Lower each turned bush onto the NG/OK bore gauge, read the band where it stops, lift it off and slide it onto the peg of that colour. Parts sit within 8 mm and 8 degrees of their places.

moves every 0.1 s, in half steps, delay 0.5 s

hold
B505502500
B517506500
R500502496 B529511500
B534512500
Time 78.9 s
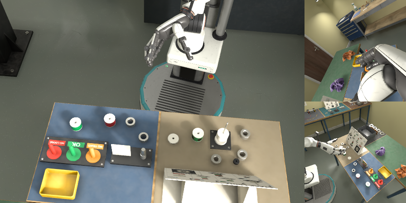C556 R528763478507536407402520500136t521485675i530648677m506649678r482650673l460647646e574753641

B527510500
B512505500
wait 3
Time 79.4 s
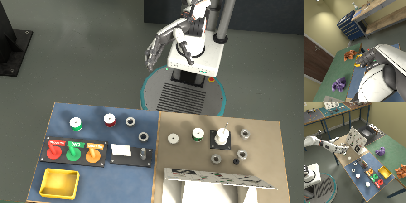C556 R529763469507536407402520500136t521485675i530648677m506649678r482650673l460647646e575753634

hold
hold
hold
hold
Ri499500500m500491500r500498500
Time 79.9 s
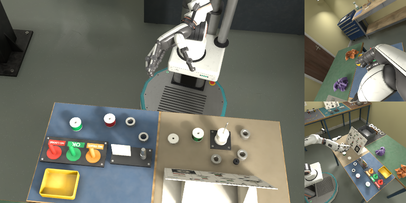C556 R529763464507536407402519500136t521485675i530648677m506649678r482650673l460647646e576753627

Ri496500500m500463493r500472500l501489505
Ri493500500m501429466r501427480l505450508
Ri493500499m503428436r503414438l510415480
Rm503458445r503445427l509425439
Rm502487470r502483452l507465439
Rm500497490r501499485l500497466
Rm500499492r501500497l500501491
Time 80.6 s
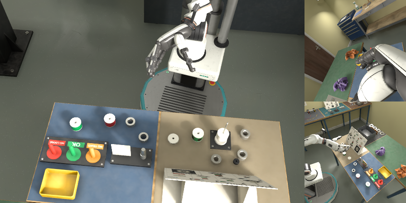C556 R529763464507536407402520500135t521485675i528648677m506634677r482641673l460644647e576753626

R500502498t500502501i500499500r500501494l500501493
R510512493502496498500t500508501i500493500
R521526485504490496500t500511502i500491500
R536544474506482494500t500513501i500492499
R552560467507474492500i500491499
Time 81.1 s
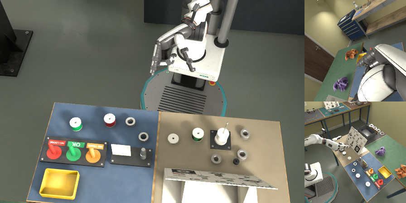C556 R529763464507536407402520500097t521484675i522643678m509562611r486556600l470555592e576753626

R560564462505470490500i500489500
R564564462501470488500t500504498i500488500
R558558462497472488500t500509499i500488500
R552552463493476488500t500511500i500489500
R538546466491482491500t500513500i500495500
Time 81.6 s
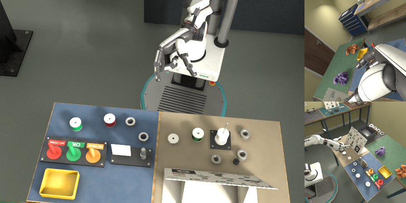C556 R535769460515538409403523493080t522496678i522632678m509562605r486557594l469556585e575752625

R516544469488490495500t500512500i500496500
R500538470486496495500t500511500
R496536470486500495500t500503500i500493499r500500499l501500499
R493528478490502497500i500499500r501500500l501500500
R485518491492504499500t500501500i500499500r500500501
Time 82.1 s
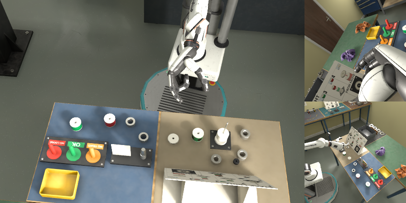C556 R550785451539537415409531472061t522506676i522616678m509562605r486557594l469556585e574750618

R480512497494506500500t500511499i500492499m500500498r500500498l500500498
R480512497496506500500t500502500i500501500m500500501r499500500l500499500
R482512495498508500500t499500500m500500501
R482514495498508502500r500500501l500500501
R482512495496508502500t500499500
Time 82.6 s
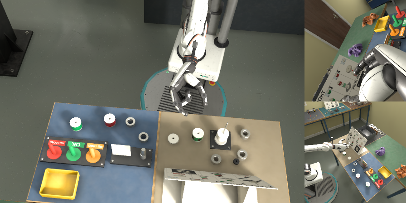C556 R554795442546525415413532463043t522520677i522608678m509562605r486557593l470556584e573748609

R482514497496508500500
R482514495496506500500
R476516496496508502500
R456526501498518504500
R436540506500526506500
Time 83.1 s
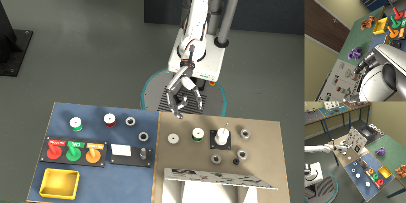C556 R549799439541521411411530466041t521523676i522609678m509562606r486557594l470555584e572747606

R427548511502528508500
R423554517507532510500
R426556527511534509500
R430558532515532509500
R434558538519530509500
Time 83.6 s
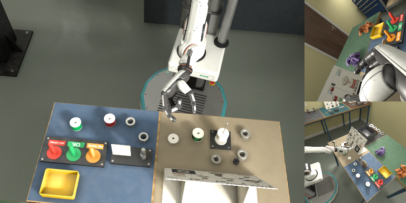C556 R541804438532519407407527474042t521523676i522609678m509562606r486557594l469555584e571746601

R438558542522530507500
R443558546522530505500
R449556547524528504500
R455556551526526502500
R461554553526526500500
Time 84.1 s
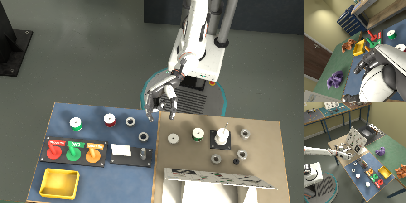C556 R520819444503528404402519502042t521523676i522609678m509562606r486557594l469555584e570746593

R465556552528524500500
R469558552530522498500
R473558548530522496500
R475560546530520494500
R482548533524516495500
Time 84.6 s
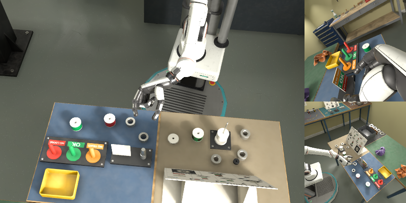C556 R503837458478548415405511531042t521523676i522609678m509562606r486557594l469555584e568746586

R489530523516512497500
R495516512508506498500
hold
hold
hold
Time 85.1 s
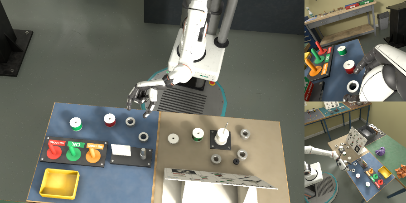C556 R494854473465569437414502551042t521523676i522609678m509562606r486557594l469555584e566747578

hold
hold
R500498502
hold
hold
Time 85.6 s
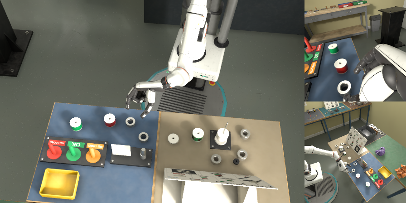C556 R493859476463574444417500555042t521523676i522609678m509562606r486557594l469555584e565748574

R489508489
R481518477
R476536469
R478546469
R485544479
R491530491
R498514498500500500500
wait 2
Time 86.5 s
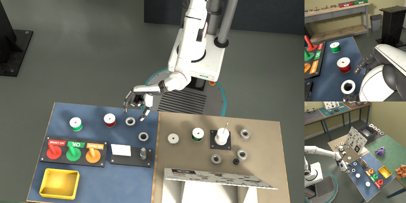C556 R489863472463574444417500555042t521523676i522609678m509562606r486557594l469555584e563749567

hold
R500500500t500507500i500495500
Rt500512500i500489500
R500500500t500513500i500489500
Rt500511500i500488500
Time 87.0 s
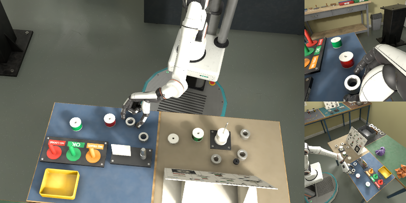C556 R487870469463574444417500556042t521523676i522609678m509562606r486557594l469555584e560752559

Rt500501500i499500500
Rt501507498i501491498m500500498r500500498l501500499
Rt501518495i502481495m500499495r500500496l501501496
R500496502t502526493i503473492r500500496
R500482502m500500495r500500496l501501496
R502464500t503526493i504472492m500500495r500500496l501501497
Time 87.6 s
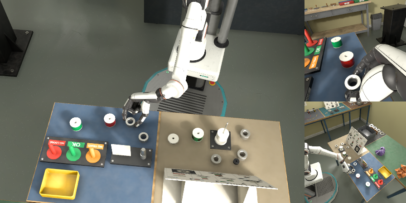C556 R487871468463575445417500556026t521534677i522600678m509562605r486557594l469555584e560752559

R513444487500494500500r500501496l501501497
R528430472500486500500i504473493m500500496r500501496l500501497
R540424461500480500500m500500496r500501496l500501497
R543426453500478500500
R547432445498476500500m500501496r499501496l500501497
R546438441498474500500
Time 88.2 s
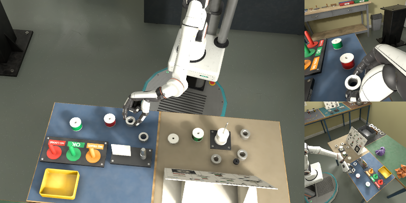C556 R487867468463574444417500556023t521536676i521598678m509561598r486557588l470557579e561751561

R544444437498476500500
R538452438498480500500m500502498r500502499l500500499
R525470446500486500500
R510486461498490500500
R501494482
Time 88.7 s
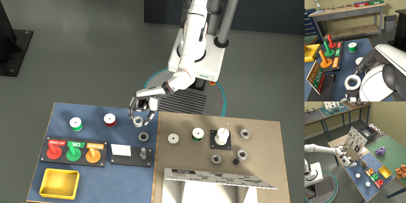C556 R498849456473575439408500540023t521535676i522598678m509562592r486558582l470558575e565748571

R498498498
hold
hold
hold
hold
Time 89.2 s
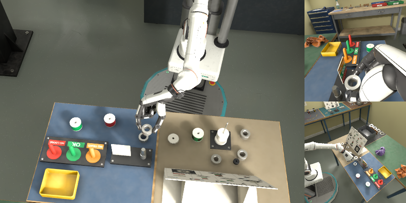C556 R507839440483575436403500525025t521535676i522598678m509564589r486560580l469559573e566749569

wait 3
R495496488
R492498468500502500500
R489500445
R486506431500502500500
R486518441
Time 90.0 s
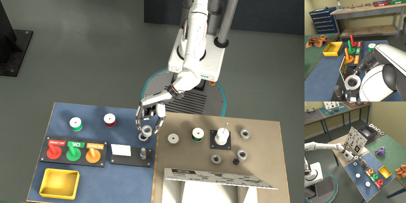C556 R507839440484574435403500524025t521535676i522598678m509564589r486560580l469559573e566749569

R490530461498502500500
R495528482
R500524498
R500522504
R500526504
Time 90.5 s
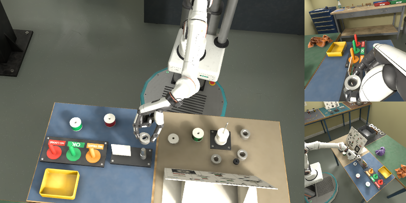C556 R504840428483575436403500525025t521535676i522598678m509564589r486560580l469559573e564752558

R500532502
R500536502
R498536504
R498526504
R500522504
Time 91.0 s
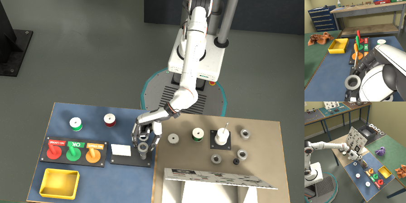C556 R503847423483575436403500526025t521535676i522598678m509564589r486560580l469559573e562756550

R500518502
R498510502
hold
hold
hold
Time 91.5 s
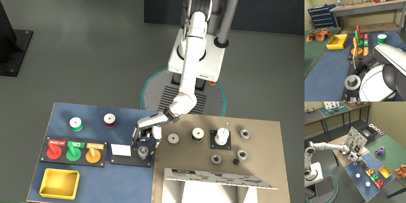C556 R503857422483574435403500526025t521535676i522598678m509564589r486560580l469559573e562758546

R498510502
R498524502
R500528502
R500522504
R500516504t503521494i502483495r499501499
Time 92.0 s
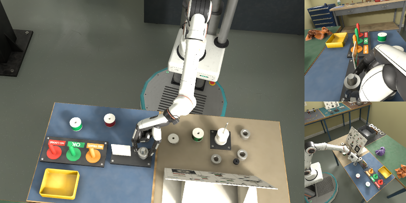C556 R503860422483574435403500526025t521535676i522597678m509564589r486560580l469559573e562759545

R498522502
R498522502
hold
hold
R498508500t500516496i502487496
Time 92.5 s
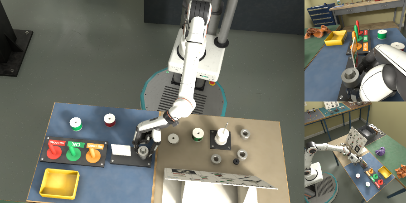C556 R503865423482574435403500526010t522545674i523587676m509564589r486560580l469559573e561761543

R498502500t500505499i501496499
R498498500t500499500i500501500
R500494500t500499500
R500482500t500499500i499502500
R500468502t501499500i500502500
R500460504t501495500i500506500m500499502r500499502l500499502
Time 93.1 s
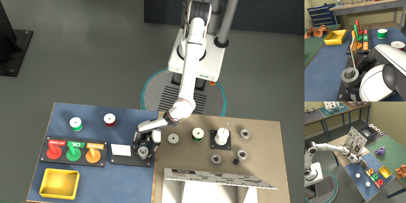C556 R503866423482574435403500526010t524544675i523587676m509564589r485561579l469559572e561761542

R500464504t500487500i499515501m500500503l500500504
R500480502t500485501i499518502m500497511r500497508l501498504
Rt499487501i499516501m500497511r500498506l502498508
Rt499495501i500504501m500499510
Rt499501500i500497500m500501506r500500503l500501504
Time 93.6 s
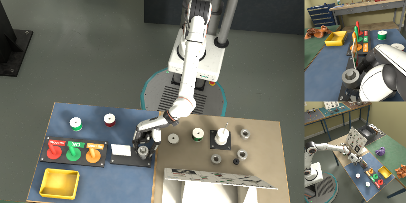C556 R503862423482574435403500526016t522540675i523590676m509564589r485561579l469559573e561760544

Rt500507500i500498500m500501504r500499506l501499504
R502500502t500512500i500494500l501499503
Rt500512500i500490500r500500504
Rt500511500i500488500
Rt500498500i500487500
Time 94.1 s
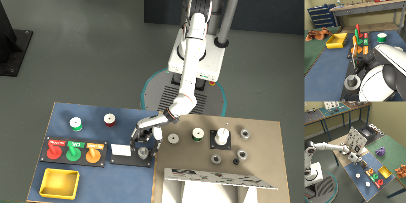C556 R503859423483574435403500526041t522523677i521610678m509561602r485558588l469556582e562759546

Rt500504499i500494499l500500499
Rt501516496i502485496m500500496r500501496l500500497
Rt502528493i503478493r500500496l501500496
R500494502t502529492i503475492m500500495r500500496l501501496
R500478502t502529492i503473492m500500495r500500496l501501496
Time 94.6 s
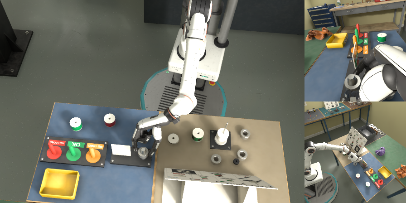C556 R504859423483574435403500526025t522535677i521601679m509562605r486557594l470556585e562759546

R500458502i504473492r500501496
R500436502m500500496r500501496l501501497
R496424502m500500496r500501496l500501497
R480416505500502500500
R461416510m500500496r500501496l500501497
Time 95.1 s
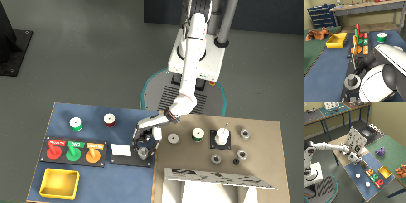C556 R503859423483574436403500526023t521536676i521598678m509562600r486557589l470556580e562759546

R435426516500502500500
R413442521t504529492m500501497r500501497l500501497
R399462524500502500500
R395472527498504500500m500502498r499502498l500501499
R396482529498504502500
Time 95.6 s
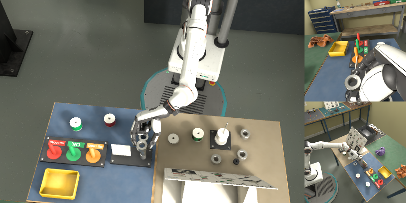C556 R502843423482574436404500527023t520536676i522598678m509562594r486558584l469558576e563755552

R393488527498504502500
R393496527500506502500
R393502527500506502500
R393506527
R395512527498504502500
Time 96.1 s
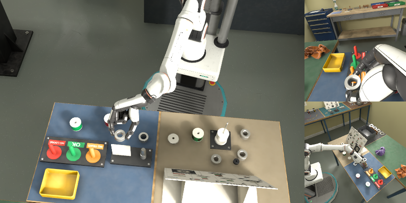C556 R475829429481575436404501529024t521536676i522598678m509564590r486560580l469559572e557754557

R397522526
R407530524498504502500
R433532518
R463530510498504502500
R488516505
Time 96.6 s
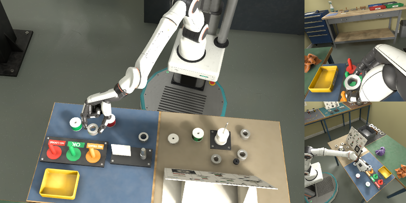C556 R449829435480575437405501531024t521536676i522598678m509564589r485561579l469560572e547757555

R500504502
hold
hold
hold
hold
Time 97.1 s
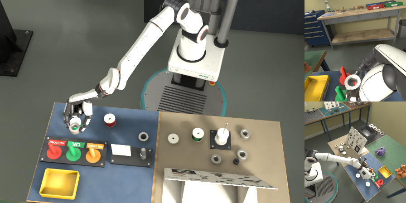C556 R427838440478575437406501534024t521536676i522598678m509564589r485561579l469560572e537763551

R504496500
hold
hold
hold
R497496484t505529492
R490498465
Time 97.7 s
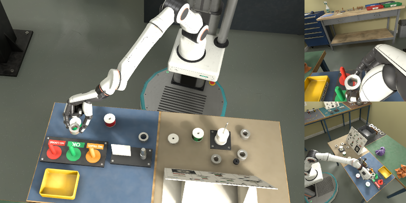C556 R427838440477574437406500534024t521536676i522598678m509564589r485561579l469560572e536763551

R484504443
R480510433
R485522447
R492532470
R497530490498500502500
R502524500
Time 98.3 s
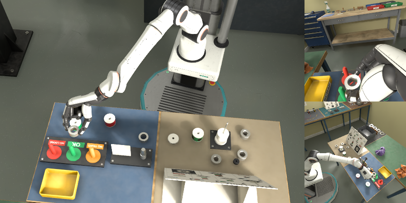C556 R426838436477574437406500534024t522536676i522598678m509564589r485561579l469560572e535766547

R502524502
R502528502
R500536502
R502544502
R502552504
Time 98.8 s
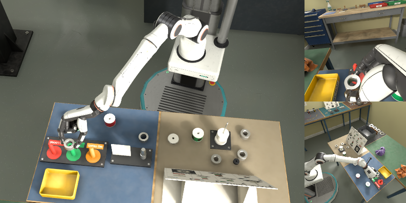C556 R422846424478575438406500534024t522536677i522598678m509564589r485561579l469560572e529776538

R502550502
R500540502
R502532502
R502524502
R502516502
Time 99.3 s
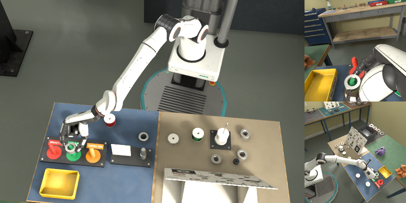C556 R422854424477574437406500534024t522536677i522598678m509564589r485561579l469560572e528778536

R502508504
R502504504
hold
hold
Rt501515497i501486497
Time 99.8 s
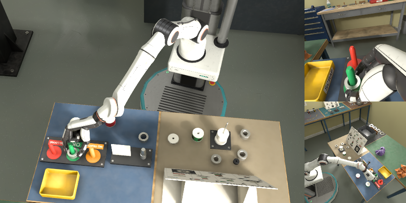C556 R422867424477574437406500534024t522536677i522598678m509564589r485561579l469560572e527782534

Rt499500500i500499500
Rt500499500i500501500
R502500506t500499500i500501500
R505488512t500499500i500502500
R509470521t500498500i500502500
R524448537t499491500i500508500m500498506r500500504l501497503
R541438550t499490500i500508500m500497510r500498505l500498504
R563444552m500498511r500497510l501497508
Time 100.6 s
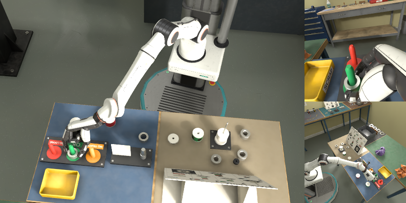C556 R422868424477574437406500534027t523534677i522600678m509564589r485561579l469560572e526782534

R581460549498500500500m500500509l501499505
R593474542r500500505
R599482540m499500504r500500503l501500502
R600490536500500498500r500500503l500500502
R602496534498500498500m500500501l500500502
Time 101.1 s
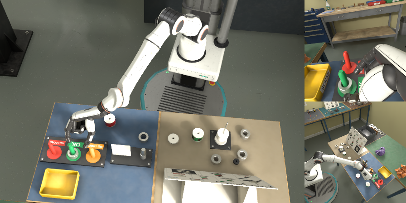C556 R429857433477574437406500534039t522525677i522609678m509561597r486559584l469557576e532772541

R604502532498500500500r500500502l500500502
R604504528498498500500l501500502
R604508526498498498500
R602512526498500498500l501499501
R606518523
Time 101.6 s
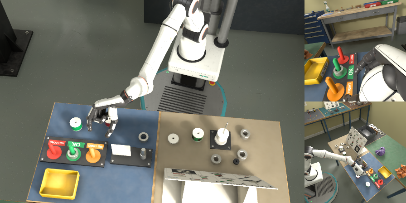C556 R455851444475572435406500535042t522523677i522610678m508561605r486558592l469556582e547757554

R603520518498498498500
R599526514
R589532511500500500500
R564534500500500500500
R536532494
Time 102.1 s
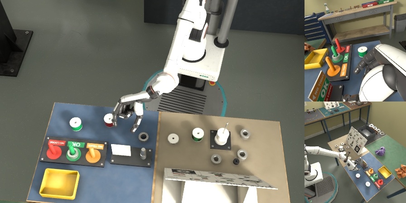C556 R483853451474569433406499535042t522523677i522610678m509562605r486558594l470556584e559751564

R514520495
R504506500500498498500
R500498502
hold
hold
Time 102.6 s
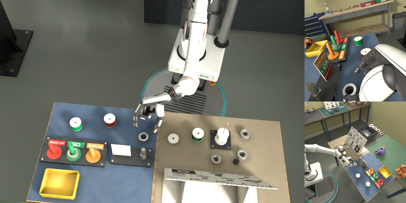C556 R504859453473568432407499536042t522523677i522610678m509562605r486557594l470555584e565750565

hold
hold
R498498502
hold
hold
hold
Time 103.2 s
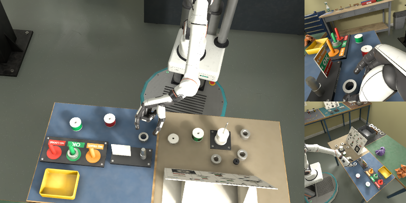C556 R506862452475568432406500535042t522523677i522610678m509562605r486557594l470555584e565751563

R496508494
R491516487
R489528483
R491532485
R493530490
R498520494
R500510500
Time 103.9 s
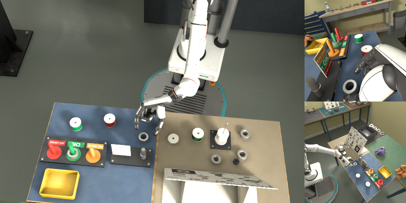C556 R506862452475568432406500535042t522523677i522610678m509562605r486557594l470555584e565751562

R500502502
hold
hold
R498498502t500507500i500494500
Rt500512500i500488500
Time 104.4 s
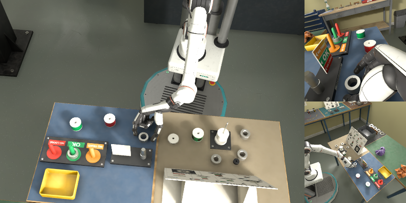C556 R504870448475568432406500535042t522523677i522610678m509562605r486557594l470555584e563754554

R498496502t500513500i500488500
Rt500512500i500487500
Rt500502500i500498500
Rt501508498i501489497m500500498r500500498l500501499
Rt502519495i503479494m500499495r500500496l501500496
R500496502t502527492i504472491r500500496l501501496
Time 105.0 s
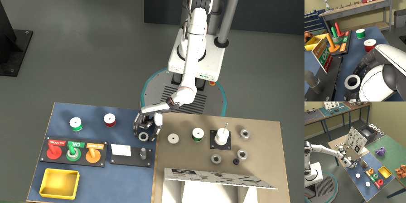C556 R503871448475568432406500535029t522531677i522601678m509562605r486557594l470555584e563755553

R500478502m500500495r500500496l501501496
R500456500t502529492i503472492m500500495r500500496l501501496
R500430492500496500500t503529492r500501496
R499408480500494500500m500500496r500501496l500501497
R497404458500494500500m500500496r500501496l500501497
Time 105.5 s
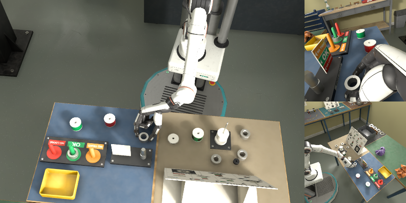C556 R503871448475568432406500535024t522534677i522598678m509561602r486557591l470556582e563754554

R500414436500492500500
R501436418498492500500m500501496r500501496l500501497
R501460412498494500500
R500490430498496500500
R499508456498496502500m500502498r499502498l500501499
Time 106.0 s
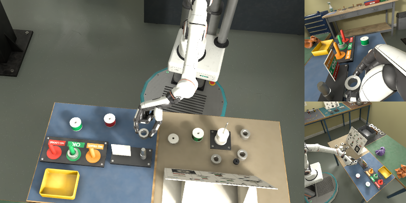C556 R503854444477568431405500532023t521535676i521597678m509561595r486558585l470557576e564751562

R499510484
hold
hold
hold
R500510502
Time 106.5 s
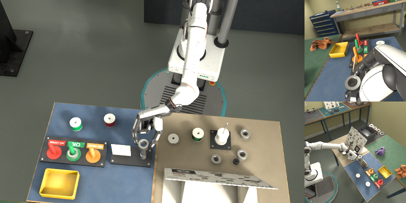C556 R503844424481569431404500527024t521535676i521597678m509562590r486559580l469559573e563754555

R500520500
R500526500
R500526502
R500534504
R500542502
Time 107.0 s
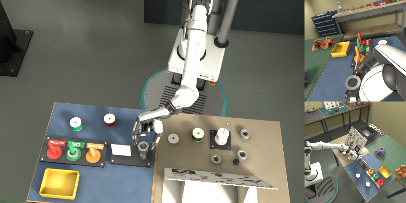C556 R503845422481568430404500526025t521535676i521597678m509564589r486560579l469560572e563755552

R500550502
R500550504
R500542504
R500530502
R500522502
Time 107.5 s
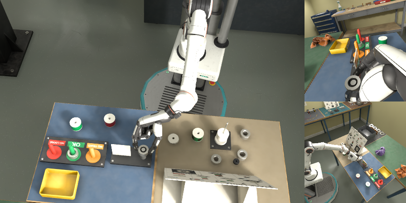C556 R503854422481568430404500526025t521535676i521597678m509564589r486560579l469560572e563757549

R500518502
R500510502
R500506502500500498500
hold
hold
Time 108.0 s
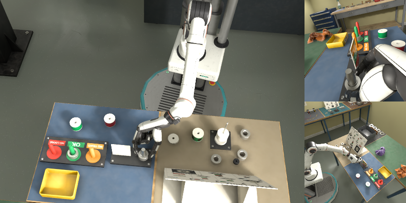C556 R503865422481568430403500526025t521535676i521598678m509564589r486560579l469560572e562761543

R500488502
R500468502
R500442502
R500426502
R500422502
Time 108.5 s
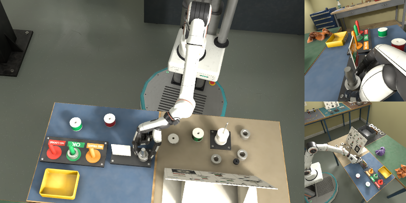C556 R503867422481568429403500526025t521535676i521598678m509564589r486560579l469560572e561761542

R498424502498500500500
R490428503494494502500
R476430505488486503500
R446438507482482503500
R418448509480482503500
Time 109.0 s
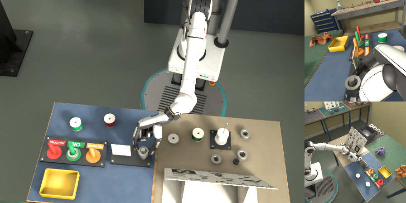C556 R503855422481568429404500526025t521535676i521598678m509564589r486560579l469560572e562758547

R402464510484482501500
R396472510488484499500
R394482511494486498500
R394488509496486498500
R392492509500488498500
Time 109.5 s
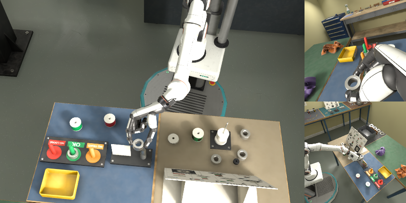C556 R495836422487561421401500516024t521535676i521598678m509564589r486560579l469560572e561753558

R392496509502490498500
R392496507502490498500t502528493i505471492r500501500
R392500507504490500500
R392502505504492500500
R394504505504492502500
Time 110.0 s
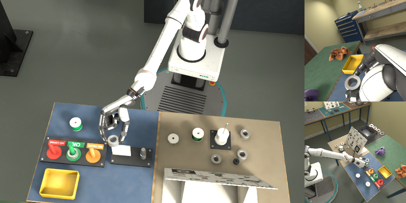C556 R468831423501555417400502500024t521535676i521598678m509564589r486560579l469560572e551754560

R394508505506494504500
R394510505506494504500
R398514504506496504500
R396518504506498506500
R404524502506500506500
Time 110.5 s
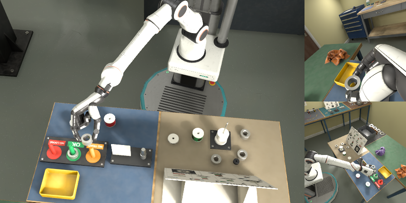C556 R439832425511559420401504490025t520535677i521597678m509564589r486561580l469560572e535762554

R412530503504500506500
R438530504502502506500t504528492
R464524502502502504500
R486512499
R496504500500502502500
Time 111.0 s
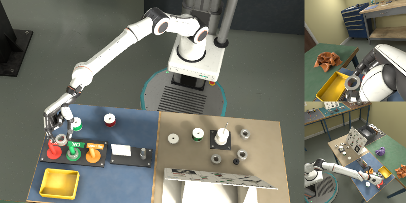C556 R413837426514565425401503484025t520535677i521597678m509564589r486561580l469560572e516779548

hold
hold
hold
hold
R504496502
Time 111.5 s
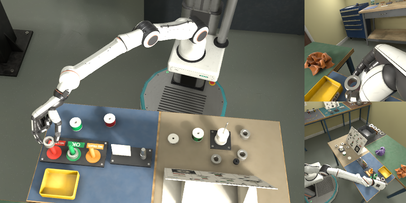C556 R398844426513568428402501483025t520535676i521597678m509564589r486561580l469560572e505796544

hold
R504494500
hold
hold
Rt505528492
R502502502
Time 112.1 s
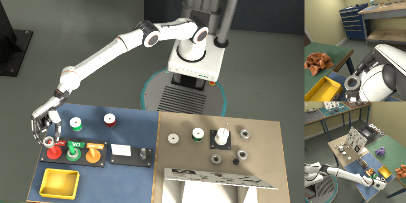C556 R398844426512568428401500483025t520535676i521597678m509564589r486561580l469560572e505796544

R504512500
R504522500
R504524500
R502530502
R502540502
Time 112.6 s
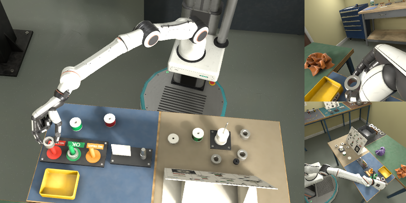C556 R398844426512568428401500483025t521535677i521597678m509564589r486561580l469560572e505796544

R502550502
R502552502
R502546502
R502538502
R502528502
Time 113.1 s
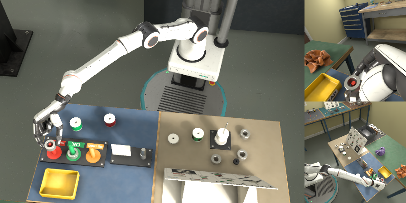C556 R398852426512568428401500483025t522535677i521597678m509564589r486561580l469560572e505797543

R502520502
R502514502
hold
hold
Rt501521495i502479494
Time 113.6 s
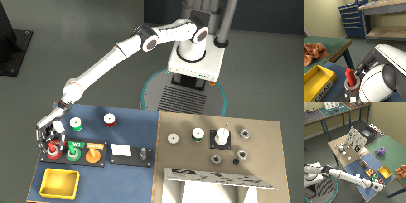C556 R398865426512568428401500483025t522535677i521597678m509564589r486561580l469560572e504801542

R504504504t500507499i500493499
Rt500499500i500501500
R502502506t500499500i501501500
R501490514t500498500i501501500
R501470524t500498500i500502500
R506440540500498500500t500495500i500505500m500499503r500499502l500499502
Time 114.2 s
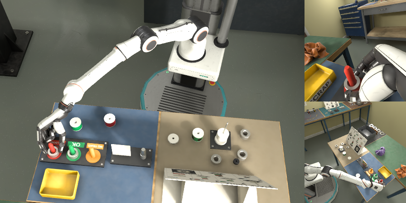C556 R398868426512568428401500483025t523534677i521597678m509564589r486561580l469560572e503802542

R519422549500494500500t499490500i499510500m500499508r500500505
R543424549500492500500t499492500m500499508r500498505l501497507
R571434540502490500500m499500509r500497509l502496506
R590446528502488500500m499500508l501498507
R599454520502486498500m500499507r500499507l501499505
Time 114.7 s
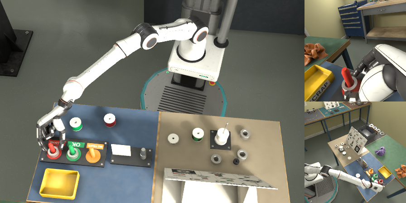C556 R398864429512568428401500484030t523531677i522601679m509564589r486561580l469560572e504799543

R603466514502484498500m500499504r500500503l500501504
R607472509500484498500r500500502l500500502
R609478505500484498500m500500501r500500501l500500501
R608482501502482498500
R608486499502482498500
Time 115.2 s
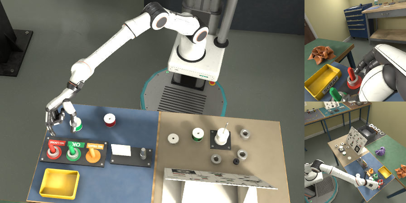C556 R412847439516568428402499478042t522523677i521610679m509563601r486557590l470555580e514776553

R610488499500480498500
R610490497500480498500
R610492495502480498500
R610494493502482500500
R610496493500482500500
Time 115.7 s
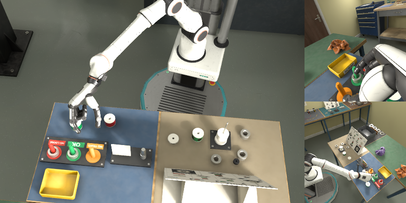C556 R440840441524568431406499466042t522522677i521610679m509562605r486557593l469555584e530761560

R610500491500480498500
R606502491500480498500
R608502491500480498500
R610502489500480498500
R607506487500480498500
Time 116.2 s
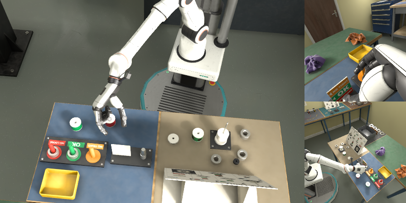C556 R470838440534569436412499452042t522522677i521610679m509562605r486557593l469555584e543754566

R607508487500482498500
R605508487500482498500
R605508487500482500500
R605512487500484500500
R605514485500484498500
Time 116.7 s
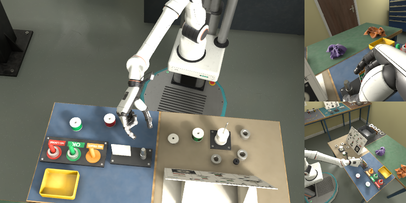C556 R500838437544568442421499439042t522522677i521610679m509562605r486557593l469555584e552750570

R603516484500484498500
R601520484500486498500
R601522484500486498500
R601524484500486500500
R599530482500488500500
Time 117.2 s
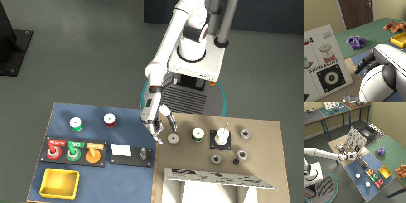C556 R532842433553568450432499426042t522522677i521610679m509562605r486557593l469555584e559749571

R595536480500490498500
R591542478498490498500
R579546479498492498500
R557542484
R533532490498498500500
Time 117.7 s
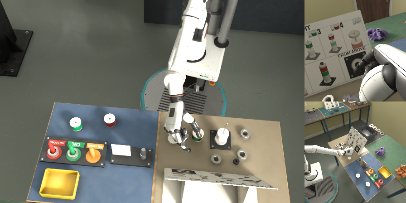C556 R561848428559569458443500418042t522522677i521610679m509562605r486557593l469555584e562749568

R512514495498498500500
R502504500
hold
hold
hold
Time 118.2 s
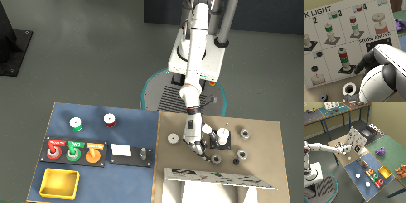C556 R582859423563568463449500414042t522522677i521610679m509562605r486557593l469555584e565753557

hold
R496496502
hold
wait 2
R504510500
R510522495
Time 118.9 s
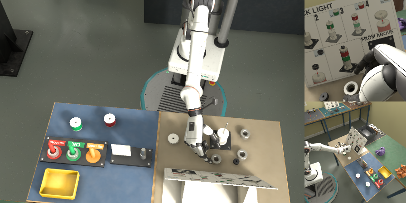C556 R583862422563568463449500414042t522522677i521610679m509562605r486557593l469555584e565754555

R514532493
R514536493
R510532497
R506524500
R502512502
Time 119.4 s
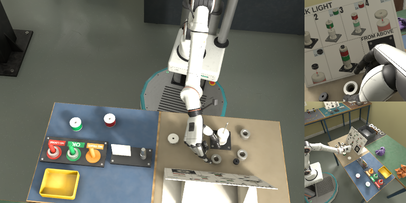C556 R584863422563568463450500414042t522522677i521610679m509562605r486557593l469555584e565754554

hold
hold
R500498502
Rt499504500i500496500
R500498500t499510500i500490500
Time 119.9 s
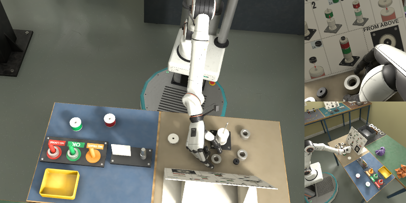C556 R587872420563568463450500414042t522522677i521610679m509562605r486557593l469555584e566758547

R500498500t500513500i500486500
Rt500512500i500486500
Rt500511500i500492500
Rt500504499i501492498
Rt502514496i503482495m500500496r500500497l501501497
Rt502524492i504472491r500500496l501501496
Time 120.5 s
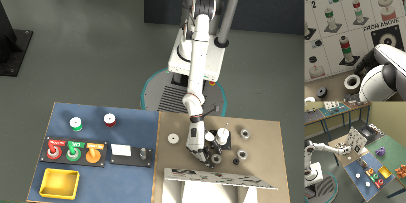C556 R587872420563568463450500414036t521526677i521606679m509562605r486557593l469555584e566758547

R500494502t502528492i504472491m500500495r500500496
R498480502t502529492i504471491m500500495r500500496l501501496
R494462502500502500500r500500496
R470448504502510500500m500500496r500501496l501501497
R444442507504518498500t504529493m500500496r500501496l500501497
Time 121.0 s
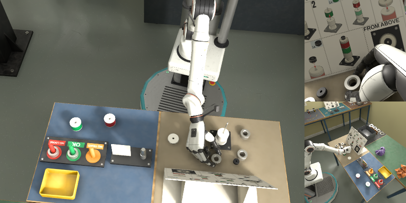C556 R587872420563568463450500414025t521533677i522597678m509562603r486557592l470556583e566758547

R424444507506526498500
R414450505508530498500m500500496r499501496l500501497
R410458506508532498500m500500496l500501497
R410462506508534500500
R416466507506534500500m500502498r500502498
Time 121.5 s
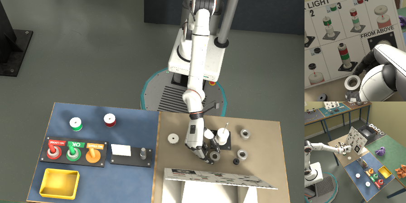C556 R583864420561568460445501417024t520533676i521596678m509562596r486558585l470557577e566755552

R420468505506534500500
R422470505506536500500
R426472505506536500500
R426474505504536502500
R428476504502534502500
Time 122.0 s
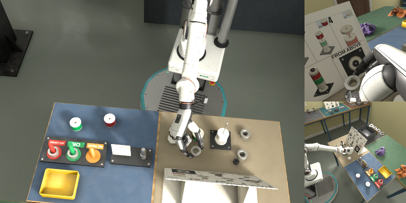C556 R559853421549570448423508437024t521533677i521596678m509562590r486559581l469559573e565751562

R432478504500536502500
R434482504500536502500
R438484504498536504500
R438486504498536506500
R440490502497536508500
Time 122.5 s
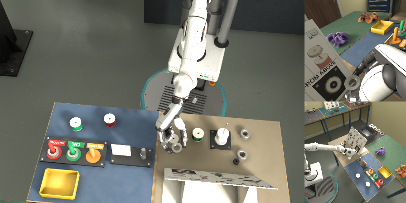C556 R537846422531572438407511465025t521533677i521596678m509564590r486560580l469559573e564750566

R440494502495534508500
R444498501495532508500
R450504503495532508500
R464512502497526508500
R480516501498518506500
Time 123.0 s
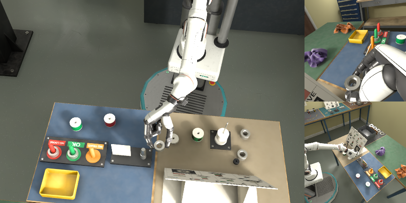C556 R520842422510572431401508494025t521533677i521596678m509564590r486560580l469559573e564750563

R492510500
R498502502500502502500
hold
hold
R498506502
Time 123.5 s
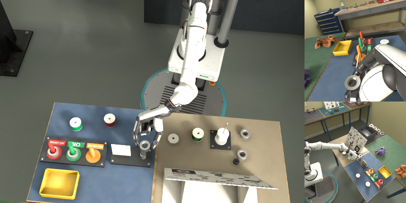C556 R504844423483569429403501524025t521533677i521596678m509564590r486560580l469559573e563754555

R496516502
R498520502
R500516502
R500516502
R500514502
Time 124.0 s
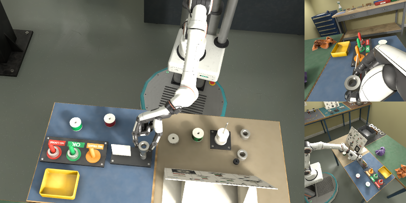C556 R503845423481568429403500526025t521533677i521596678m509564590r486560580l469559573e563755553

R500506504
R500500504
hold
hold
R500482502
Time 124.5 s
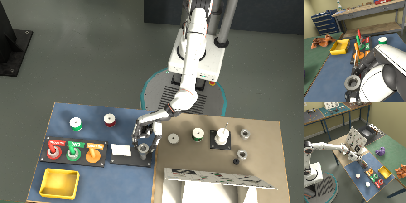C556 R503850422481568429403500526025t521534677i521596678m509564590r486560580l469559573e563756550

R498462502
R486440503
R468432502
R440442500500498500500
R418456501500496500500
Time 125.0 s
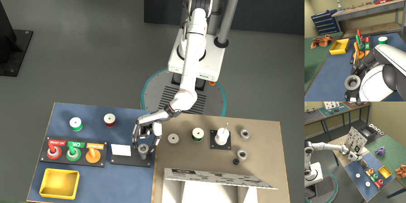C556 R503851423481568429403500526025t521534677i521596678m509564590r486560580l469559573e562756550

R404474502500496500500
R400484502498496502500
R400494502498496502500
R400500502498496500500
R400506502498496500500
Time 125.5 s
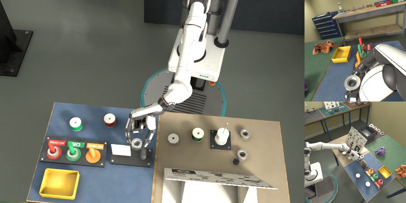C556 R493837422482569430403500525025t521533677i521596678m509564590r486560580l469559573e561754555

R400514502498498502500
R406522504498498502500
R416530503498498502500
R444530501
R470526502
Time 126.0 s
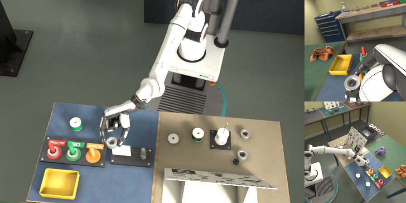C556 R466835422486569429402501520025t521533677i521596678m509564590r486560580l469559573e552757553

R490514503
R498502502
hold
Rt505529492i504472492m500500499r499501499
hold
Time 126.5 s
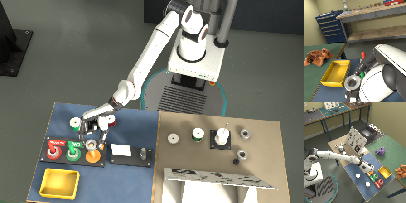C556 R445843422487569428402500518025t521533677i521596678m509564590r486560580l469559573e540763547

hold
R502498502
R504498502
hold
Rt502529492
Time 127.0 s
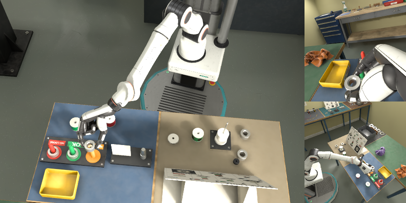C556 R444844422486568428402500518025t521533677i521596678m509564589r486560580l469559573e539764546

hold
hold
R502500502502500502500
R504504504506500504500
R504510504506500506500
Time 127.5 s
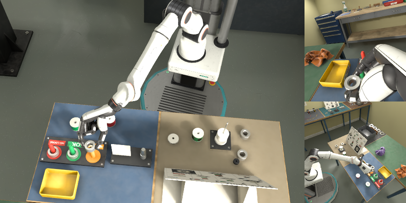C556 R444844422486568428402500518025t523534677i521596678m509564589r485561580l469559572e539764546

R502514504504500506500
R502522502502500502500
R502526502
R500536502
R500546502
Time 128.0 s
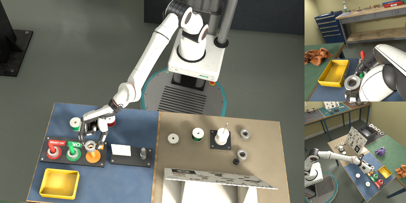C556 R445845422486570430402498518025t522534677i521596678m509564589r485561580l469559572e540765546

R502552502
R502550502
R502542502500500500500
R502534504
R502526504
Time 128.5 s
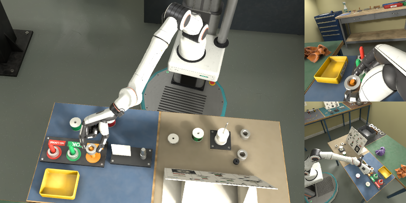C556 R445854423484571432402496518025t522534677i521596678m509564589r485561580l469559572e538767543

R500520502t502529492i505471491
hold
R502506502t500528493
R502506502
hold
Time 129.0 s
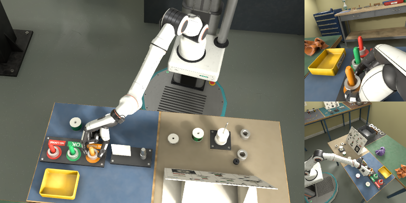C556 R445867423484571431402496518025t522534676i521597679m509564589r485561580l469559572e536771539

Rt500521495i503478494
Rt500507499i501492499
Rt500499500i500501500
R502504502t500499500i500501500
R502502504t500498500i500502500
R503486514t500498500i500501500
R508470526t499495500i500506500m500499503r500499502l500499502
R521462541t499490500i500511499m500499508r501496504l500499504
R535468554500498500500t499492500m500497510r500497509l500498504
R560476558500496500500t499496500i500505499m500499510r500499506l501498508
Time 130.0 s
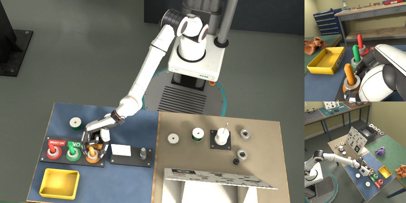C556 R445868423484571431402496518027t523533677i522598679m509564589r485561580l469559572e535772538

R582482559500494498500i499501500m499500508r500500504
R596486554502494498500r500500503l501499505
R601490548502494498500m500500503r500500503
R603494542500492498500i500499500r500500503l501500502
R605496538500492498500m500500501r500500503l501500502
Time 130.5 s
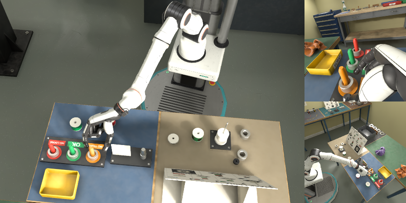C556 R449862431484571431402495518041t522523677i522609678m509562596r486557584l469558576e540764546

R604494536502492498500r500500503
R606496533502490496500
R606496531500490496500
R606498529500490498500
R608498529500490498500
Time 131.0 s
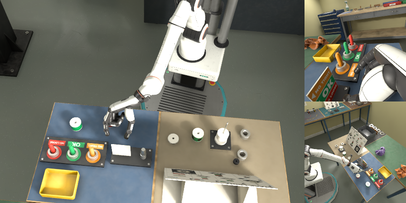C556 R475858444488570430401495513042t522523677i521610678m509561605r486557591l470556583e553753560

R606498525500488496500
R606498525500488496500
R608500525500488496500
R606500521500488496500
R605500519502488496500
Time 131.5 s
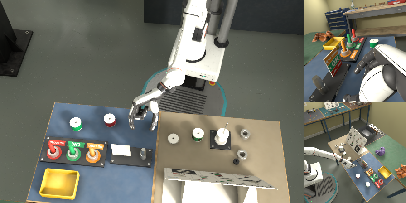C556 R504857453493570429400496506042t522523677i521610678m509562605r486557594l470556585e564748574

R609502519502488498500
R609502519500488498500
R609502517500488496500
R609502515500490496500
R609504515500490496500
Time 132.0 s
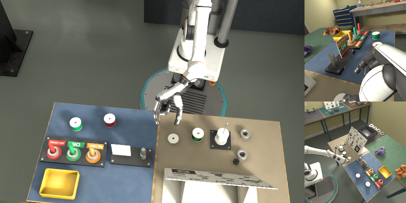C556 R533856460500569428400497498042t522523677i521610678m509562605r486557594l470556585e569746586

R609504513500488496500
R609504511502488496500
R609504509502488496500
R611506507500490498500
R608506503500490498500
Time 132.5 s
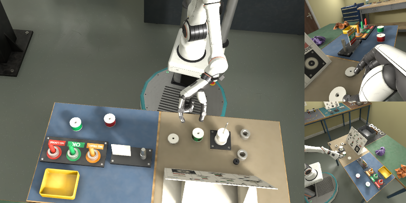C556 R560856464505569428401497490042t522523677i521610678m509562605r486557594l470556585e570746590

R610508499500490496500
R608510495502492496500
R605516487502492498500
R597518476500492498500
R566518470
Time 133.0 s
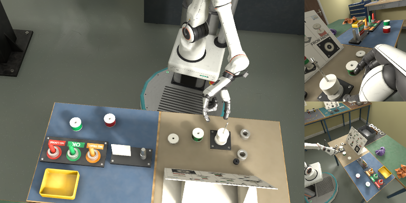C556 R593857468512569428402498482042t522523677i521610678m509562605r486557594l470556585e574746584

R532516468
R511508479500496498500
R504502494
hold
hold
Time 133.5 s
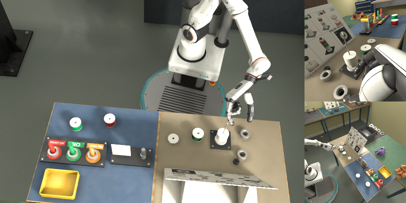C556 R623861464516568429403499477042t522523677i521610678m509562605r486557594l470556585e589750573

hold
hold
R496498500
hold
hold
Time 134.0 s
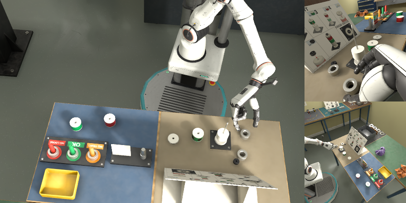C556 R627863460518568429403499475042t522523677i521610678m509562605r486557594l470556585e592752569

R498500502
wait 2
R498504492
R495512482
R497524480
R499530484
R499526488
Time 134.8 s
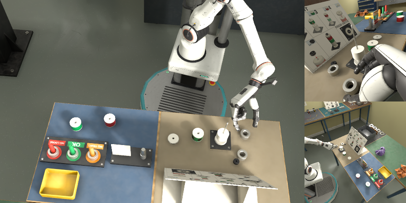C556 R627863460518568429403500475042t522523677i521610678m509562605r486557594l470556585e592752569

R500520494
hold
hold
R498498502
hold
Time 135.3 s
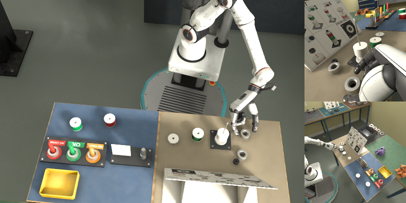C556 R627869455518568429403500475042t522523677i521610678m509562605r486557594l470556585e595754565

Rt500504500i500497500
R498498502t500509500i500491500
R498498504t500513500i500488500
Rt500512500i500488500
Rt499511500i500488500
Rt500503499i501494499l500500499
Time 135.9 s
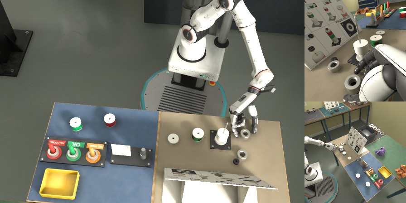C556 R627871455518568429403500475042t522523677i521610678m509562605r486557594l470556585e597755563

Rt501513497i502484496m500500497r500500497l500500497
Rt502523493i503475492m500500495r500500496l501500496
R498496500t502527492i503473492r500500496l501501496
R498484502t502529492i504472492m500500495r500500496l501501496
R497472508m500500496r500500496l501501496
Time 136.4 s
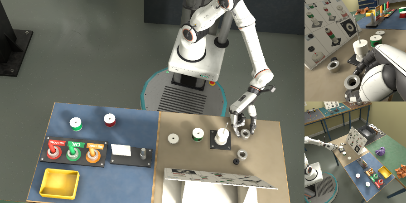C556 R627871455518568429403500475025t521535677i521600679m509562605r486557594l470556585e597755563

R490466535500502500500m500500496r500501496
R478466560500504500500t503529492m500500496r500501496l500501497
R452464563500506500500m500500496r500501496l500501497
R427462557500508500500m500500496r499501496l500501497
R412464540500508500500m500501496r499501497l500501497
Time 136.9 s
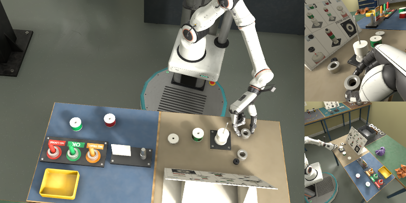C556 R627869455518568429403500475024t521535677i521597678m509562598r486557588l470557579e596755564

R405466524500510500500
R398468510500512500500m500502498r500502498l500501499
R398470502500512500500
R395472494500514502500
R395474490500514502500
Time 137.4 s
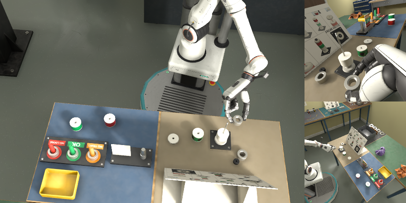C556 R615860470515568428402500479024t521535677i522597678m509562592r486558582l470558574e585748577

R399476486498514502500
R397474482498516502500
R398476476498516502500
R400478474498516500500
R400478470500516502500
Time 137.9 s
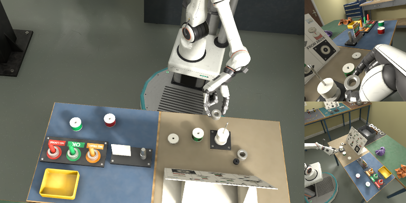C556 R589853471509568428401501488025t521535677i522597678m509564589r486560580l469560573e570746590

R400478466500516502500
R404482464498516502500
R403484460498516502500
R403484456498514502500
R407486452498514502500
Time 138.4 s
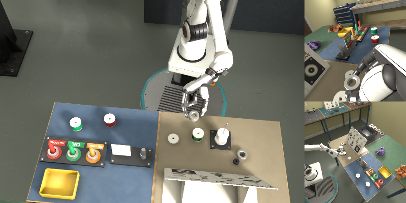C556 R559847465500568427400501501025t521535677i522597678m509564589r486560580l469560573e568746596

R409488448498514502500t504529492r499501499
R412490441498514502500
R418494435498512502500
R423498429498512502500
R435502422498510502500
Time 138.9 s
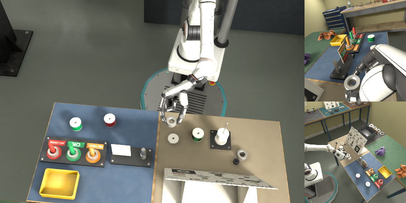C556 R532843454492569428401501512025t521535677i522597678m509564589r486560580l469560573e570746588

R449506419498508502500
R470508434498506502500
R487506455498504502500
R497502478
R500498494
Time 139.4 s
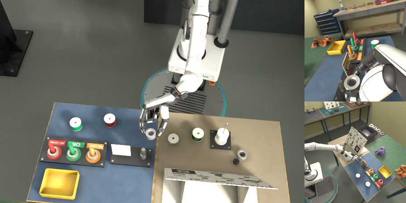C556 R509843436484569429403501523025t522535677i522597678m509564589r485561579l469560572e566749568

hold
hold
R500506502
R498514502
R498518502
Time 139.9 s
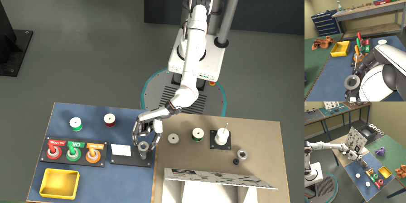C556 R503845423481569430403500526025t522535677i522597678m509564589r485561579l469560572e563755553

R500516502
R500518502
R500514502
R500506504
hold
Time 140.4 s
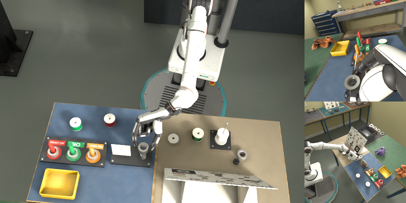C556 R503847422481568430403500526025t522535677i522597678m509564589r485561579l469560572e563755552

R500500502
hold
R500496502
R500482502
R498462500
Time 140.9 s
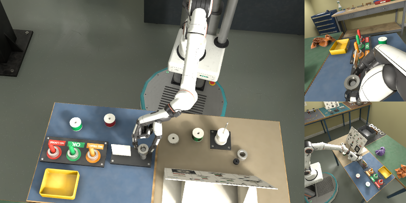C556 R503851423481568429403500526025t522535677i522597678m509564589r485561579l469560572e563756550

R488434501
R474420504
R446426503500498500500
R420446501500496500500
R402466500498496500500
R396480502498496500500
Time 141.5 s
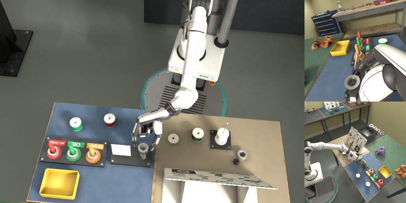C556 R503846422481568430403500526025t522535677i522597678m509564589r485561579l469560572e563756551

R396494504498496502500
R396506504498496502500
R400516502498496500500
R400522502498498502500
R404532504498498502500
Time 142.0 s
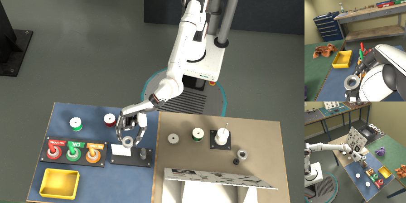C556 R484832422483569429403500523025t522535677i522597678m509564589r485561579l469560572e559754556

R416538503
R442538502
R470532502498500502500
R488518503
hold
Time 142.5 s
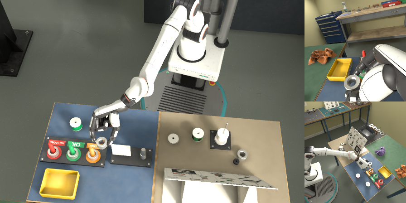C556 R456836422486569429402500519025t522535677i522597678m509564589r485561579l469560572e547759551

hold
hold
hold
hold
R504496502
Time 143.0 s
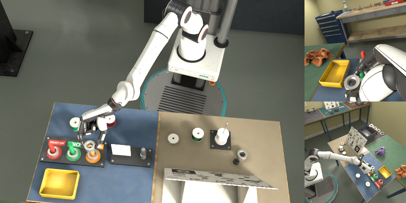C556 R444844422487568428402500518025t522535677i522597678m509564589r485561579l469560572e539764546

hold
hold
hold
R502508504
R504520506
R502526504
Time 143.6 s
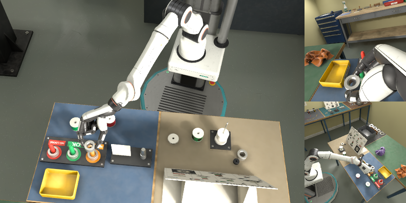C556 R445844422487568428402500518025t522535677i522597678m509564589r485561579l469560572e539764546

R500526502
R500536504
R502544502
R502542502
R502534502
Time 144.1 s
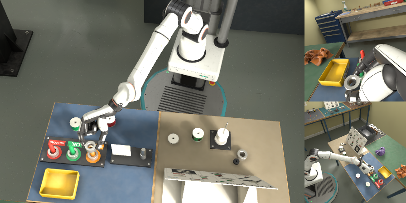C556 R445847423487568428402500518025t522535677i522597678m509564589r485561579l469560572e539764546

R502526502
R502520502
R502510502
hold
hold
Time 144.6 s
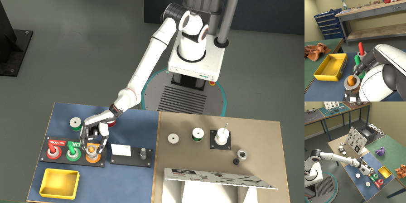C556 R445858423487568428402500518025t522535677i522598678m509564589r485561579l469560572e537768543

R502502502502500498500t502522495i502479495
Rt501507499i501493499
Rt500499500i500501500
R502500506t500499500i500501500
R505488514t500498500i500501500
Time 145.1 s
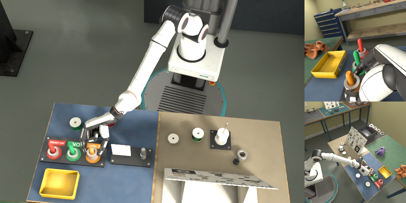C556 R445862423486568428402499518025t523535677i522598678m509564589r485561579l469560572e536769541

R507472524t500498500i500501500
R519462541t499495500i500505500m500499502r500499502l500499502
R531462554t499490500i500510500m500499508r501496504l500500504
R556462559t499492500m500497511r500498508l500498505
R578462557502498500500m500498510r500499506l501497508
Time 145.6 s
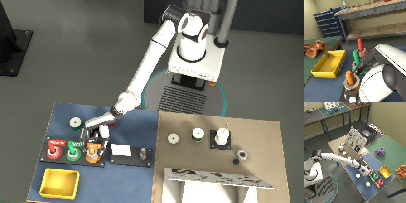C556 R445862423487568428402500518028t523533677i522600678m509564589r485561579l469560572e536769542

R589464553i500501500m500500507r500500504
R593466548504498500500m500501505r500500503l501498504
R597470540504498498500r500500503l501500502
R598472536504498498500r500500503l501500502
R600472536504496498500r500500503
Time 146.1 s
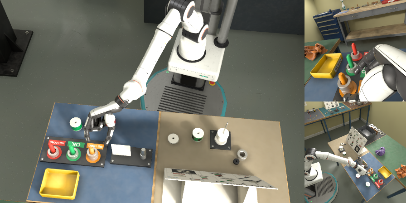C556 R453853434487568428402500518040t522524677i522609679m509562597r486557584l468559576e544759552

R600472534504496498500r500500503
R600474530504496498500l500500501
R602476528504496498500
R604476526506496498500
R606478525
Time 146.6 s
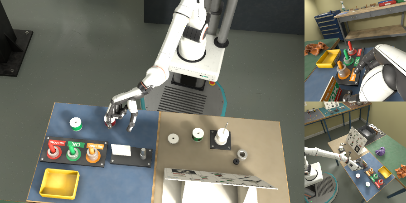C556 R478843446486569429402499518042t522523677i522610679m509562605r486557591l470556583e559749570

R606480521504496498500
R605480519504496496500
R605482517506496496500
R605484516
R607486513504496498500
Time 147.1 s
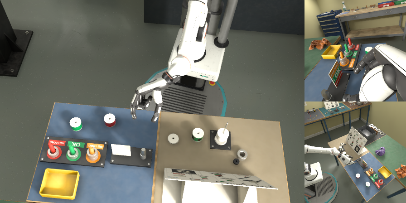C556 R506836455488571430401499516042t522523677i522610679m509562605r486557594l469556585e568746587

R607488511506496498500
R607490509506496496500
R609492507
R608496503504496498500
R610498499506494498500
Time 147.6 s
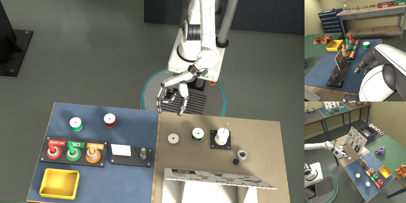C556 R535830460489573432401499515042t522523677i522610679m509562605r486557594l469556585e569746597

R610502495
R608506493504496498500
R608512489504496498500
R607518483504496496500
R603526476
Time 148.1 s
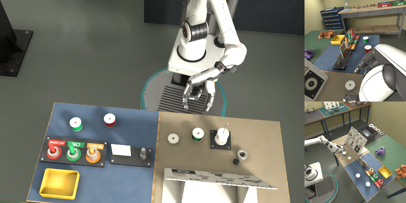C556 R565828463490574434401499514042t522523677i522610679m509562605r486557594l469556585e568746594

R598534468504496498500
R588546460
R579556451502496498500
R563566442
R546572437
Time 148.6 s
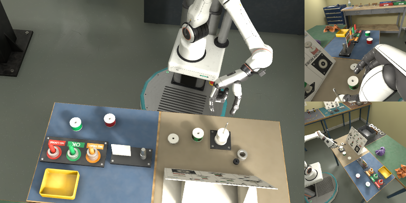C556 R595830460492577436401499512042t522523677i522610679m509562605r486557594l469556585e577747580

R530576436500496498500
R516574437502496498500
R505558450
R500538466
R497518484
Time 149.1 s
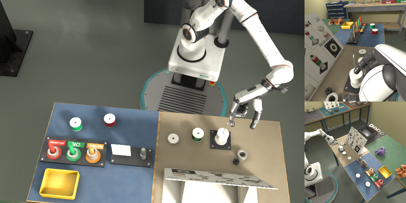C556 R616842450492578438401499511042t522523677i522610679m509562605r486557594l469556585e595755561

hold
hold
hold
hold
hold
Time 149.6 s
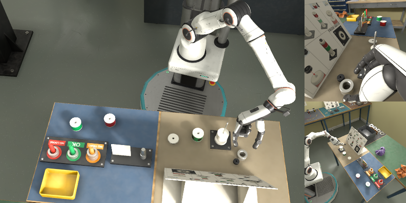C556 R622861433493579439401499510042t522523677i522610679m509562605r486557594l469556585e603766547

hold
R498498502
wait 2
R494506492
R491516485
R491528481
R493532482
R495530488
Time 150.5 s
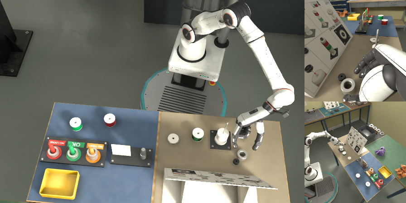C556 R621862432494579439400500509042t522523677i522610679m509562605r486557594l469556585e603766546

R498522492
R498510498
hold
hold
hold
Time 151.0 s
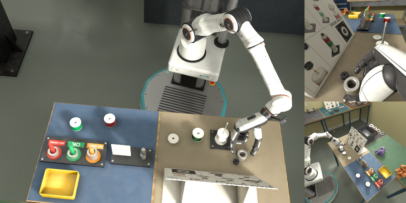C556 R620868428494579439400500509042t522523677i522610679m509562605r486557594l469556585e604769542

Rt500504500i500496500
R500498504t500509500i500491500
Rt500513500i500487500
Rt500512500i500486500
Rt500511500i500488500
Rt500503499i501493498l501500499
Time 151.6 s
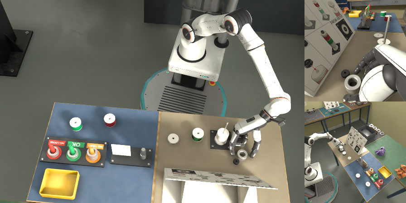C556 R620871427494579439400500509042t522523677i522610679m509562605r486557594l469556585e605771541

Rt501514496i502483495m500500496r500500497l501500497
R498496502t502524493i504474492r500500496l501500496
R498480502t502528492i503473492m500500495r500500496
R498460502t502529492i503471491m500500495r500500496l501501496
R498436502i504471491r500500496
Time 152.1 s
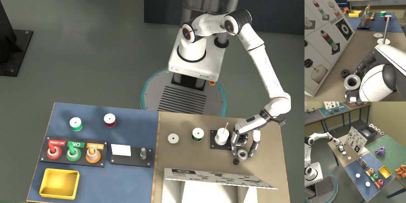C556 R620871427494579439400500509025t522534677i521600679m509562605r486557594l469556585e605771541

R498422500m500500496r500501496l501501497
R495424484m500500496r500501496l500501497
R490432467
R479434451500502500500m500500496r500501496l500501497
R462426444t503528492m500500496l500501497
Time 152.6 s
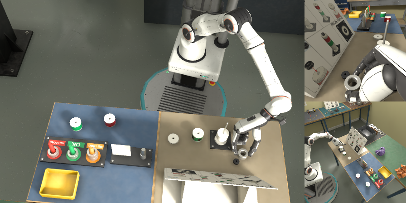C556 R620867427494579439400500509024t521535676i521597678m509562599r486557589l470556580e604769542

R443430447498504500500
R429436458m500502498r499502498l500501498
R416448469498502500500
R406456478496504500500
R401466488496504500500
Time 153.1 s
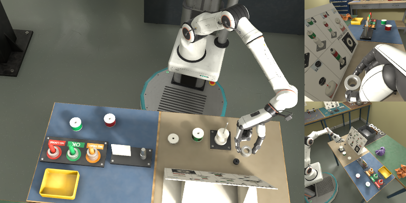C556 R618848421494579439401500510024t521535677i522597678m509562593r486558583l470558575e601767543

R400474496498504500500
R396480502498506500500
R394488505498506500500
R396494510500506500500
R397496514500506502500
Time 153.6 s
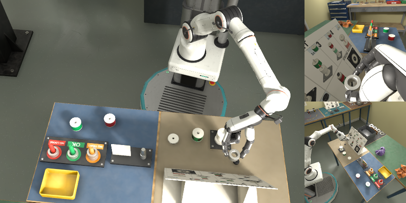C556 R597833409492579440401500513025t521535676i522597678m509564589r486560580l469559572e593766540

R397500516
R395504519498506502500
R395506521
R397510520500506500500
R397512522500506500500
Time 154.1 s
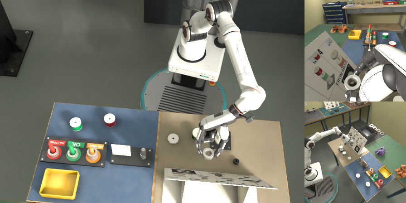C556 R571830409490579440401501517025t521535676i522597678m509564589r486560580l469559572e582760544

R397516524500506500500
R399520526500506502500
R402524528t504528493r500501499
R406528528500504500500
R413532525
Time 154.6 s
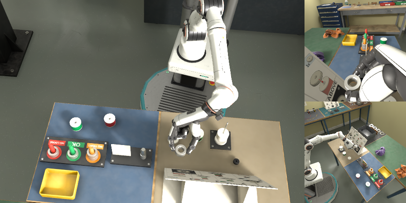C556 R540832413487579440402500521025t521535676i522597678m509564589r486560580l469559572e573757549

R439534520498504502500
R465530512
R488514507
R496502504
hold
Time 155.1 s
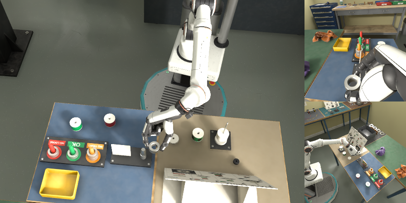C556 R513838420485579441403501525025t522535677i522597678m509564589r486561579l469559572e565756551

hold
R500508502
R500518502
R500522502
R500524504
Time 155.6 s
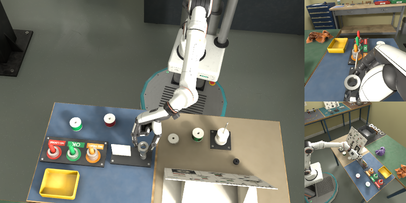C556 R503845422484579440403500526025t522535677i522597678m509564589r486561579l469559572e562756550

R500532504
R500536502
R500532502
R500526504
R500520502
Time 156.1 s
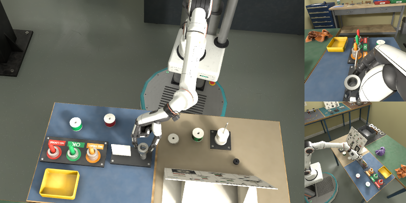C556 R503848422484579440404500526025t522535677i522597678m509564589r486561579l469559572e562757549

R500516502
R500508502
hold
hold
R500486502
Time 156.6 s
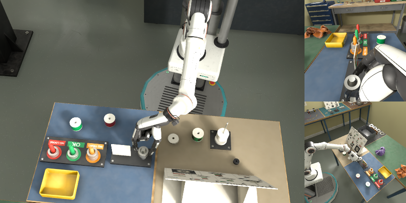C556 R503858422484579440404500526025t522534677i522597678m509564589r486561579l469559572e562759545

R500468502t502528492i503472492
R498444502
R498430502
R490426503
R474428504
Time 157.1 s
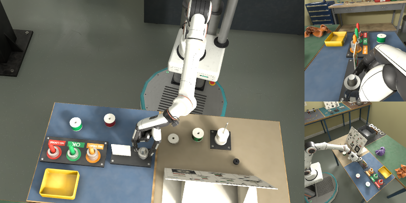C556 R503859423484578440404500526025t523534677i522597678m509564589r486561579l469559572e562760544

R444440503500498500500
R418452503500496500500
R404468504
R400478504498498500500
R398486504498498500500
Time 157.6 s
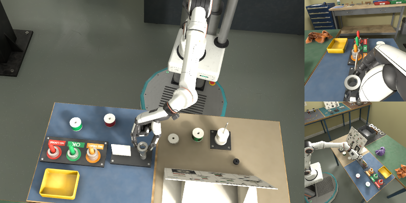C556 R502844423483579440404500527025t522535677i521597678m509564589r486561579l469559572e562756550

R396490506498496502500
R398494504
R398498504498498502500
R400502504498498502500
R396506506498498502500t501529492
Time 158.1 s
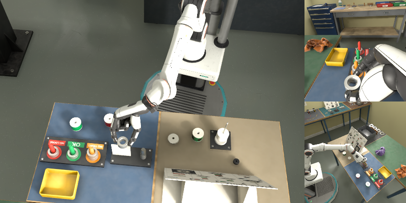C556 R478835423486579441403501524025t522535677i521597678m509564589r486561579l469559572e556757551

R398510504498498502500
R400514504498498502500
R404520504
R412526505498500502500
R438528502
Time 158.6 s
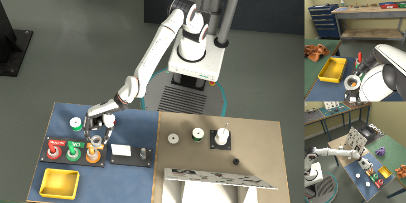C556 R453835424488579440402501521025t522535677i521597678m509564589r486561579l469559572e544762547

R466526502
R488514501
hold
R502498502
hold
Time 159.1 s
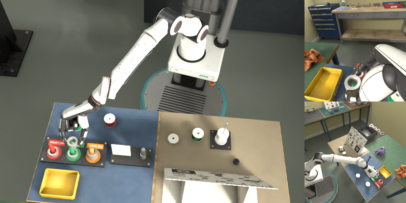C556 R424841424490580440402501518025t521535677i521597678m509564589r486561579l469559572e530773541

hold
hold
R504496502
R506496502
hold
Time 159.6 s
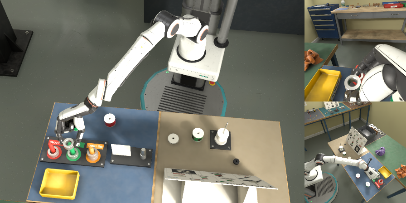C556 R421844424489579440402500518025t521535677i521597678m509564589r486561579l469559572e527776540

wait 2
R504506502
R506518502
R506526500
R502526500
R502534502
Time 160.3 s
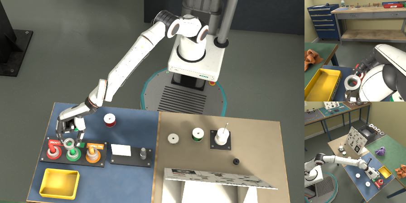C556 R422844424489579440402500519025t521535677i521597678m509564589r486561579l469559572e527776540

R502542504
R502542502
R502534502
R502524502
R502516502
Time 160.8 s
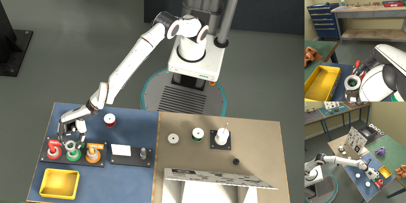C556 R422849424489579440402500518025t521535677i521597678m509564589r486561579l469559572e527777539

R502508502
hold
hold
Rt501522495i504478495
Rt500507499i501493499
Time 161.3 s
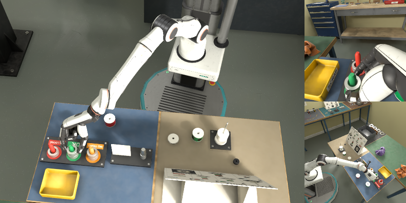C556 R422860424489579440402500518025t521535677i521597678m509564589r486561579l469559572e525780537

Rt500499500i500501500
R502498504t500499500
R503488512t500498500i500501500
R503472522t500498500i500501500
R506446536t500495500i500505500m500499502r500499502l500499502
R511430547t499490500i500510500m500499508r500496505
R511422555t500492500m500497511r500497508l501497507
R512420557m500498510r500499505l501499504
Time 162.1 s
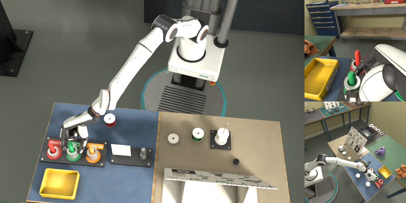C556 R423862425489579440402500519028t522533677i521600679m509564589r486561579l469559572e525780537

R512420557m499500507r500500503l501498507
R511426551m499501504r500500503l501499506
R507442542m500501503
R506462528r500500503
R503480514m500500501r500500503l500500501
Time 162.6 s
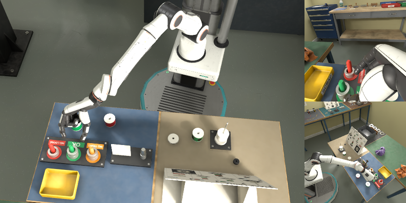C556 R424846436488579439402500519041t521523677i521609679m509561599r486557586l469557577e530769546

Rr500500503l500500501
Rr500500503
hold
R502498502
hold
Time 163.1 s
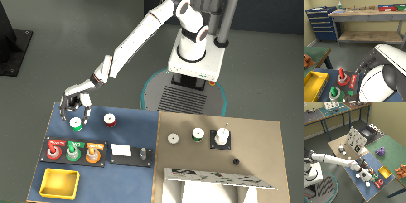C556 R426831447488579440402500519042t522523677i521610679m509562605r486557591l470556584e537760557

hold
hold
hold
hold
hold
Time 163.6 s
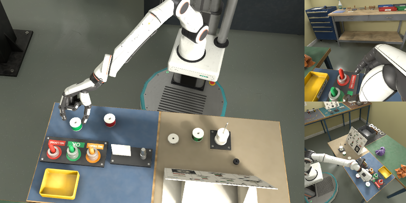C556 R426831447489579440402500518042t522523677i521610679m509562605r486557594l470556585e537760557

hold
hold
hold
hold
hold
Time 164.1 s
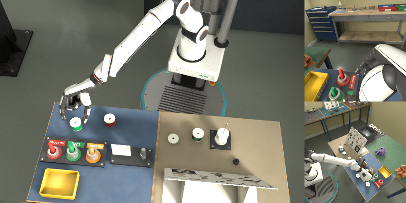C556 R426831447489579440402500518042t522523677i521610679m509562605r486557594l470556585e537760557

done
